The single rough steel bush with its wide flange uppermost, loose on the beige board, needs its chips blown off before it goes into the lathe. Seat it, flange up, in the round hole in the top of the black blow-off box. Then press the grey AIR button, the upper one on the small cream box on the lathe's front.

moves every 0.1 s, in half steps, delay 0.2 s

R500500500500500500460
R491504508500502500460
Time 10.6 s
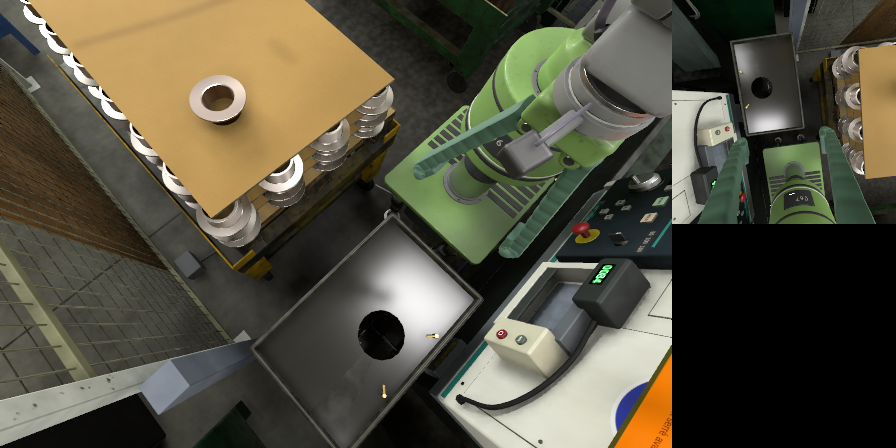C572 R553601291500600500431500572140e620503358

R474512522499504503460
R452522540498508504500
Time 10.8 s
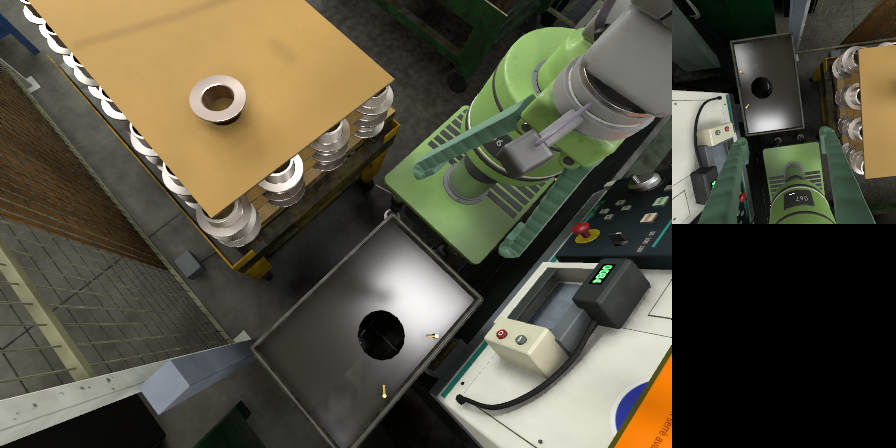C572 R553601291500600500431500572140e620503358

R435528557499512506460
R421534568497514507460
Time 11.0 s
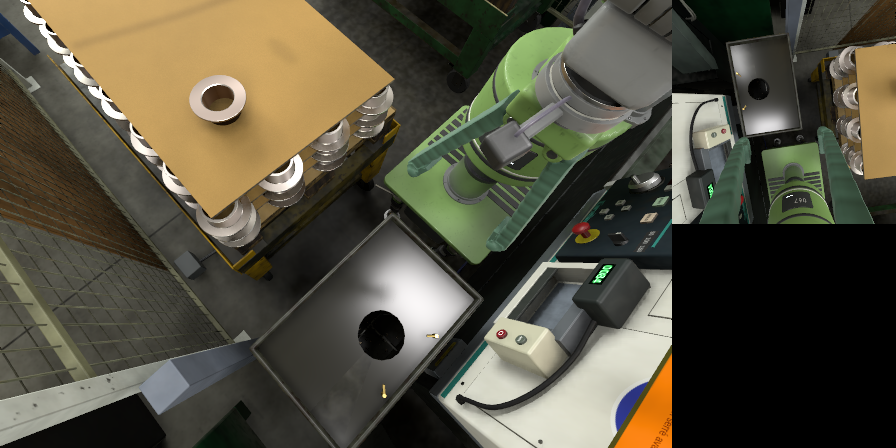C572 R549603294499600500432500574129e620503359

R414538576498516508460
R410540578498518508460
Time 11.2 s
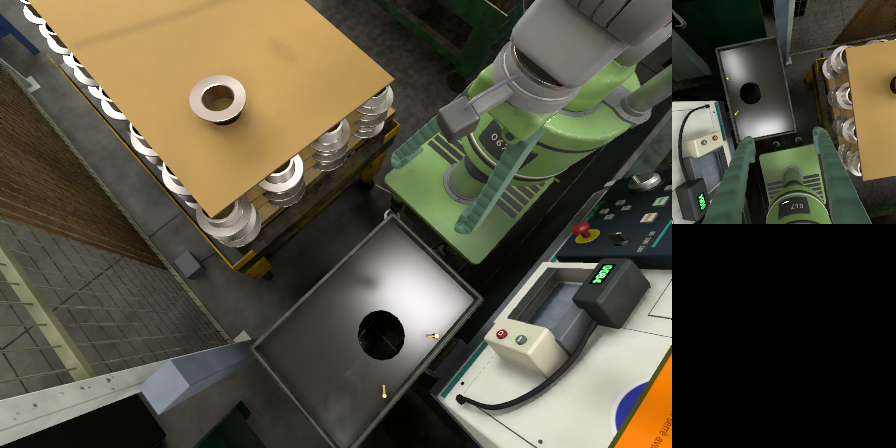C572 R541606301497600499436499577111e618503360

R410540578500518510460
R409540579500516510460
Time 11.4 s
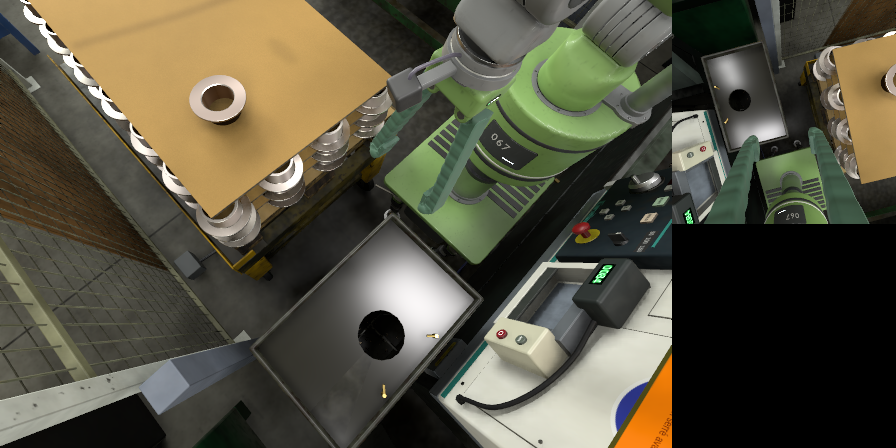C572 R532611309495600498441499581096e614503362

R409540579500516510460
R409540579498516511460
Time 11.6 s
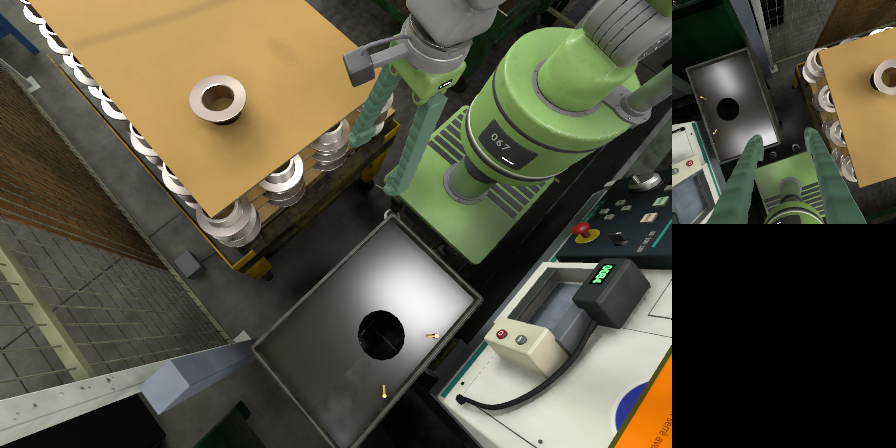C572 R522615318492600497447498585079e610505364

R409540579498516511460
R409540579500518510460
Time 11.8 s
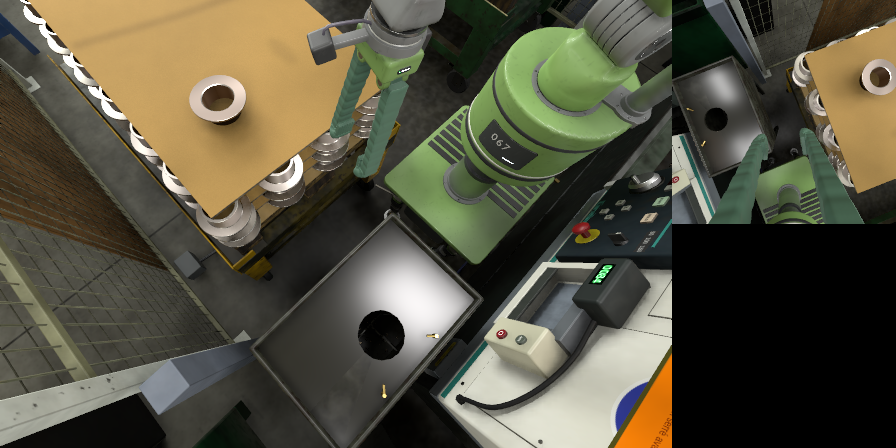C572 R512620326490599497452498588061e605506366

R408540577500518510460
R408540577500516510462
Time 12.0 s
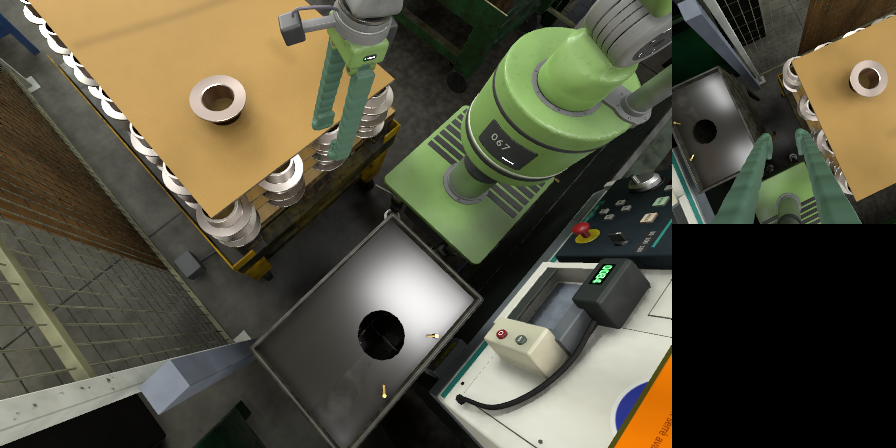C572 R502624335487599496458498591043e600508368

R409538579500516510500
R409540579500518510500
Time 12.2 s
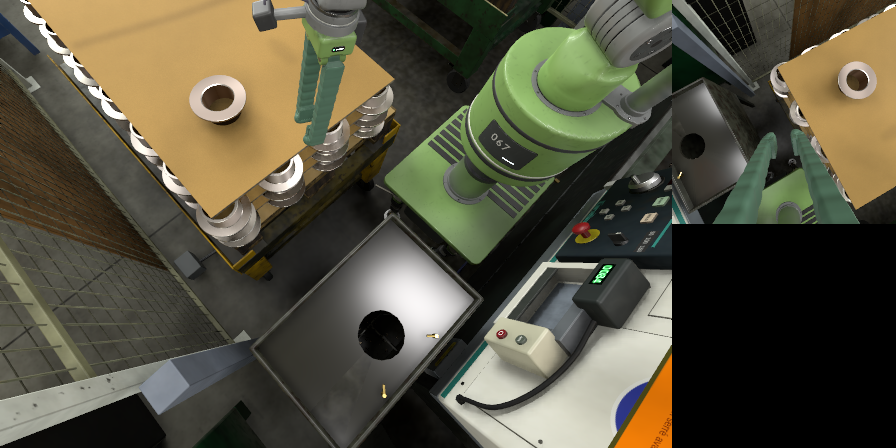C572 R491629344484599497464497593025e593512370

R408540577498518511500
R408540577499516513500
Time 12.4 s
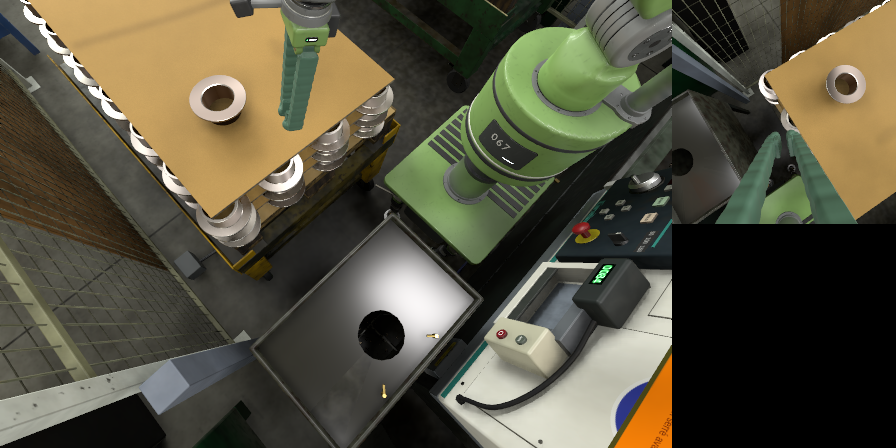C572 R481633352481598497470497595007e587516372

R408538577501516512500
R409540576500518510500
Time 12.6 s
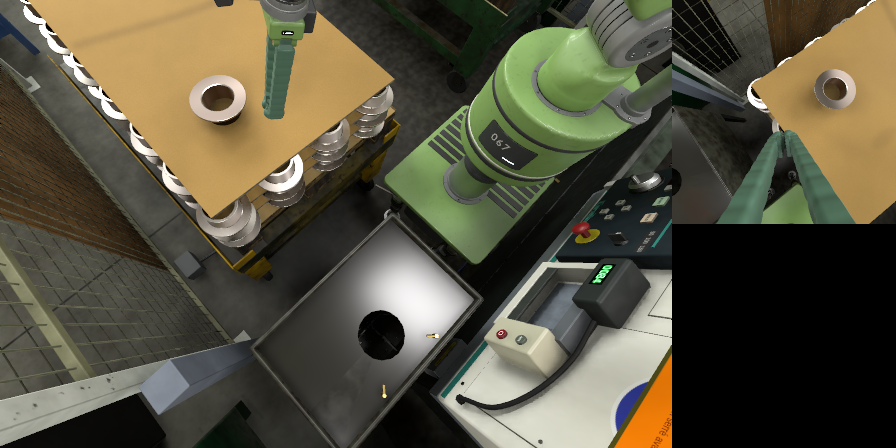C572 R471638361478598497477498597000e580521375

R408540577498518511500
R407540580498518511500
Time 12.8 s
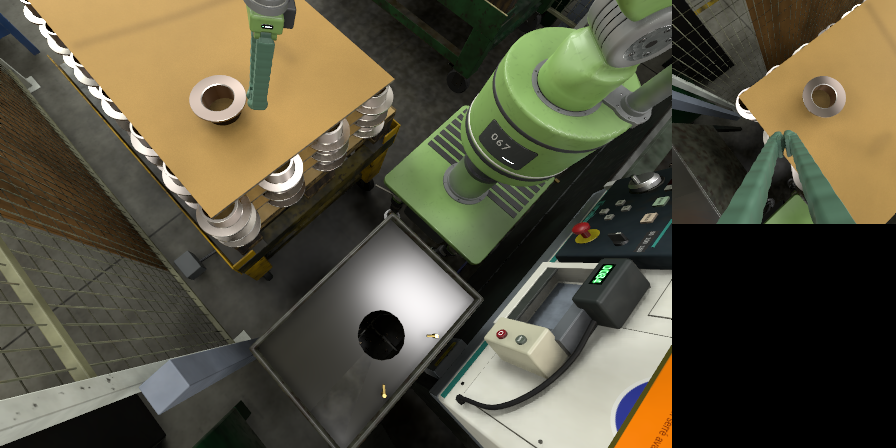C572 R461642370475597498483497598000e574526378

R408540577498516511500
R411540572500516510500
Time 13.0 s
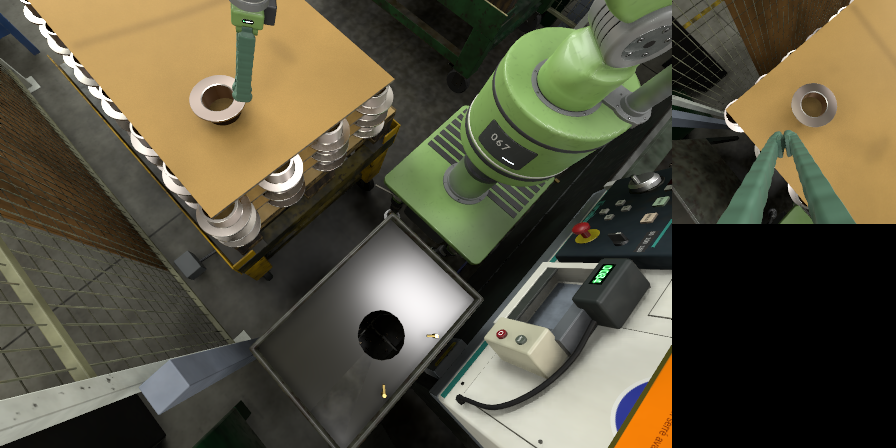C572 R452646378473596499489498599000e567533382

R416536569500516510500
R428528558500514510500
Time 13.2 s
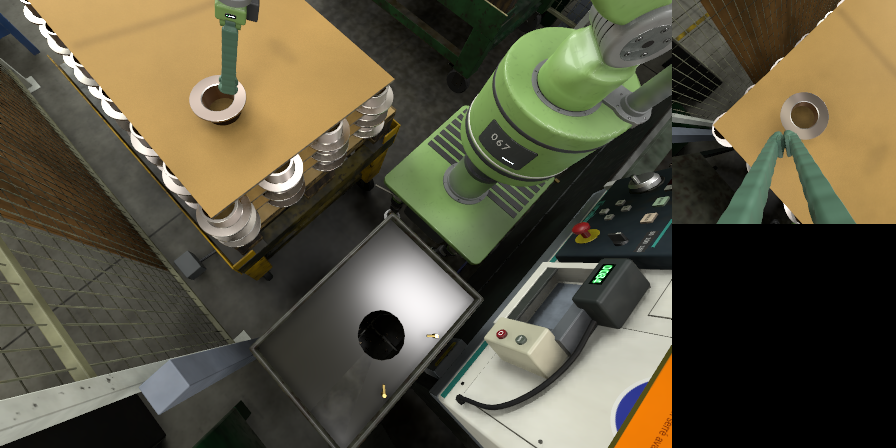C572 R442651387470595500496499600000e560542386

R442524547500510510500
R456518535500508507500
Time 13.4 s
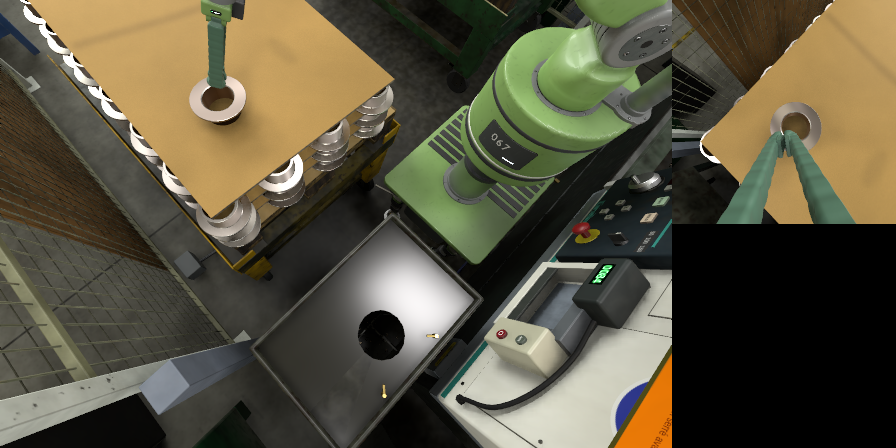C572 R433655394468595501501499600000e555552389

R471512522
R482506510501502504500
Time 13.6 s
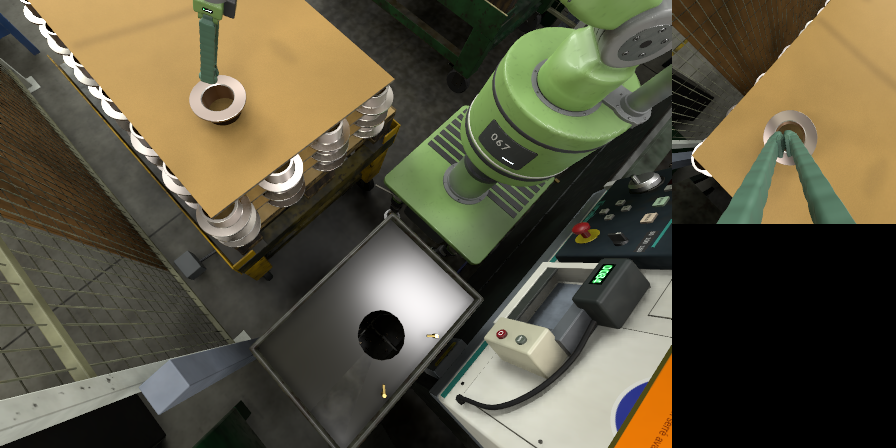C572 R428657399466594502505500600000e551560391

R492502503
hold
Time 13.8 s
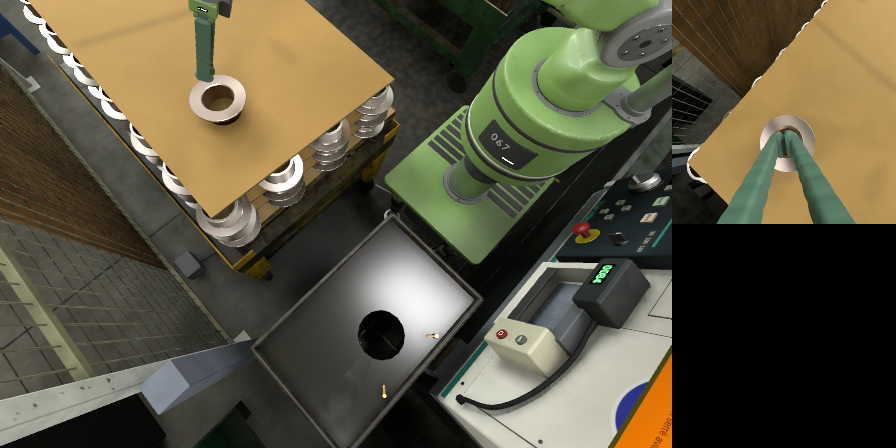C572 R425658401466594502506500600000e549566393

hold
hold
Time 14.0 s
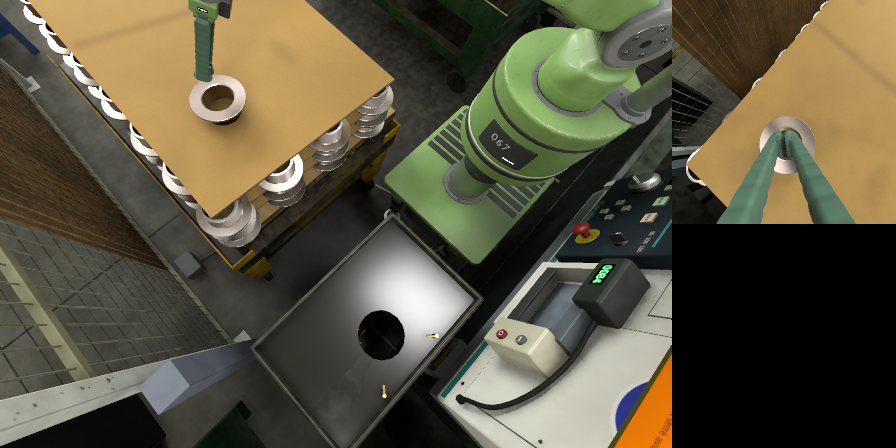C572 R425658401465593502506500600000e549567393

hold
R500518500
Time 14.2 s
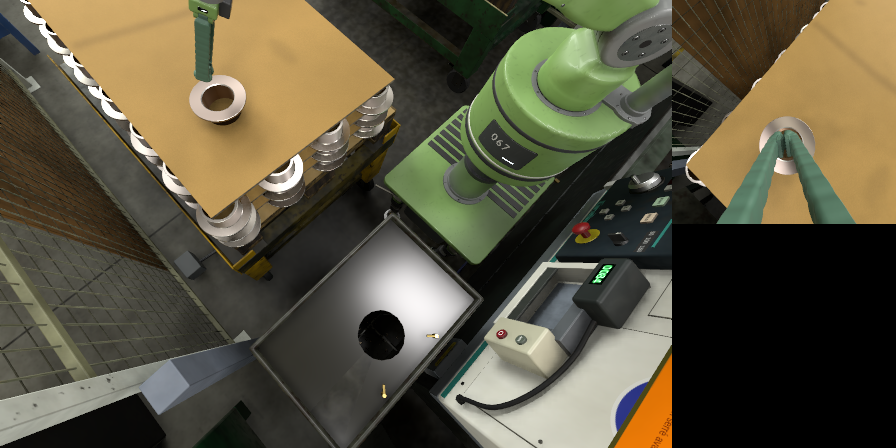C572 R424658401464593502506500600000e549566393

R498542501
R499560503
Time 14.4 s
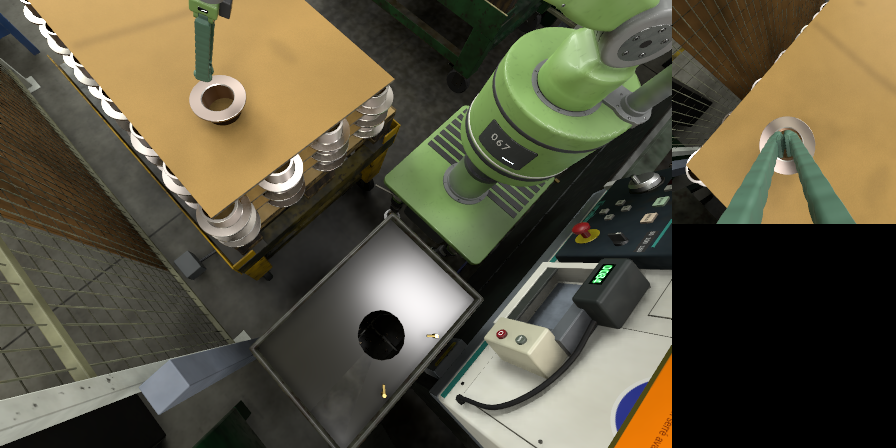C572 R424659401464593502506500600000e549566393

R499562503
R501558502
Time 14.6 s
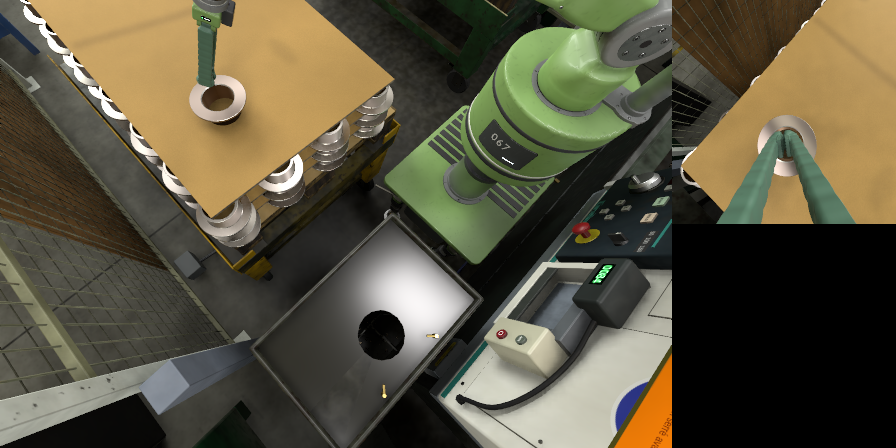C572 R424664401464593502506500600000e549568393

R500548500
R500542500
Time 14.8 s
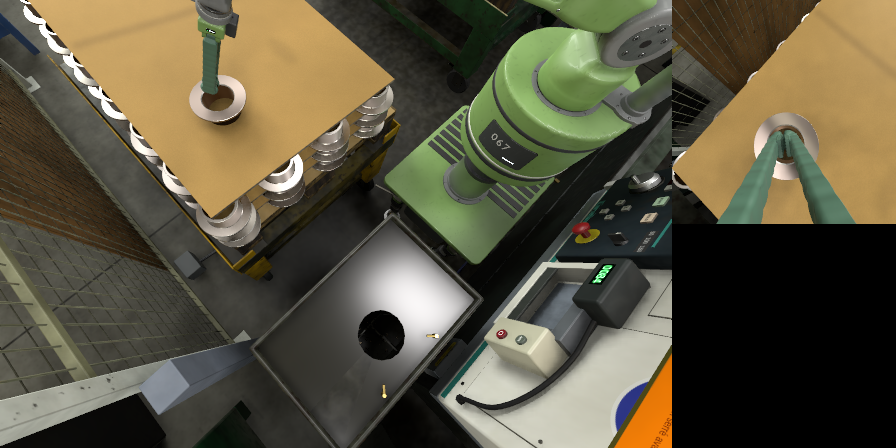C572 R424671402465593502506500600000e548571393

R500538500
R500540500
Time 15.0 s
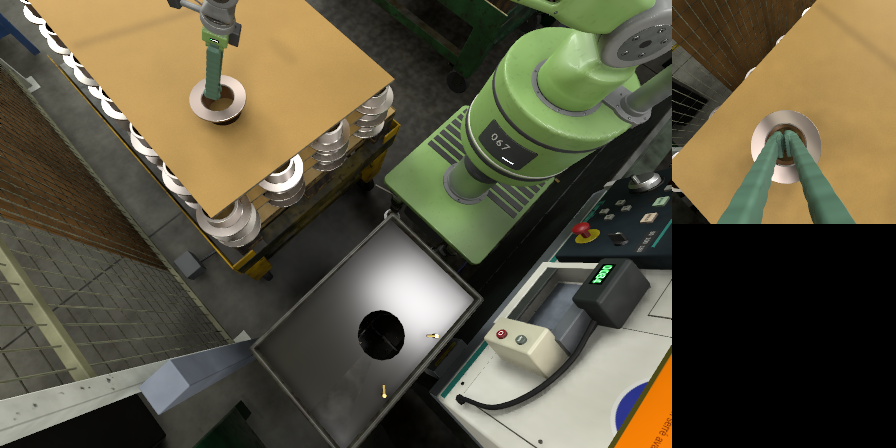C572 R424677402465593502506500600000e547573393

R500540500500502500540
R498532501500502500540
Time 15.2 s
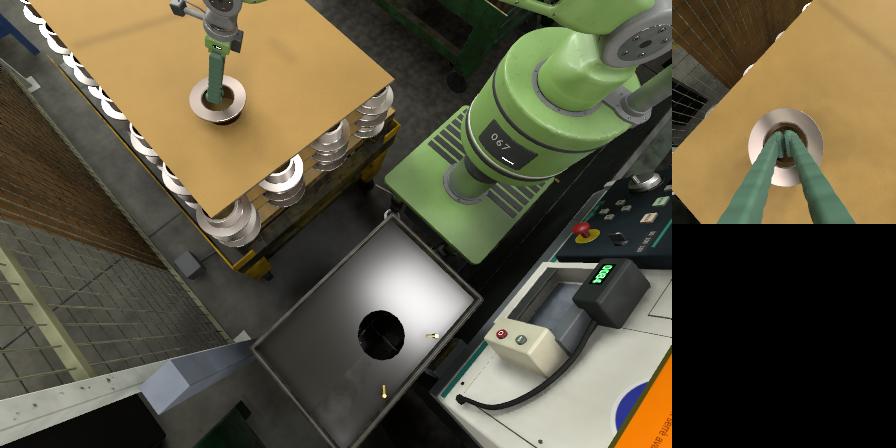C572 R425681402464593502506500600000e546576393

R500522500500500500540
R500512500500500500540
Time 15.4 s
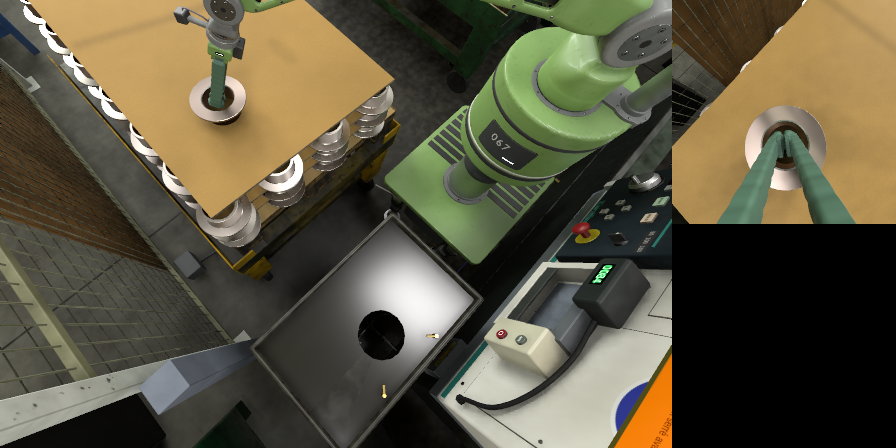C572 R424685402465593503507500600000e546578393

R500502500501500502540
R500500500501500502540
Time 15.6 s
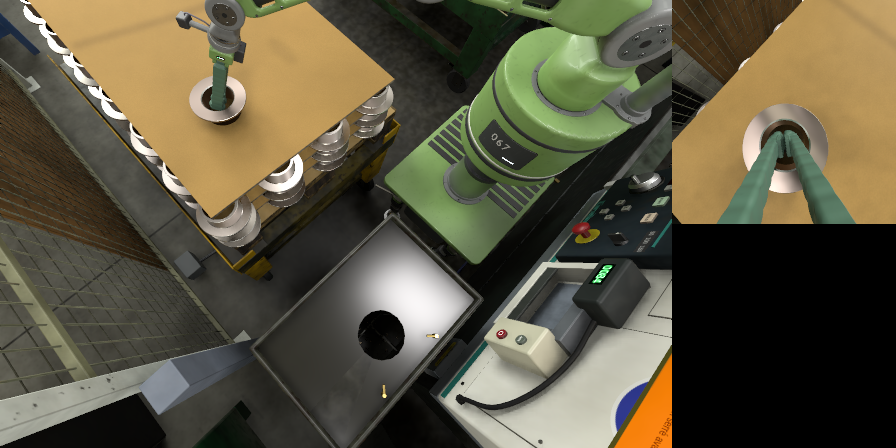C572 R424687402465594503507500600001e545580393

R500500500500500500540
R500500500500500500537
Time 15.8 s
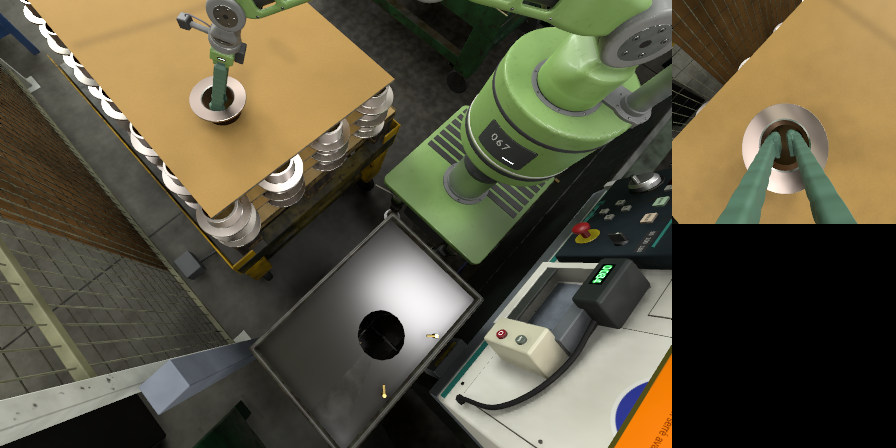C572 R424687402464593503507500600016e546580393

hold
hold
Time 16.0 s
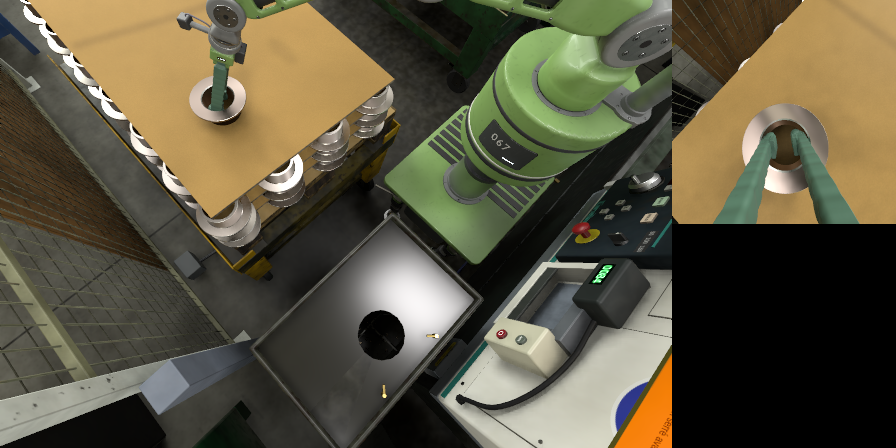C572 R424687402464593503507500600032e546580393

hold
hold
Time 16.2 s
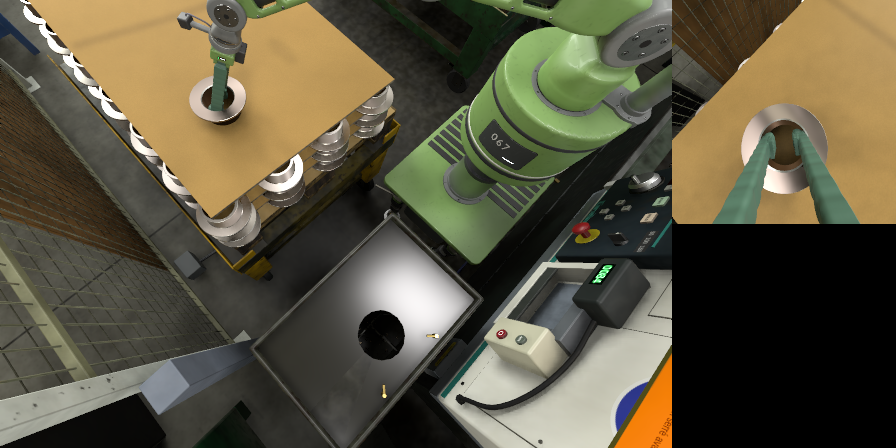C572 R424687402464593503507500600035e546580393

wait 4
R501482497
R501462497
R499440496
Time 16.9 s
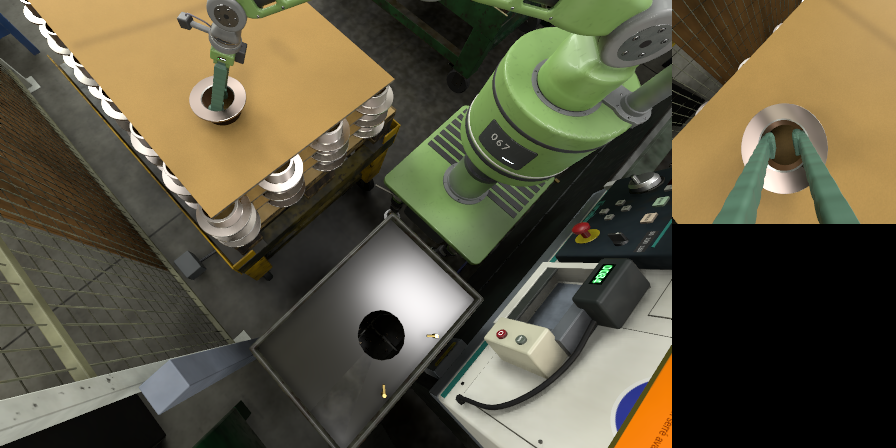C572 R424687402464593503507499600035e546580393

R500426493499500503500
R506440491
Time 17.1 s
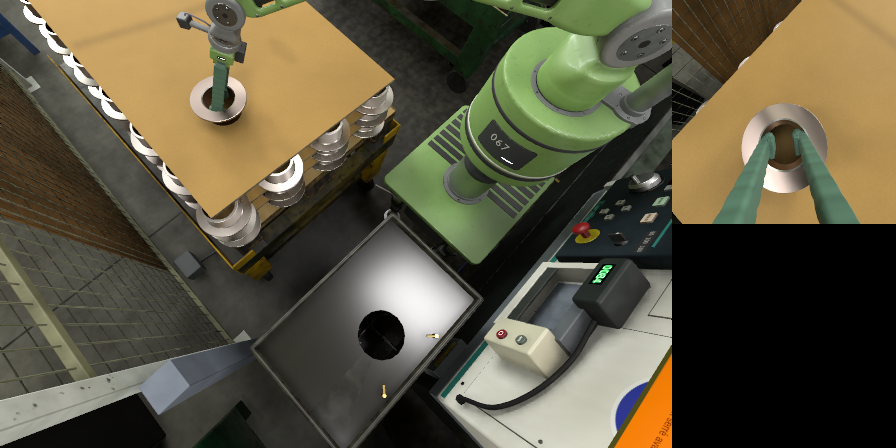C572 R425686402465594503507500600036e546578393

R505462494
R503476498
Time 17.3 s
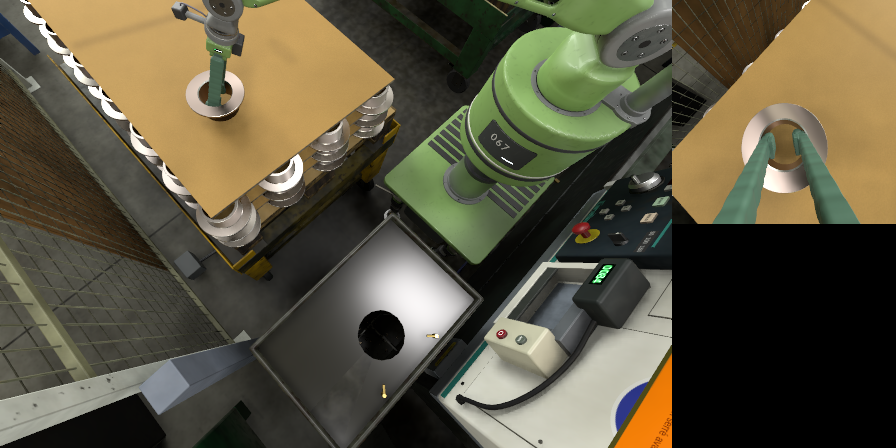C572 R425679401464593503507500600036e547574393

hold
hold
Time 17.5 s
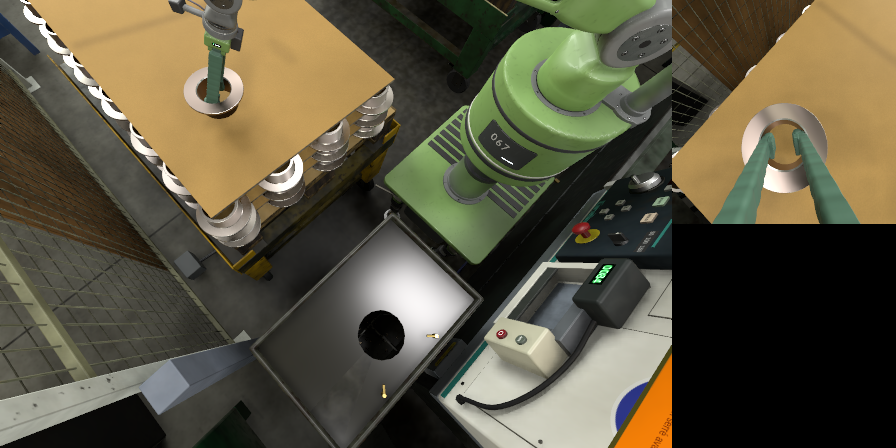C572 R425676400464593503507500600036e547571392

hold
hold
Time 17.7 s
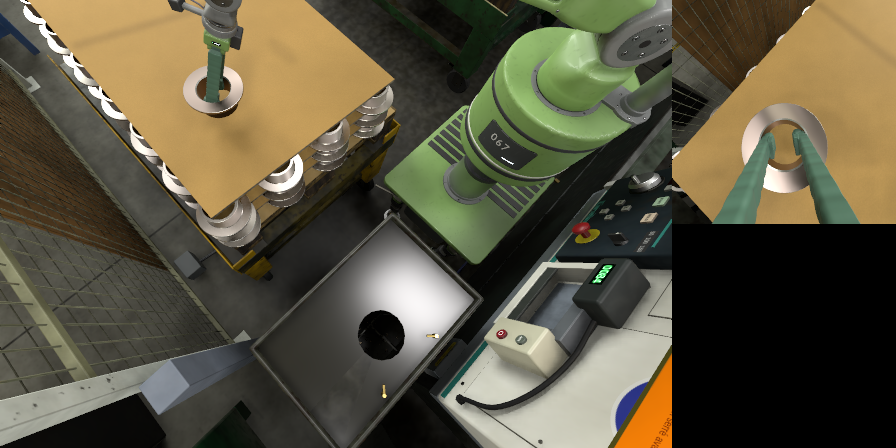C572 R425676400464593503507500600036e548571392

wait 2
R515488483500496500500
R528486464500494500500
R541484443500490500500
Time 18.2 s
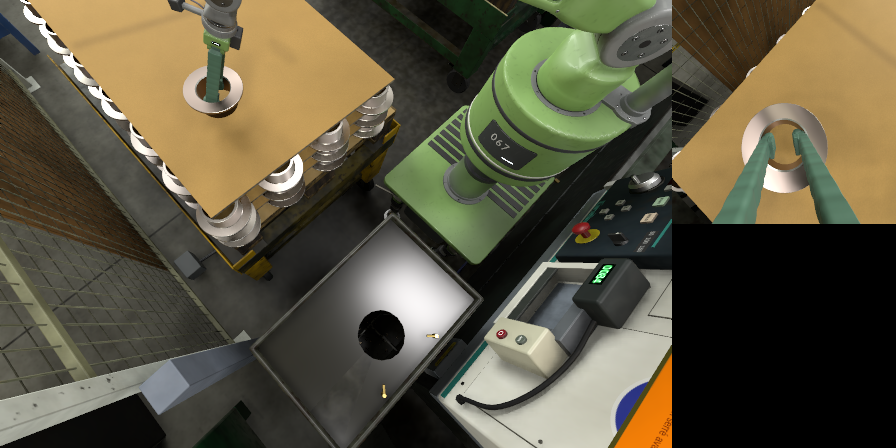C572 R425676400464593503507500600036e548571392

R550484432500488500500
R561488422500488500500
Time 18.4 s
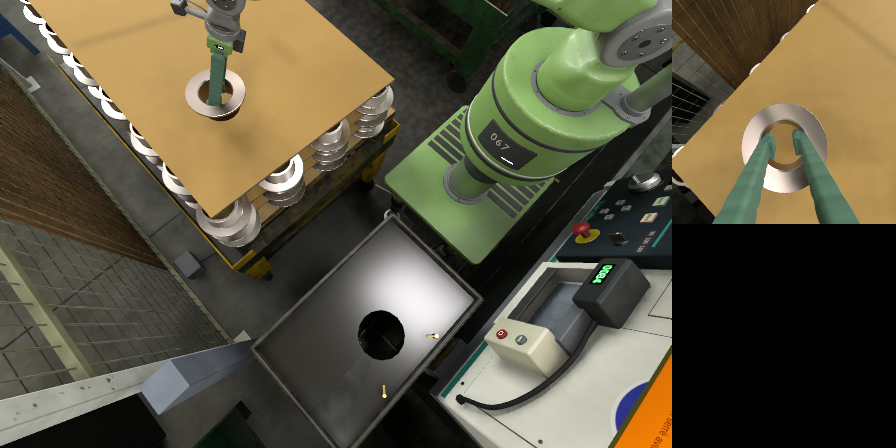C572 R428676397464593502505500600036e549567391

R567488413499486498500
R566486409501484497500
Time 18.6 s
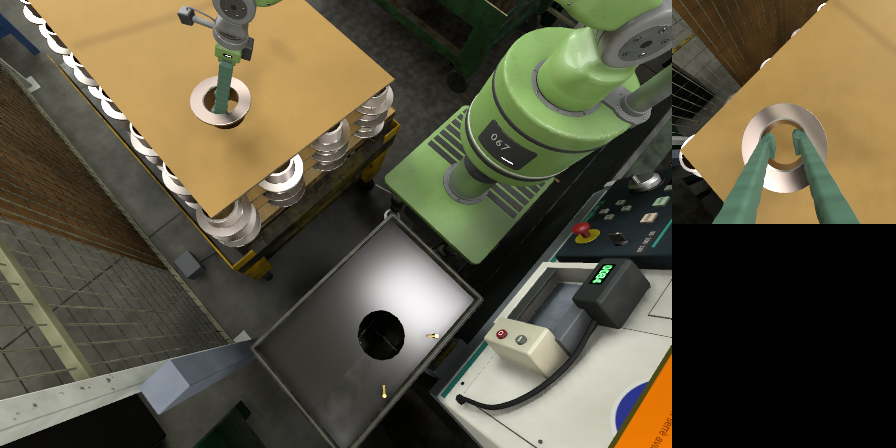C572 R433676389464593500500500600036e552559388

R565486410501484497500
R567488411501484497500
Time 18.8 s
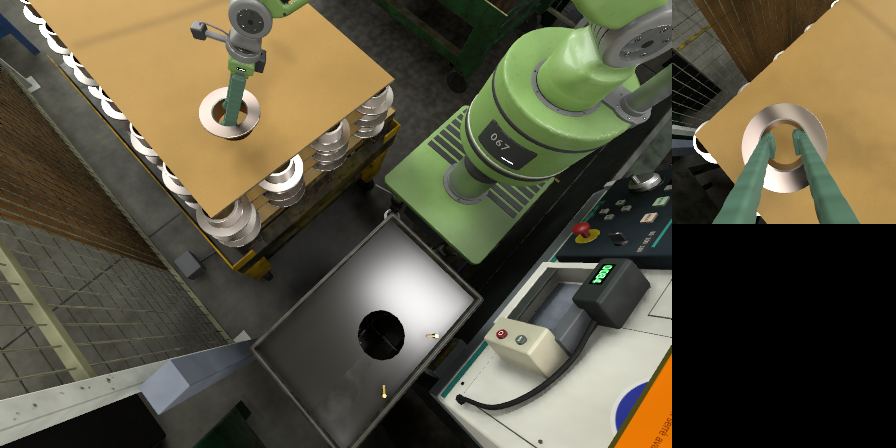C572 R440676380463593498495500600036e555552384

R567488411501484497500
R566486412498484497500
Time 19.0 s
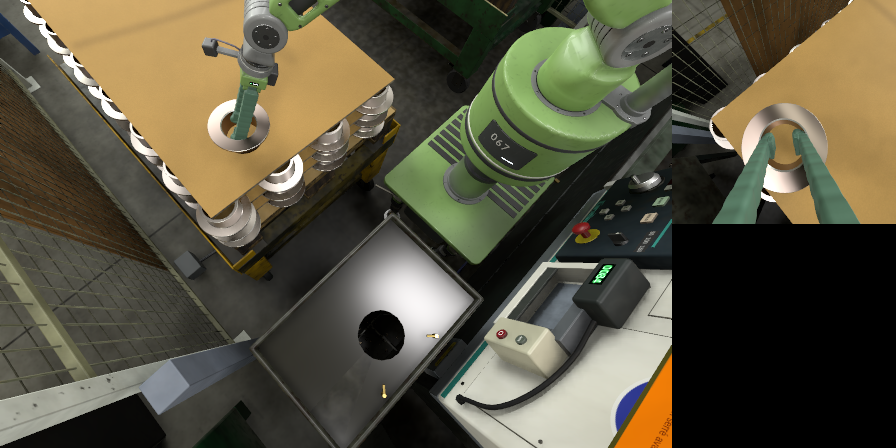C572 R447675369463593496489499599036e558546379

R566488412498484497500
R566488412501484497500
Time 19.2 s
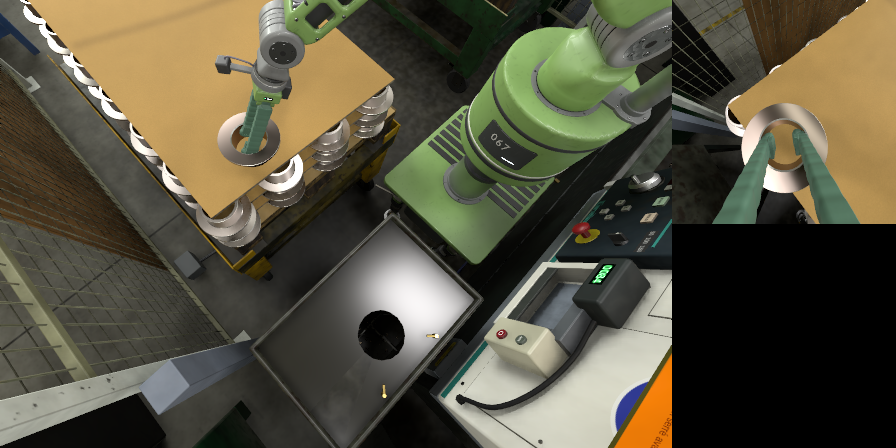C572 R454675360463593494483499598036e562541375

R566488409501484497500
R566488409499484498500
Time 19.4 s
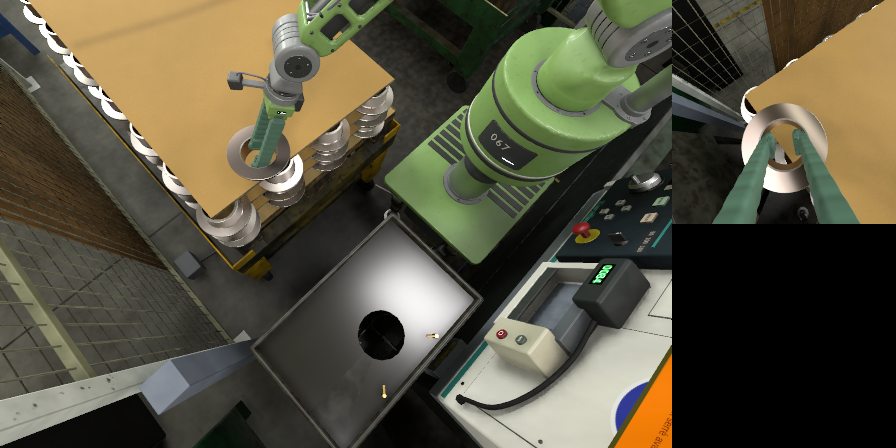C572 R461675350464593491477500597036e565538371

R566490412499484498500
R567490413499484498500
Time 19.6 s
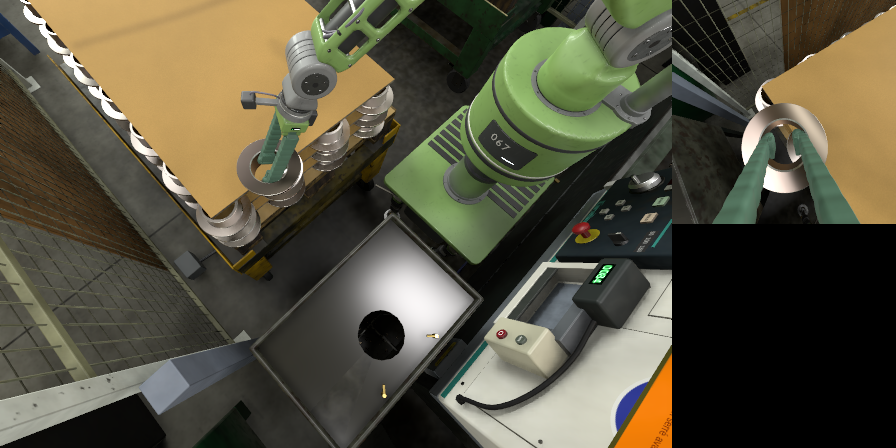C572 R468675339465593490471499596036e568535366

R565488410499486498500
R566488412501486497500
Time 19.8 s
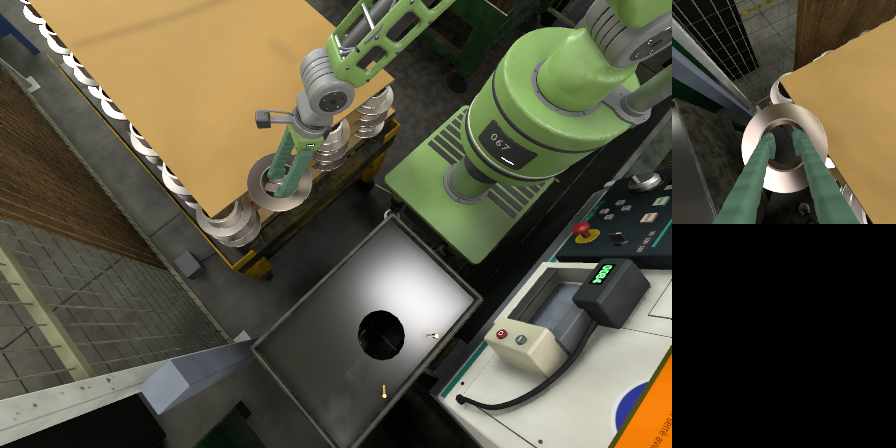C572 R475675330466593488465499594036e572532362

R566488412499484498500
R566488412499484498500
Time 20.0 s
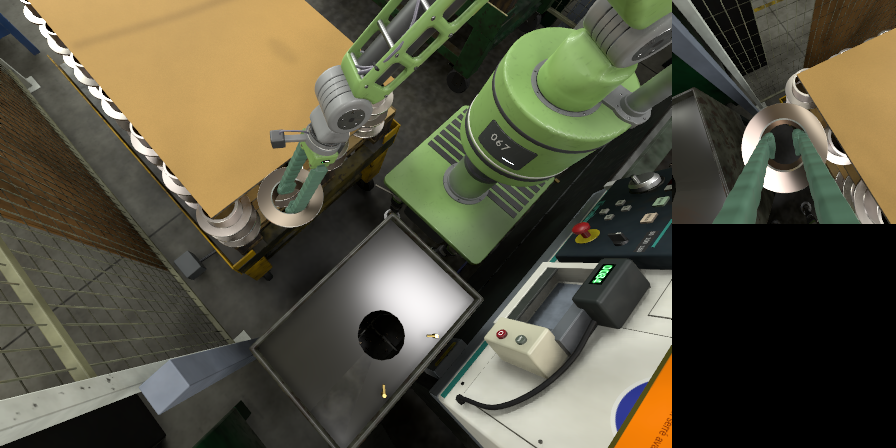C572 R483675320467593486460500591036e575531357

R566490412500484500500
R562490414500484500500
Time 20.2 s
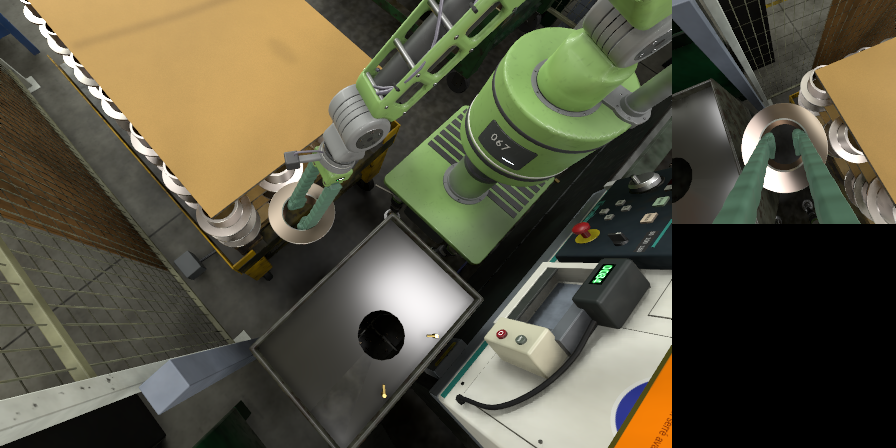C572 R490675310468593484454500589036e578529353

R560490421499486498500
R548486436499488498500
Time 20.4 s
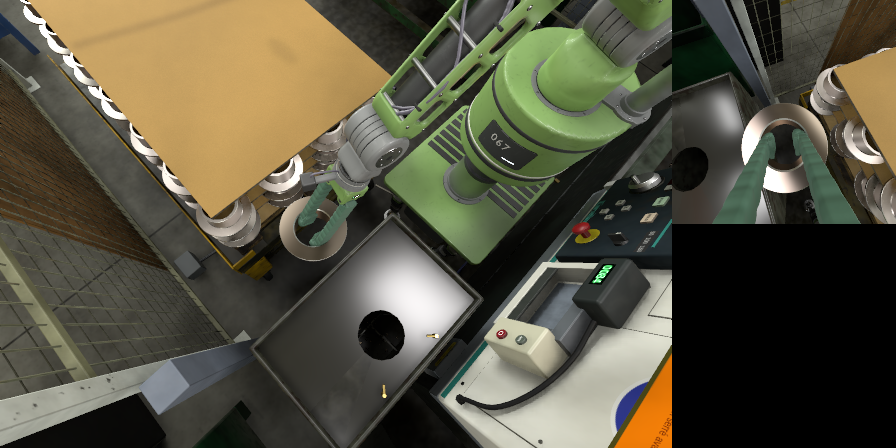C572 R497675300469593482449499586036e582528348

R538488450499490498500
R527488465497492499500
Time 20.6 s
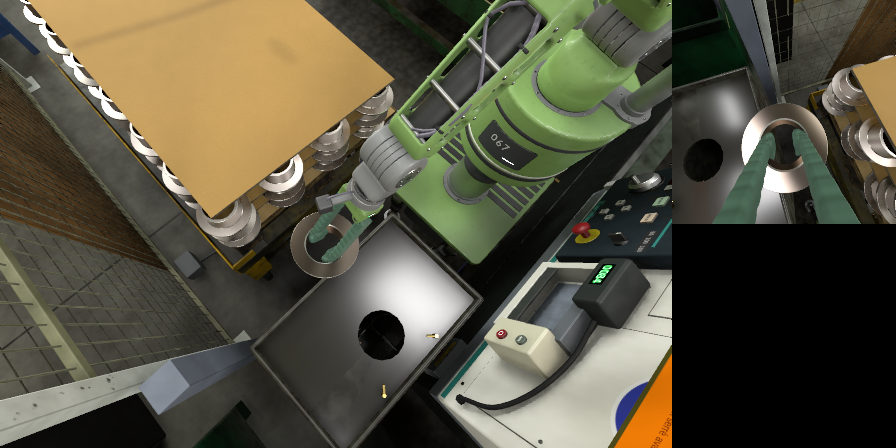C572 R503675291470593481444499583036e584528344

R519488478
R510488490500498500500
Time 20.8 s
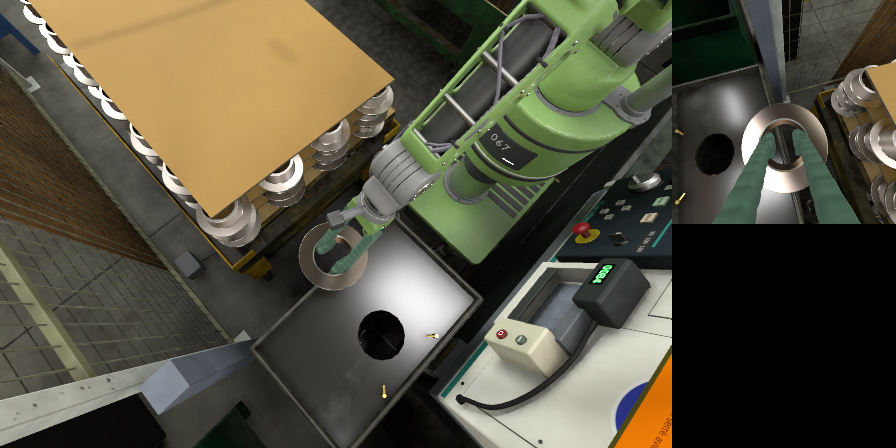C572 R508675285471593479441500581036e586528341

hold
hold
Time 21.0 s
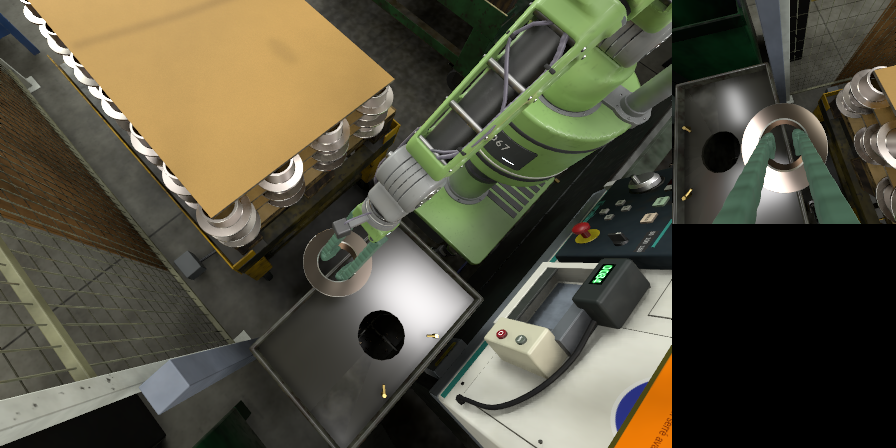C572 R510675282471593478440500580036e587528340

hold
hold
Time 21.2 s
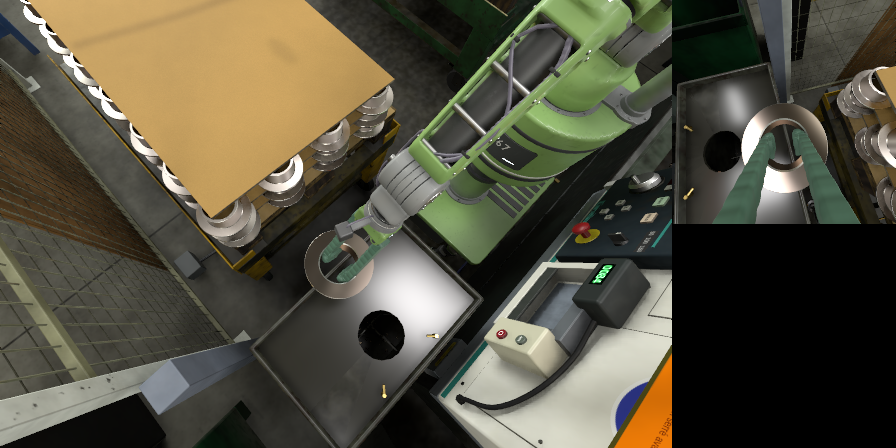C572 R510675281471593479439500580036e587528340

hold
hold
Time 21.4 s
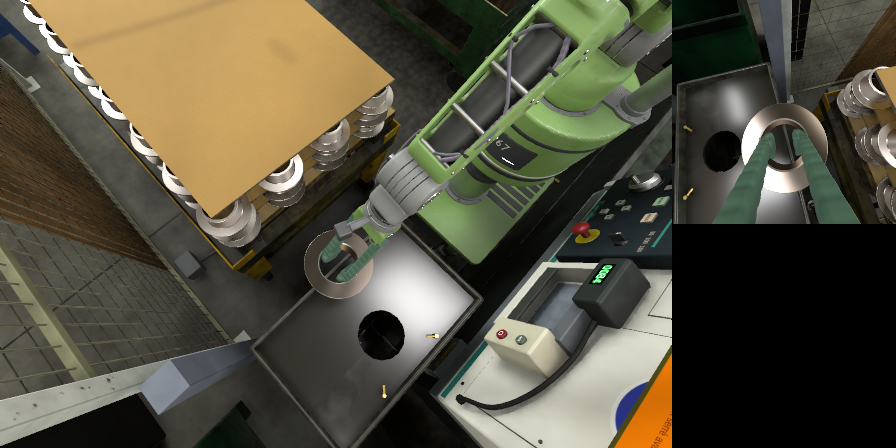C572 R510675281472593479439500580036e587528340

hold
hold
R515492483500496500500
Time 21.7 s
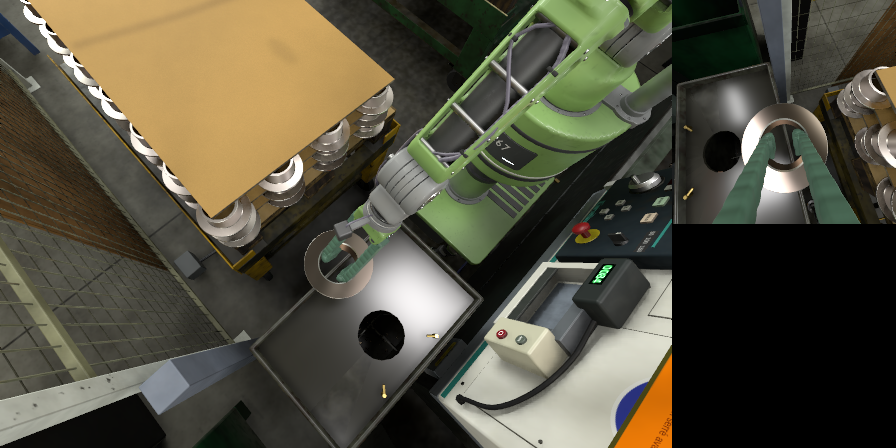C572 R510675281472593479439500580036e587528340

R529496461500492500500
R546502440500490500500
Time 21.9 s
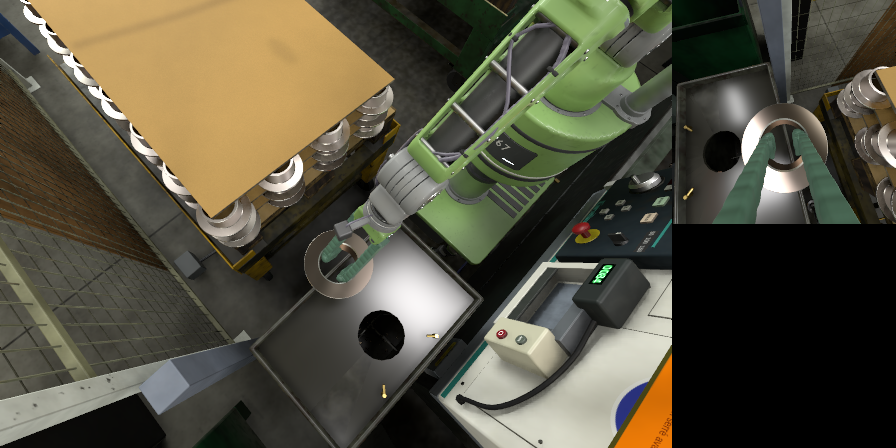C572 R510675281472593478439500579036e587528340

R556506426500486500500
R563508418500482500500
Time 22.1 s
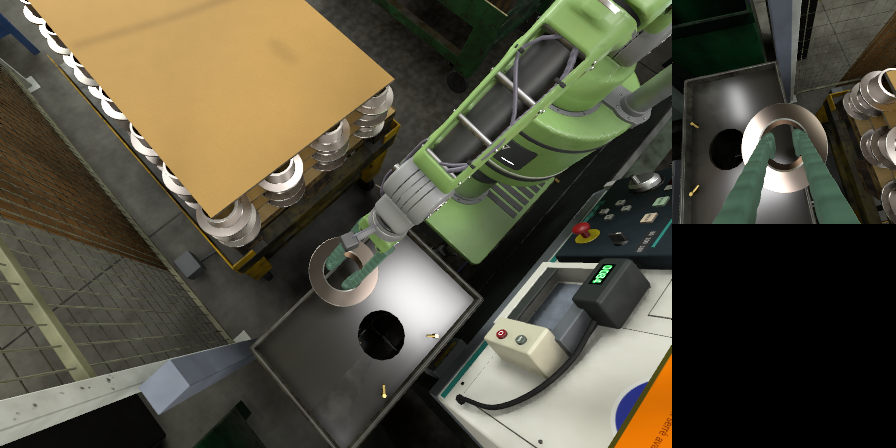C572 R514676275473594478436500577036e588529338

R564506416498482501500
R564504416498484501500
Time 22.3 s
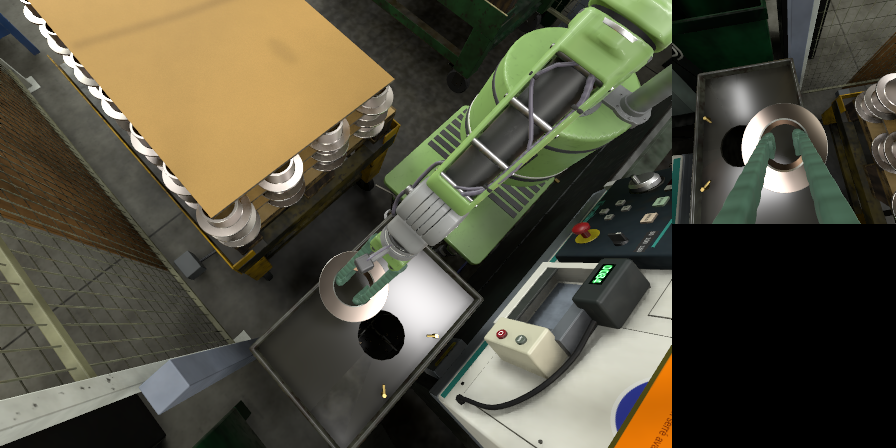C572 R520678267474594476432500573036e590530334

R561506420500484500500
R554512430499484498500
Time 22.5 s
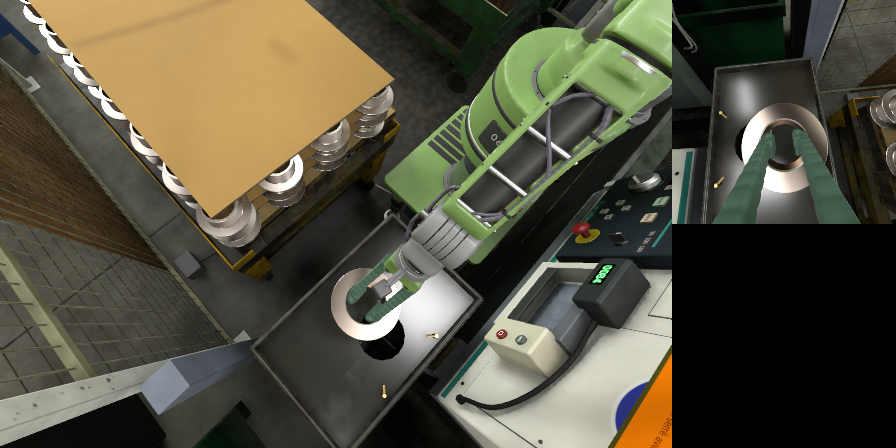C572 R527680257475593474427500569036e593532329

R541516443497486499500
R527526465
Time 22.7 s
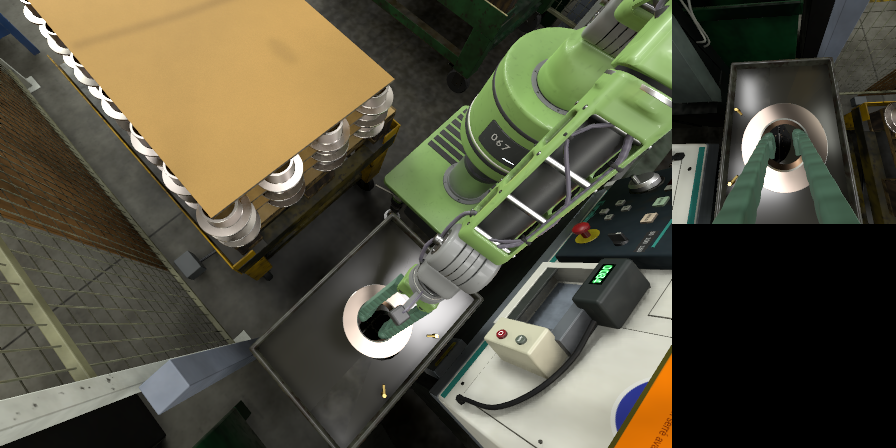C572 R533682248477594473423499564036e595534324

R516536484
R508542494
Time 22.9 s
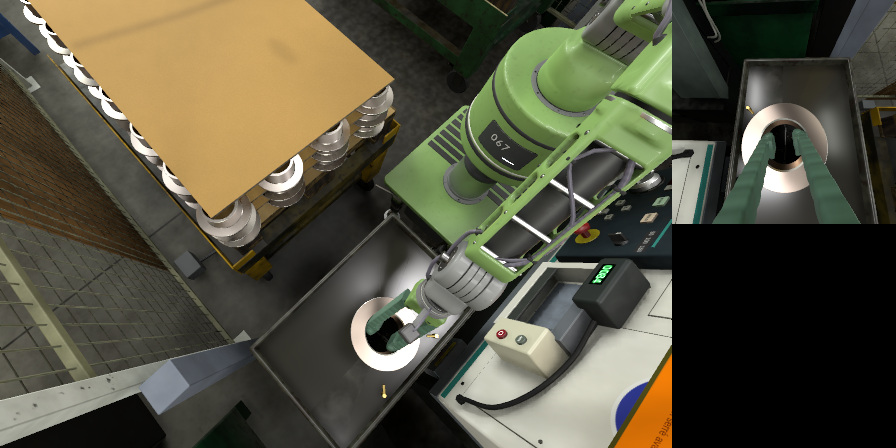C572 R537685242478593472420500561036e596537320

R503538501
R501532504
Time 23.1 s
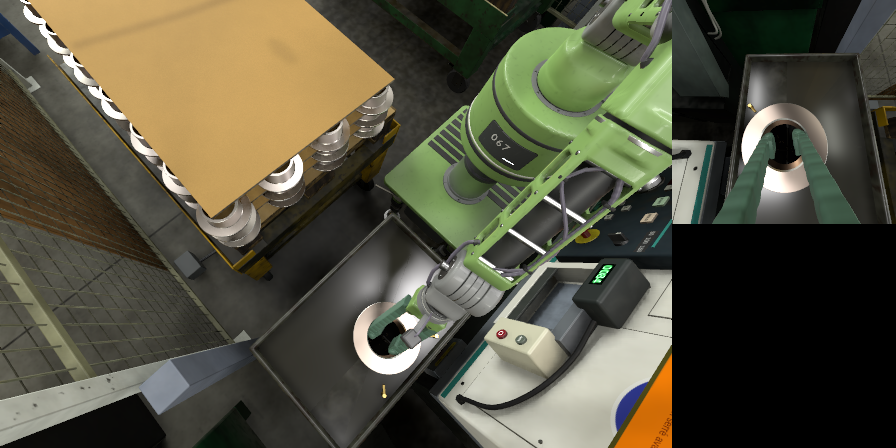C572 R539691241478593472420500560036e596541317

R501526504500498500500
R502524503
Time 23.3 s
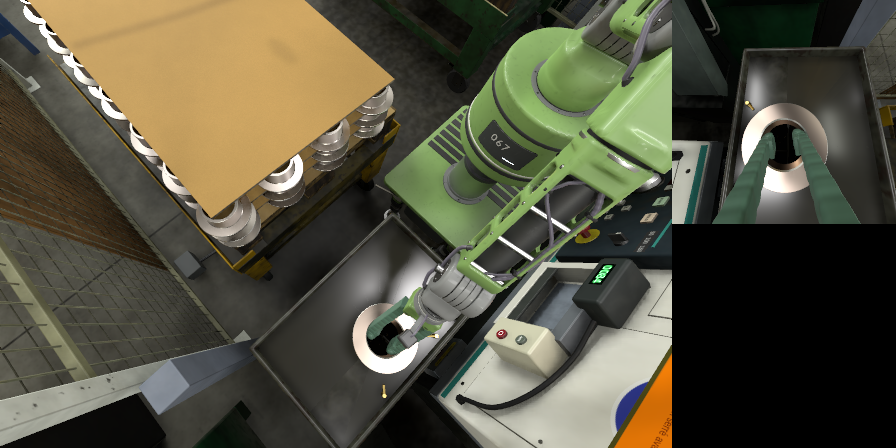C572 R539696241478593471420500560036e595545315

R501524502500500500500
R502526503
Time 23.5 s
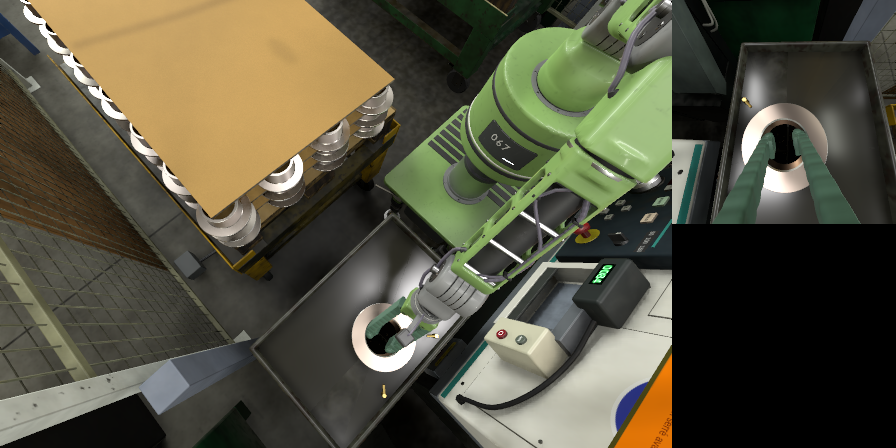C572 R539700241478593471420500560036e594547314

R501524502
R502520503
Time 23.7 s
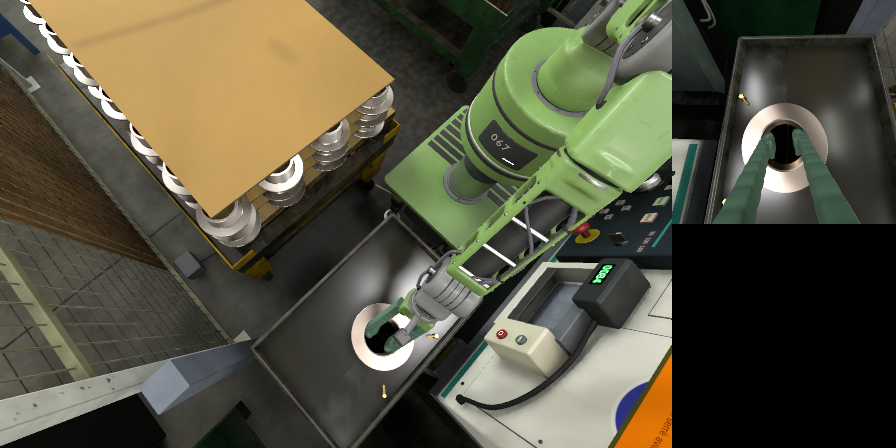C572 R539705241479593472420500560036e593550312

R502514503
R502514503
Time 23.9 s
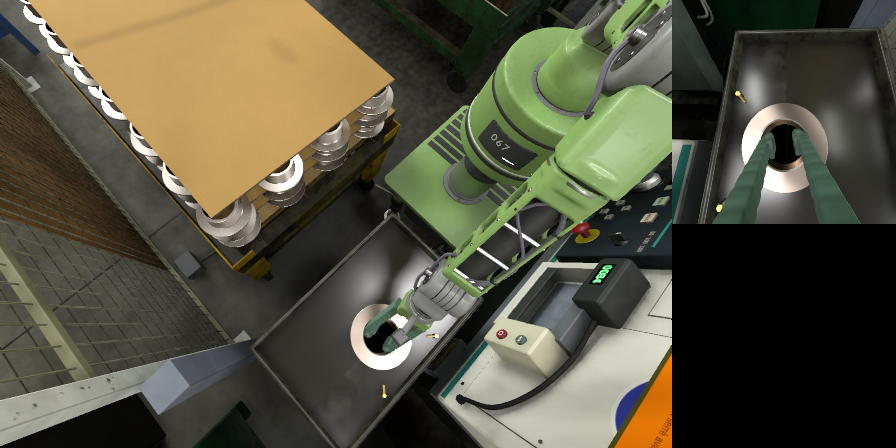C572 R538708241478593471420500560036e592553311

hold
hold
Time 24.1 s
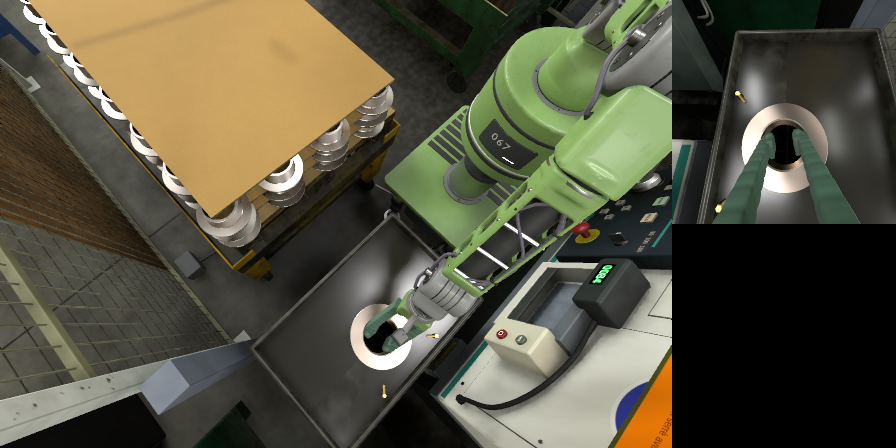C572 R538708241478593471420500560036e591554311

hold
hold
hold
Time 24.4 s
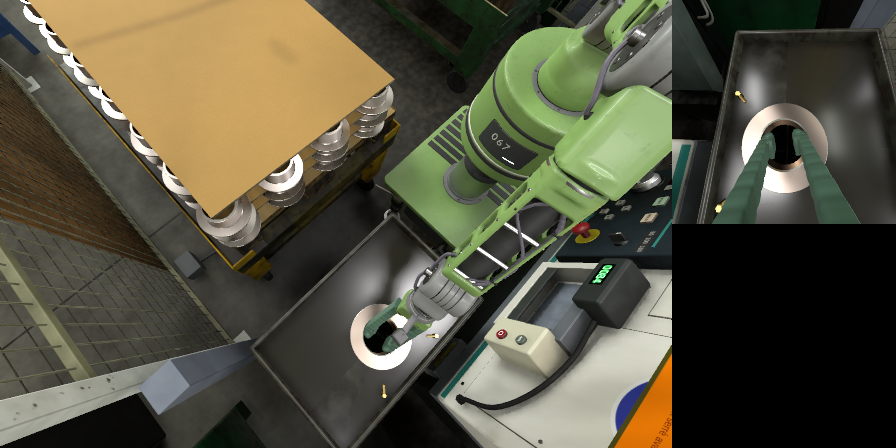C572 R538708241478593471420500560036e591554311

hold
R502514503500502500490
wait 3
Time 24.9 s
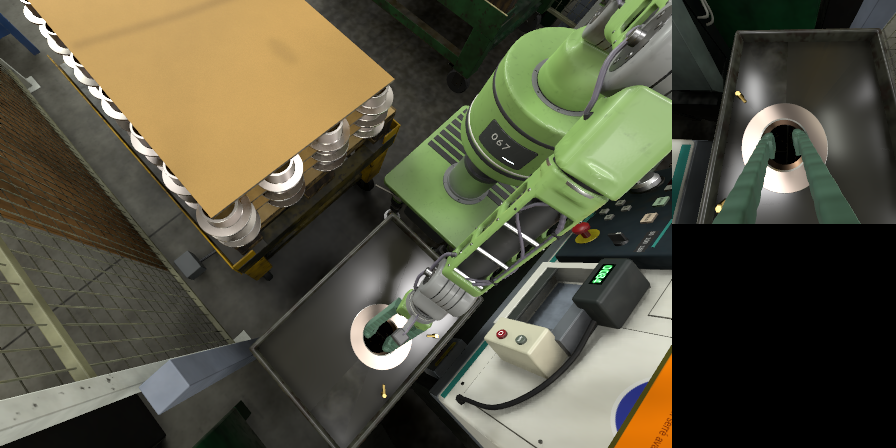C572 R538708241478593471420500560036e592554311

hold
hold
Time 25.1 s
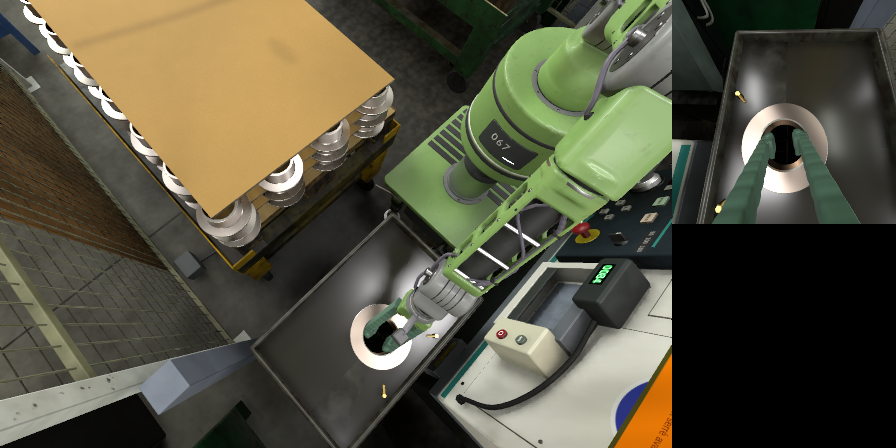C572 R538708241478593471420500560034e592554311

R503492505500500500474
R502474503
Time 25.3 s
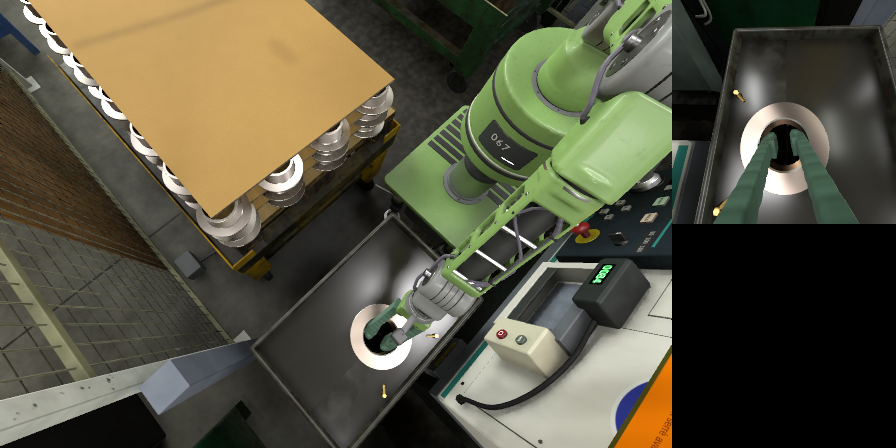C572 R538709241478593471420500560026e591555311

R505454504
R509440506
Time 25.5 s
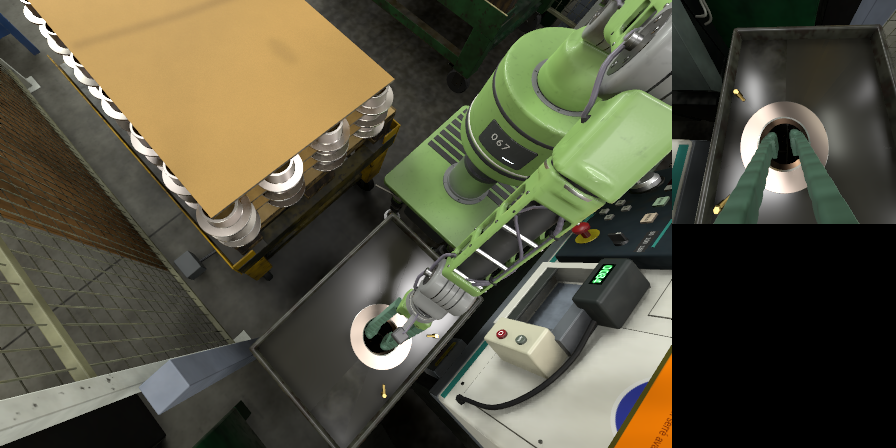C572 R539709241478593471420500560021e592554311

R514438507503498493500
R524446508506496484500
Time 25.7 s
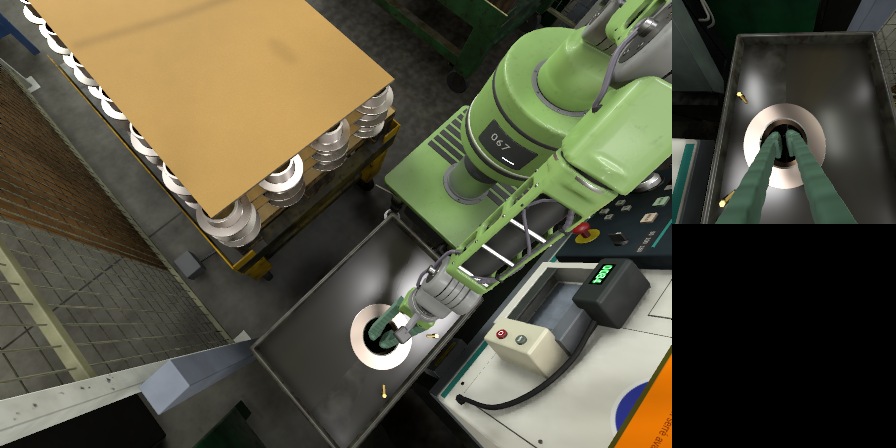C572 R539704242478593471420500560005e593550312

R534454508508494473500
R546454507507492464500
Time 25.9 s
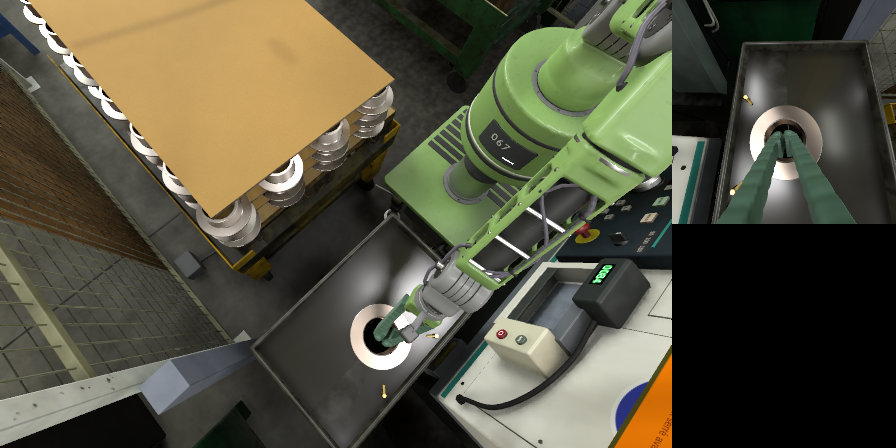C572 R541697242479594471420501560000e595545315

R555452506502488457500
R558450507496486455500
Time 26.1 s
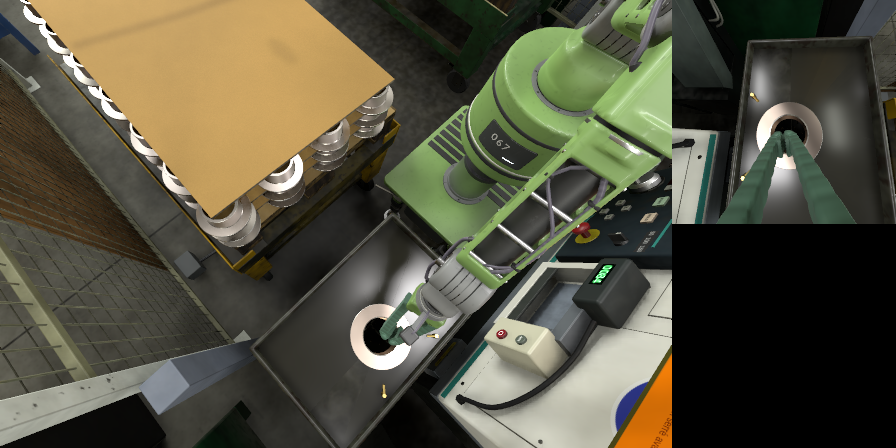C572 R544692243488596474419506559000e594542317

R558450507487486453500
R558450507482486452500
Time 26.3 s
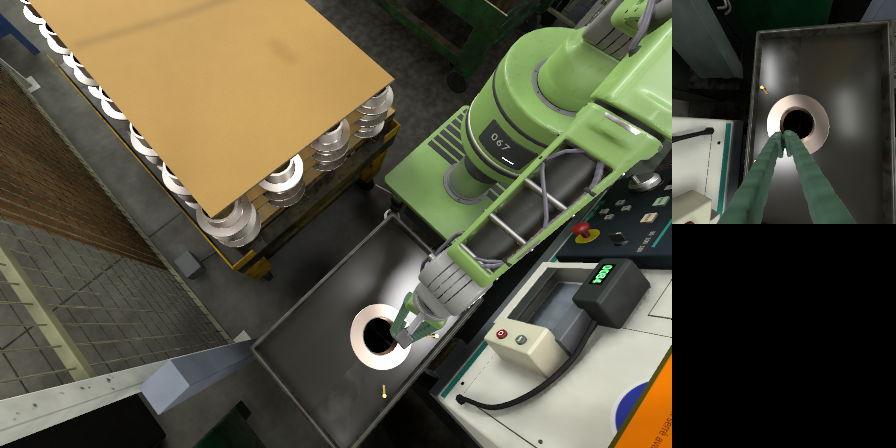C572 R550686244504597475419517556000e593541320

R555448506476486454500
R555448506467486455500
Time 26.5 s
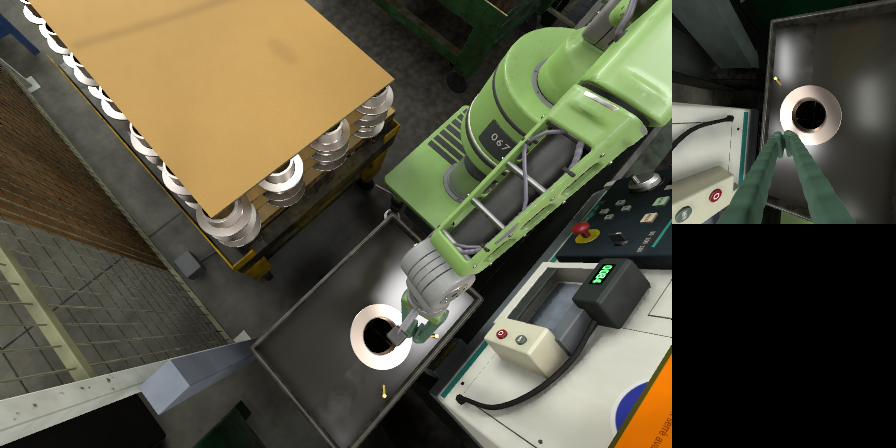C572 R557681245521594472420533551000e589541322

R555448506461488457500
R555448506456492460500
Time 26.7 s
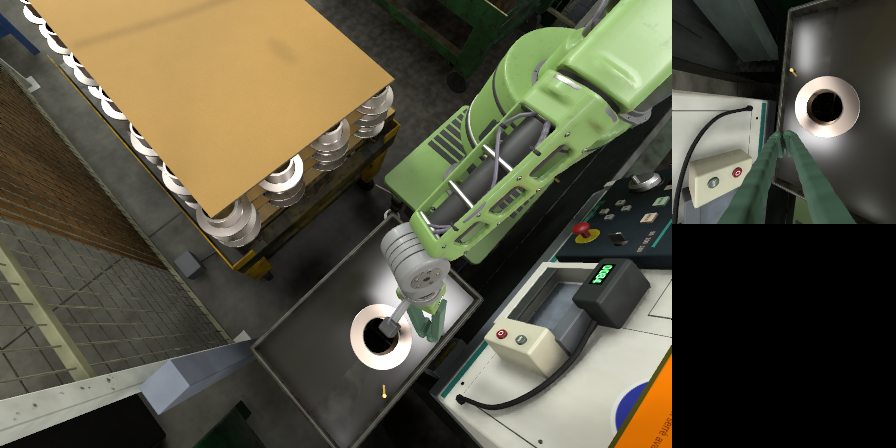C572 R563675246537586466425550543000e585542326

R554448504454494464500
R549450505451496471500
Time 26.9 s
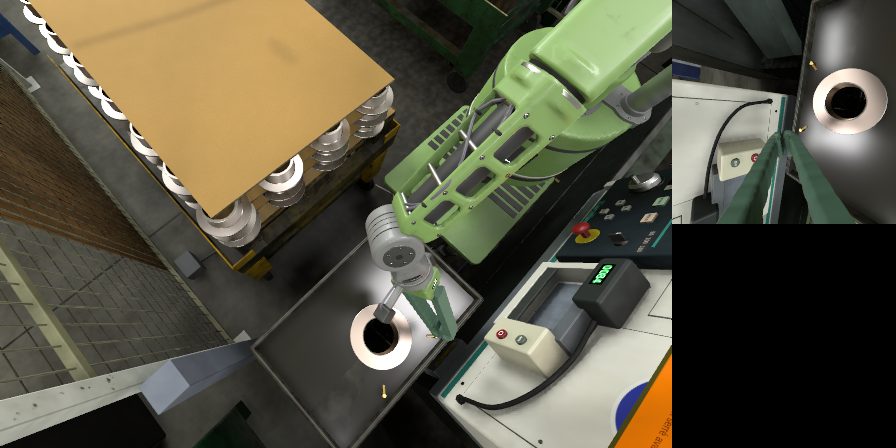C572 R569669246551574457432566532000e581543329

R542456505453498477500
R535466505460500481500
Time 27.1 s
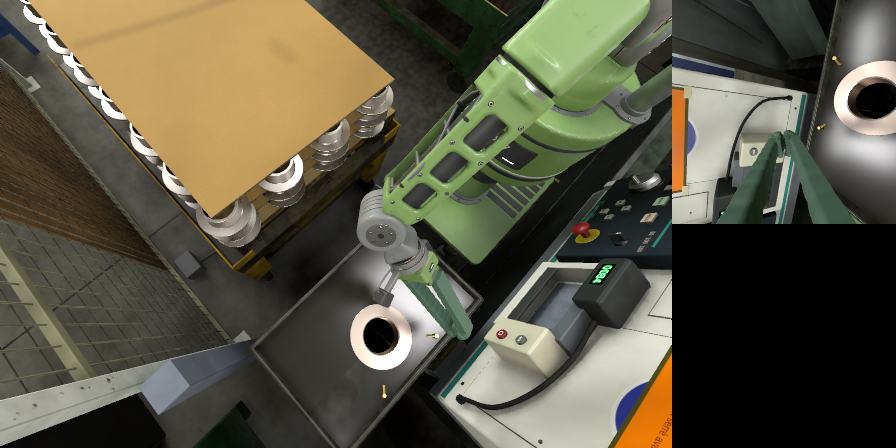C572 R575663247561559447440578518000e577545332

R527474504468502485500
R518482502477502491500
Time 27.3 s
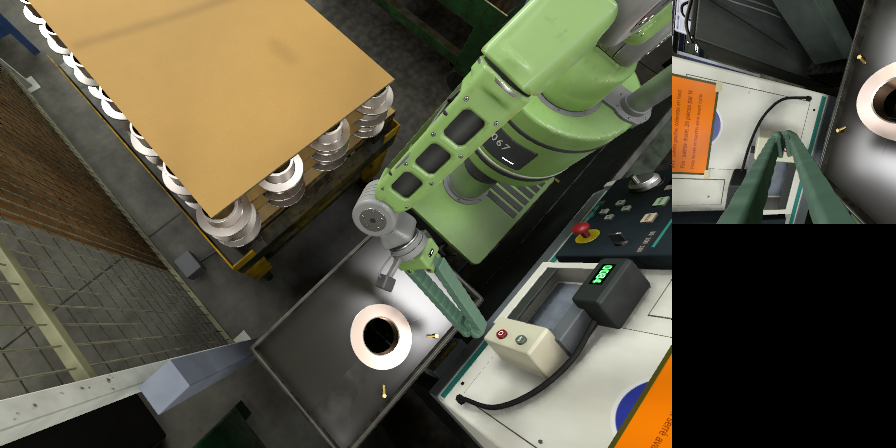C572 R579658247565543438447585503000e574547334

R510488500487500495500
R506496501493500497500
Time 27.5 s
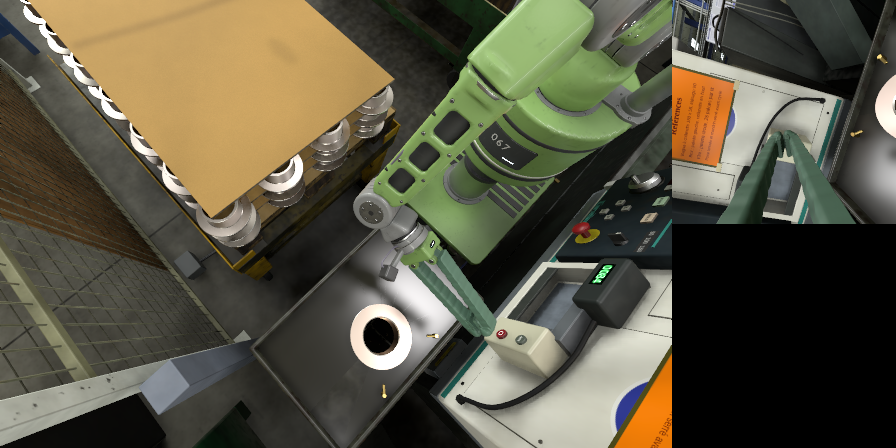C572 R583655248567532433452587493000e572549334

hold
hold
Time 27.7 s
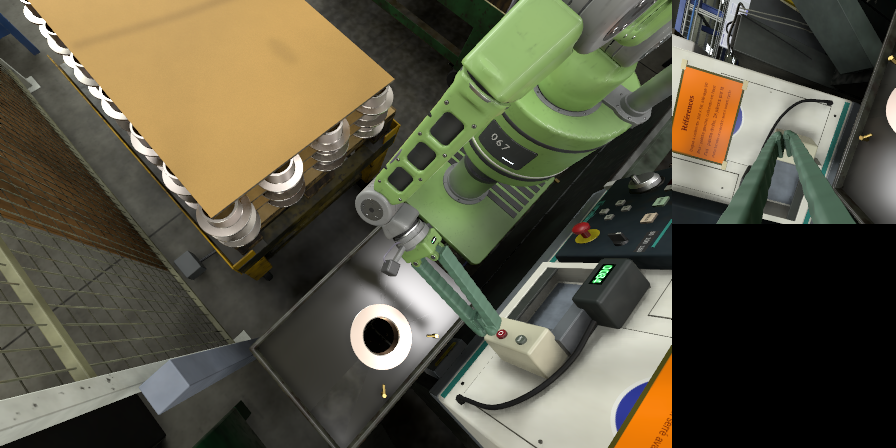C572 R584654248567527431453588489000e572550334

R500500500
R507502500
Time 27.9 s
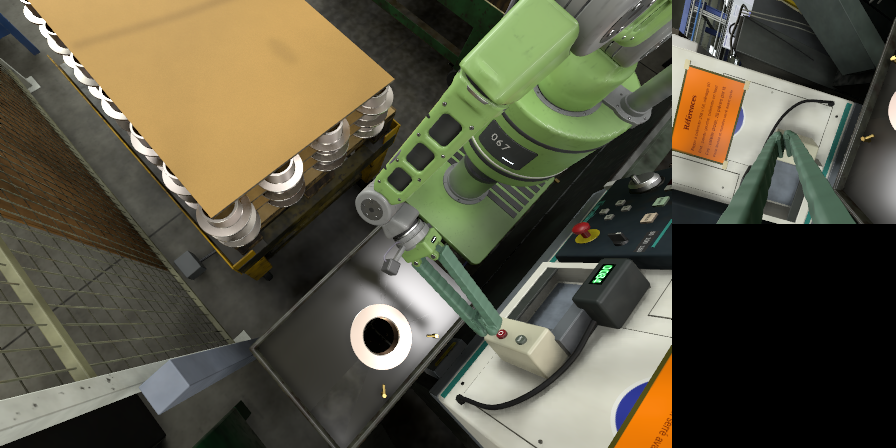C572 R584654248567526430453588488000e571550335

R525510505
R545518506
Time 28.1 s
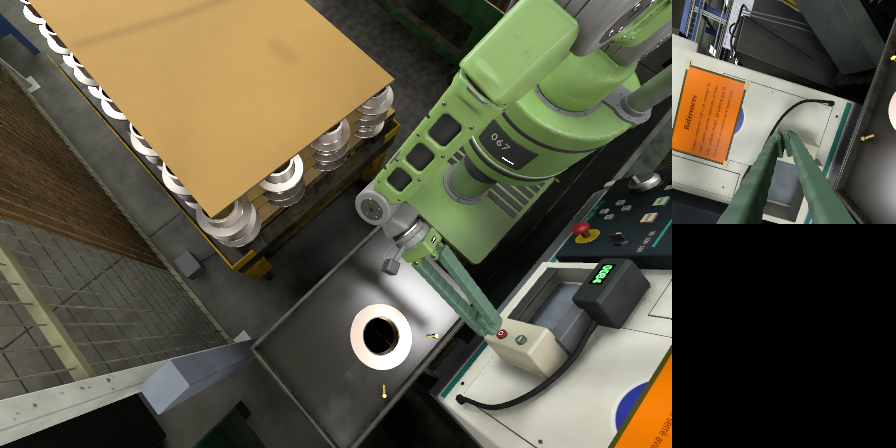C572 R584654248567526430453588488000e571551335

R557522502
R557522495
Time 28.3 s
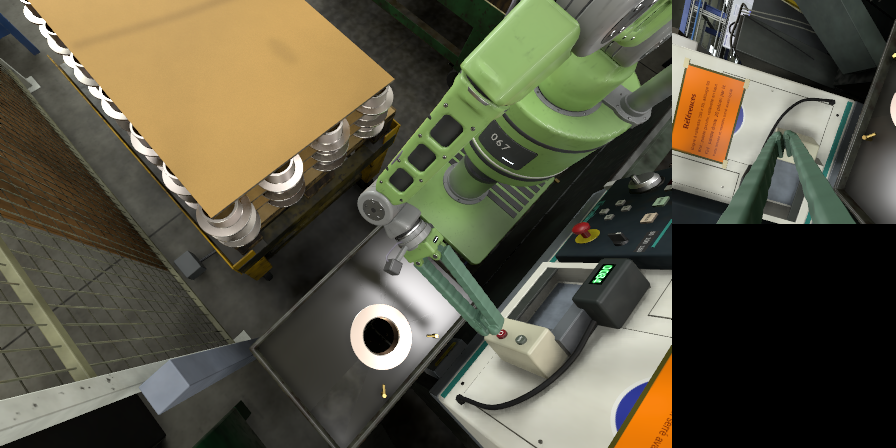C572 R586655248567526430454588488000e572550334

R548518485
R535514476
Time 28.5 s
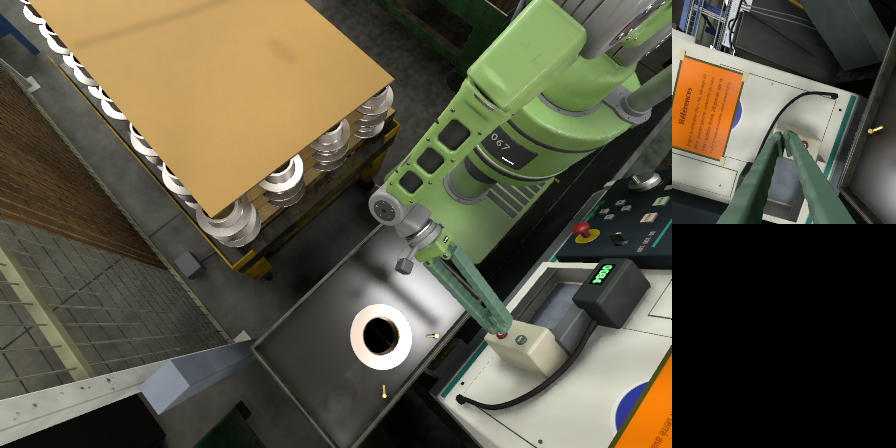C572 R593657249567526430454588488000e573550332

R525512476
R519508482
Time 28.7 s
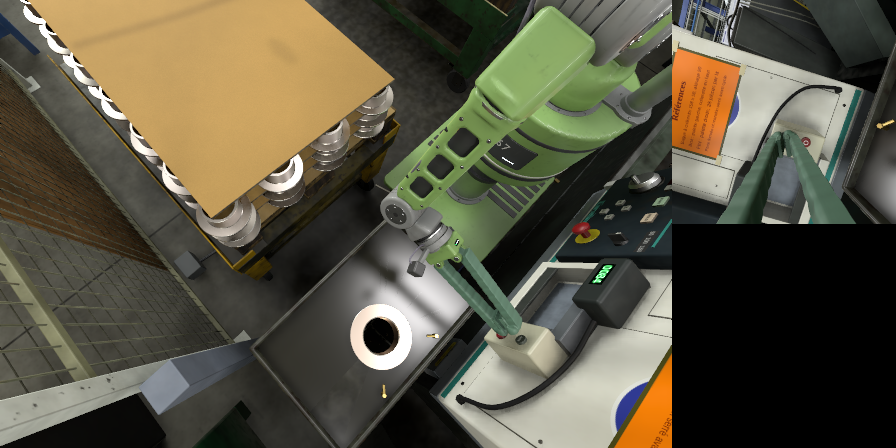C572 R598659247567526430453588488000e575550330

R514504485
R511504488
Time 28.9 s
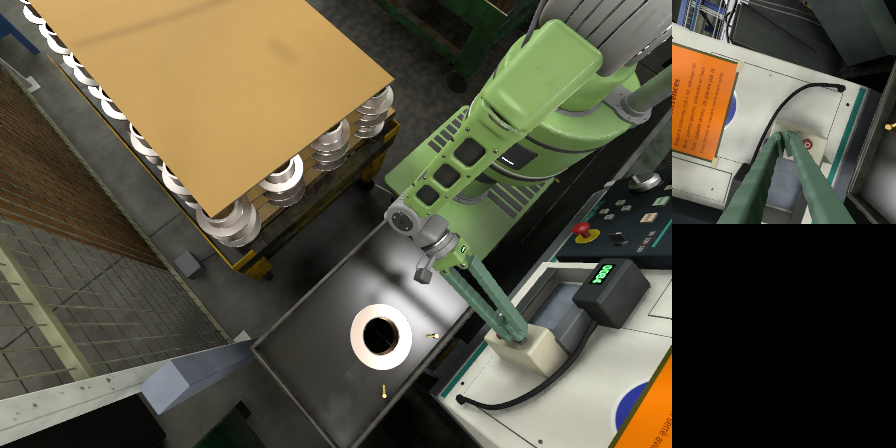C572 R601660244567526430453588488000e576551327

hold
hold
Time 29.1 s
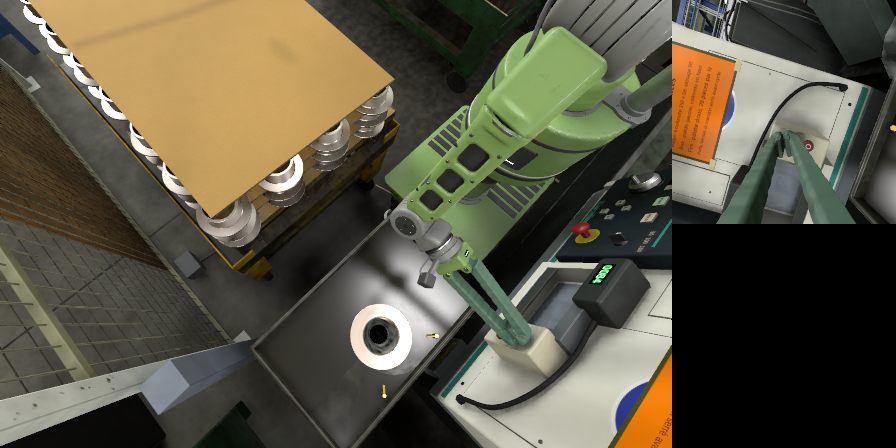C572 R602661243567526430453588488000e577551326

R496498505500500500540
R484492518500500500540
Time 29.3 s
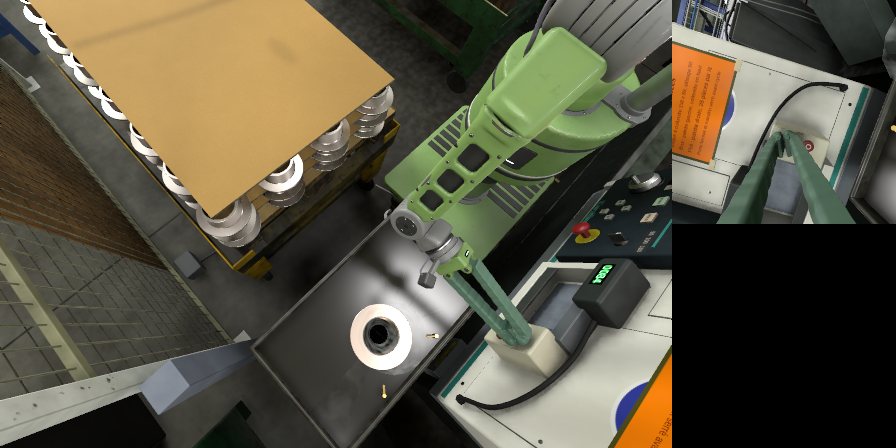C572 R602661243567526430453588488000e577551326

R464486536500500500540
R452482550500500500540
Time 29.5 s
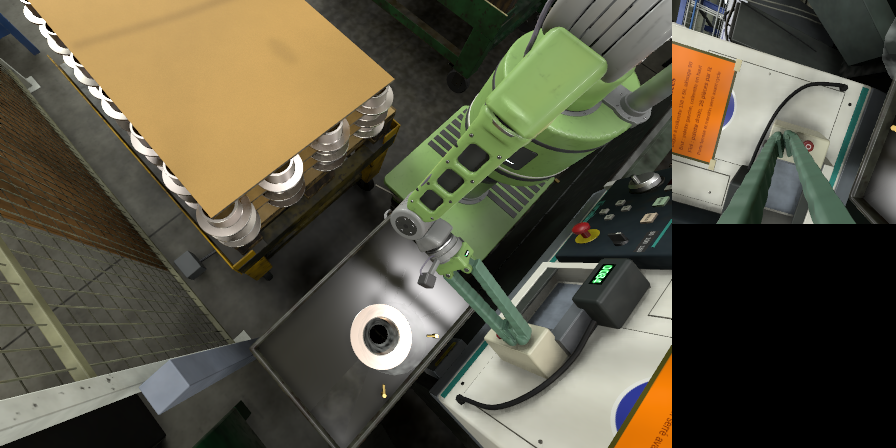C572 R602661243567526430453588488000e577551327

R449480554500500500540
R453480551500498500540
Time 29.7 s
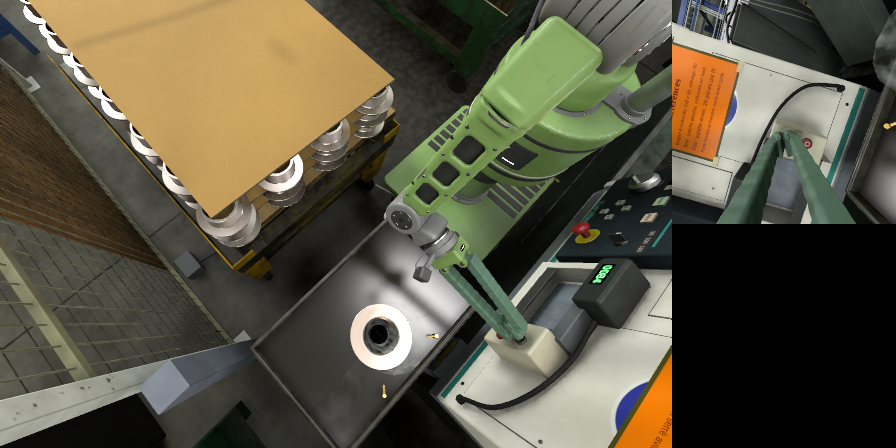C572 R599659247567526430453588488000e575550330

R458484545500498500540
R466488535500500500540
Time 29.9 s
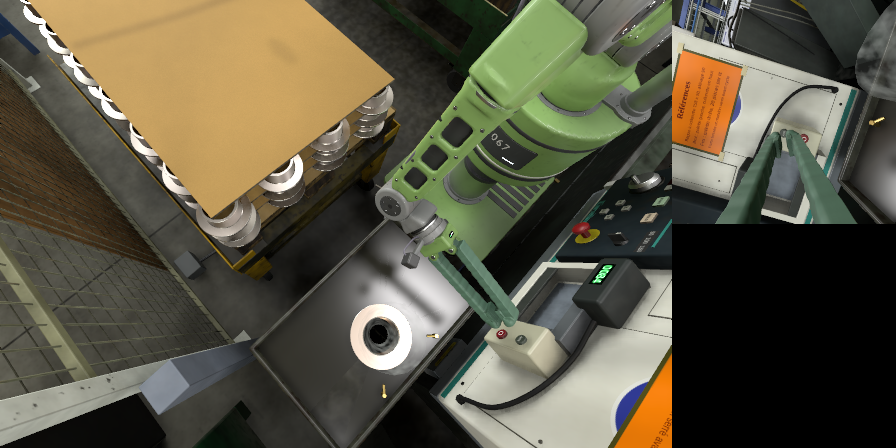C572 R593657253566526430453588488013e573549335

R477492523500500500540
R486494515500498500540
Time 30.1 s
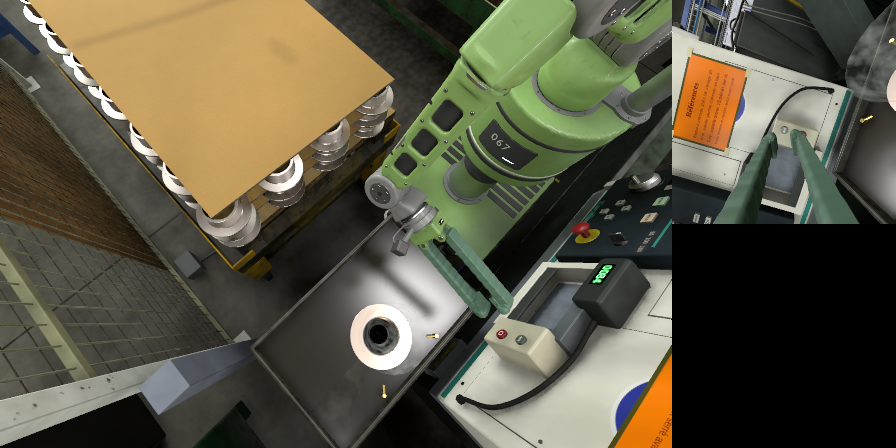C572 R588655258567526430453588488031e570548339

R492498506502498499540
R498500501502500499540
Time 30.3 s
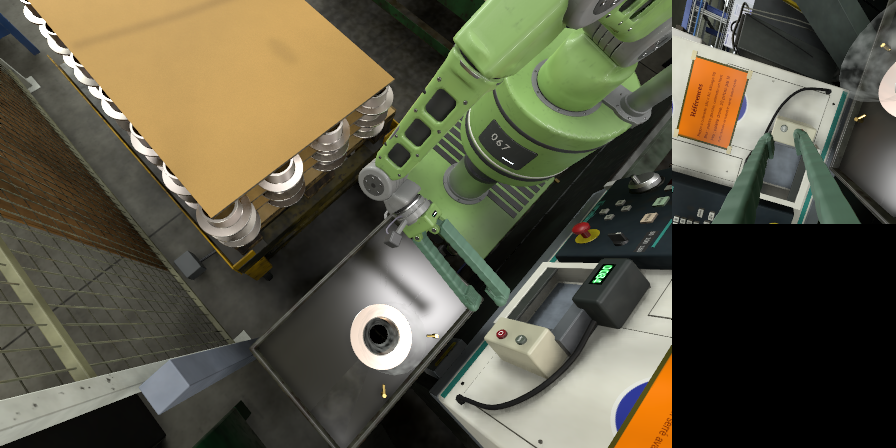C572 R585654261567526430453588488042e569547341

R502500499500500500540
R502500499500500500540
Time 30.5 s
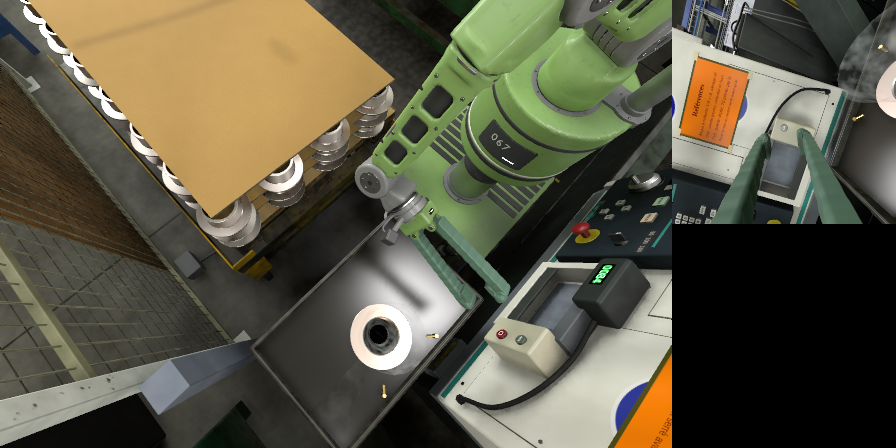C572 R584654262567526431453588488057e569547342

R500500500500500500540
R500500500500500500540
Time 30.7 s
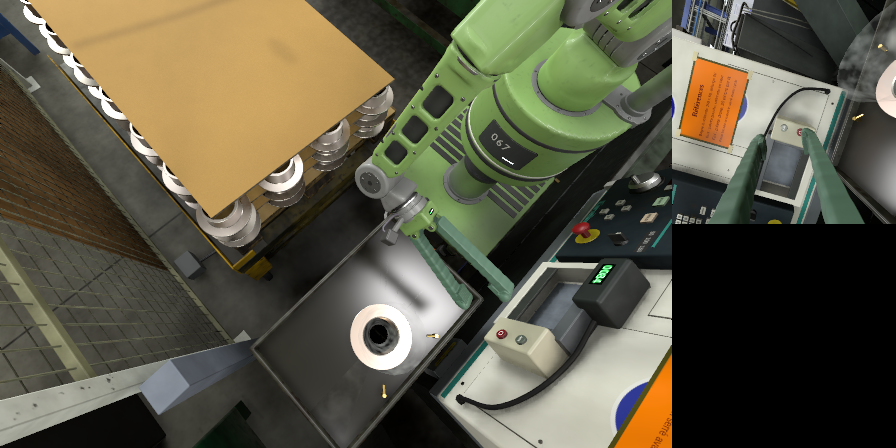C572 R584654262567526430453588488075e569547342

R500500500500500500540
R500500500500500500538
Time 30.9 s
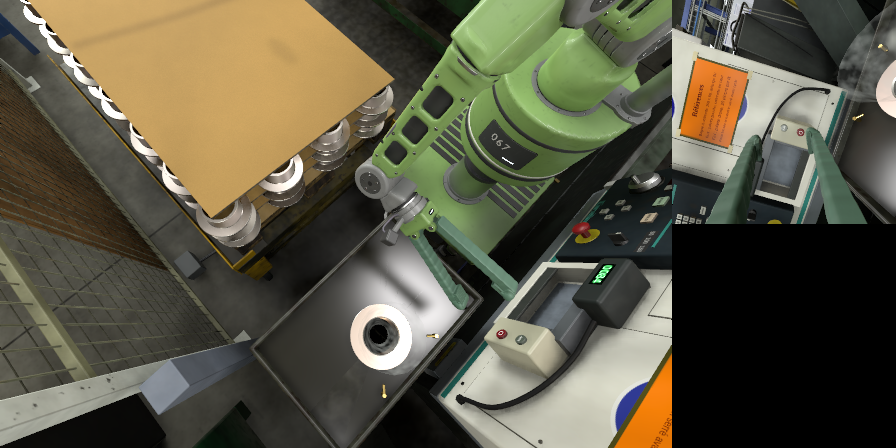C572 R584654262567526431454588488093e569547342

hold
hold
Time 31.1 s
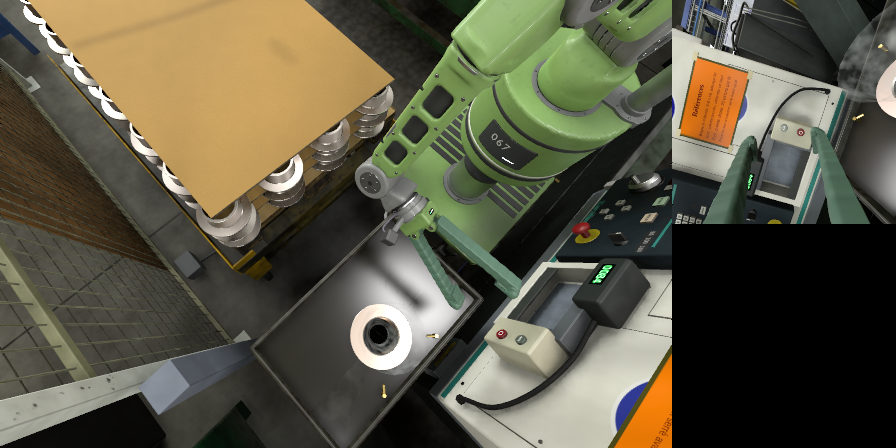C572 R584654262567526431454588488111e569547342

hold
hold
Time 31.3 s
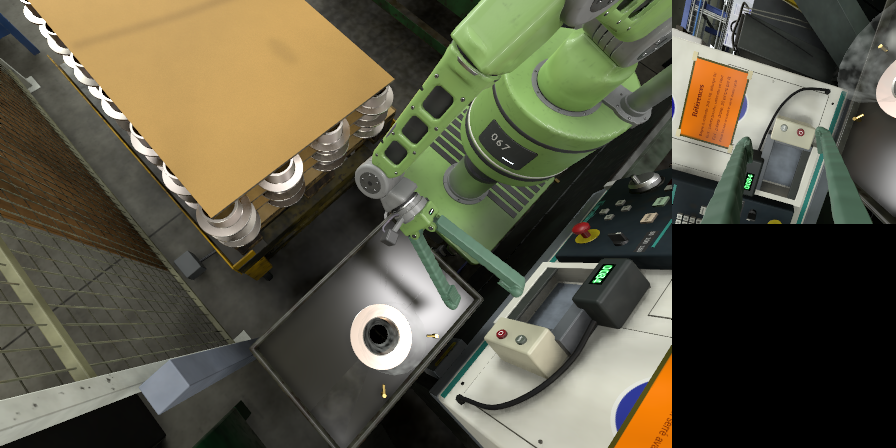C572 R584654262567526431454588488129e569547342

hold
hold
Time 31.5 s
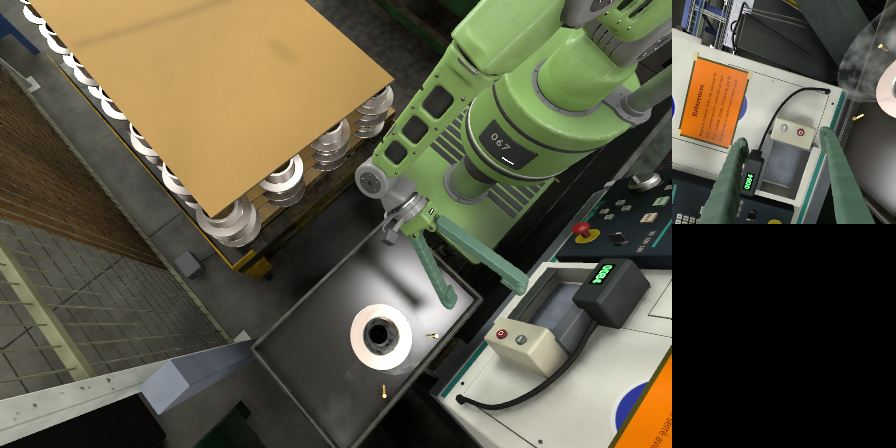C572 R584654262567526430454588488140e569547342

hold
hold
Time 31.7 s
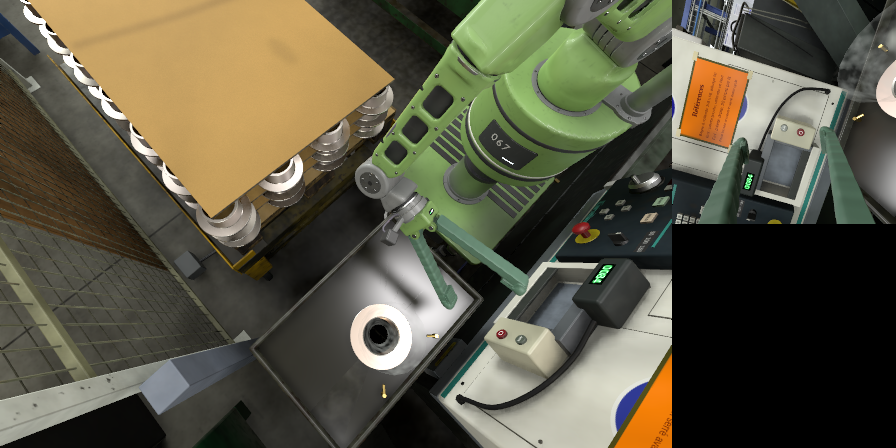C572 R584654262567526431454588488140e569547342

hold
hold
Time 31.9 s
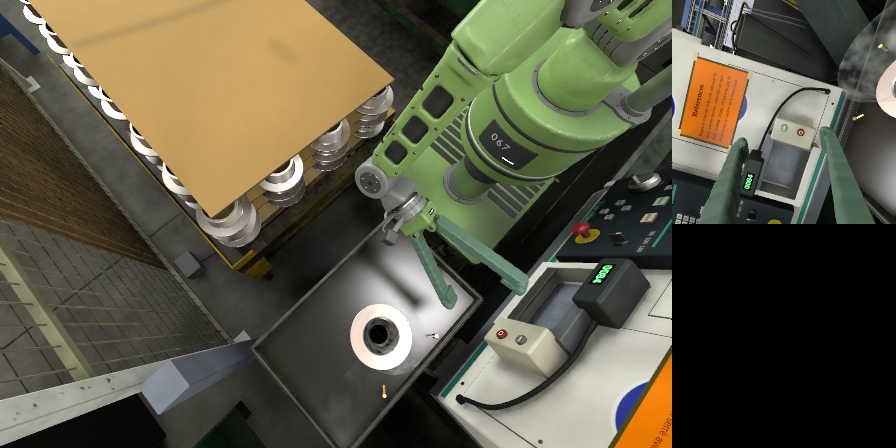C572 R584654262567526430454588488140e569547342

hold
hold
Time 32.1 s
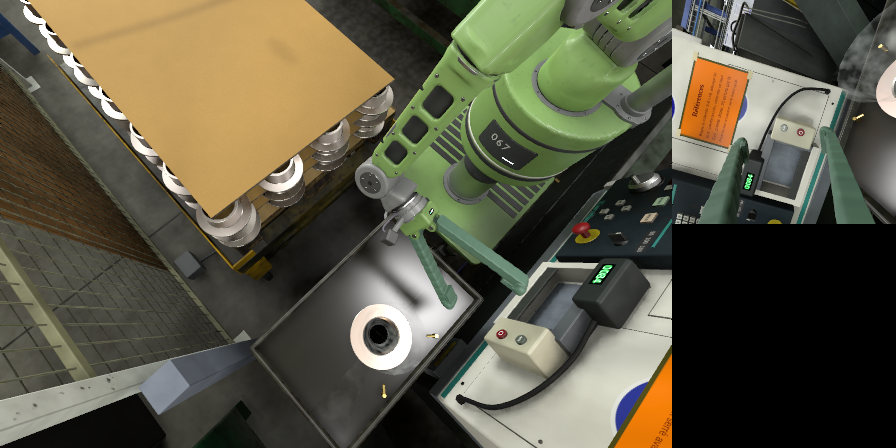C572 R584654262567526430454588488140e569547342

hold
hold
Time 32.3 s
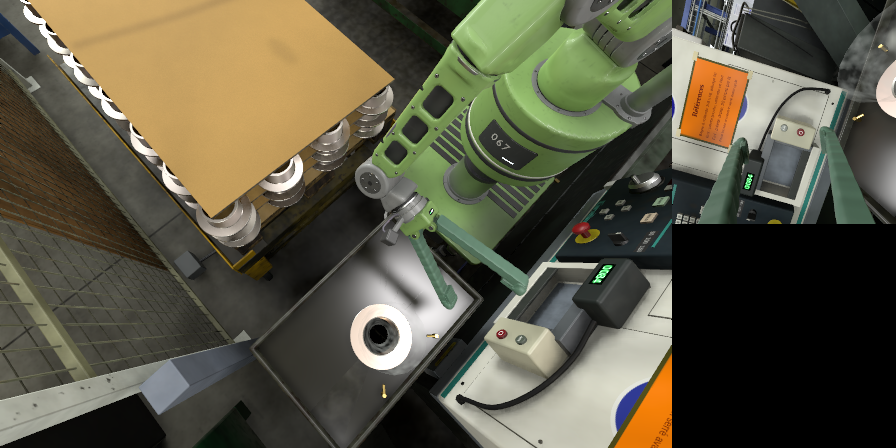C572 R584654262567526430454588488140e569547342

done
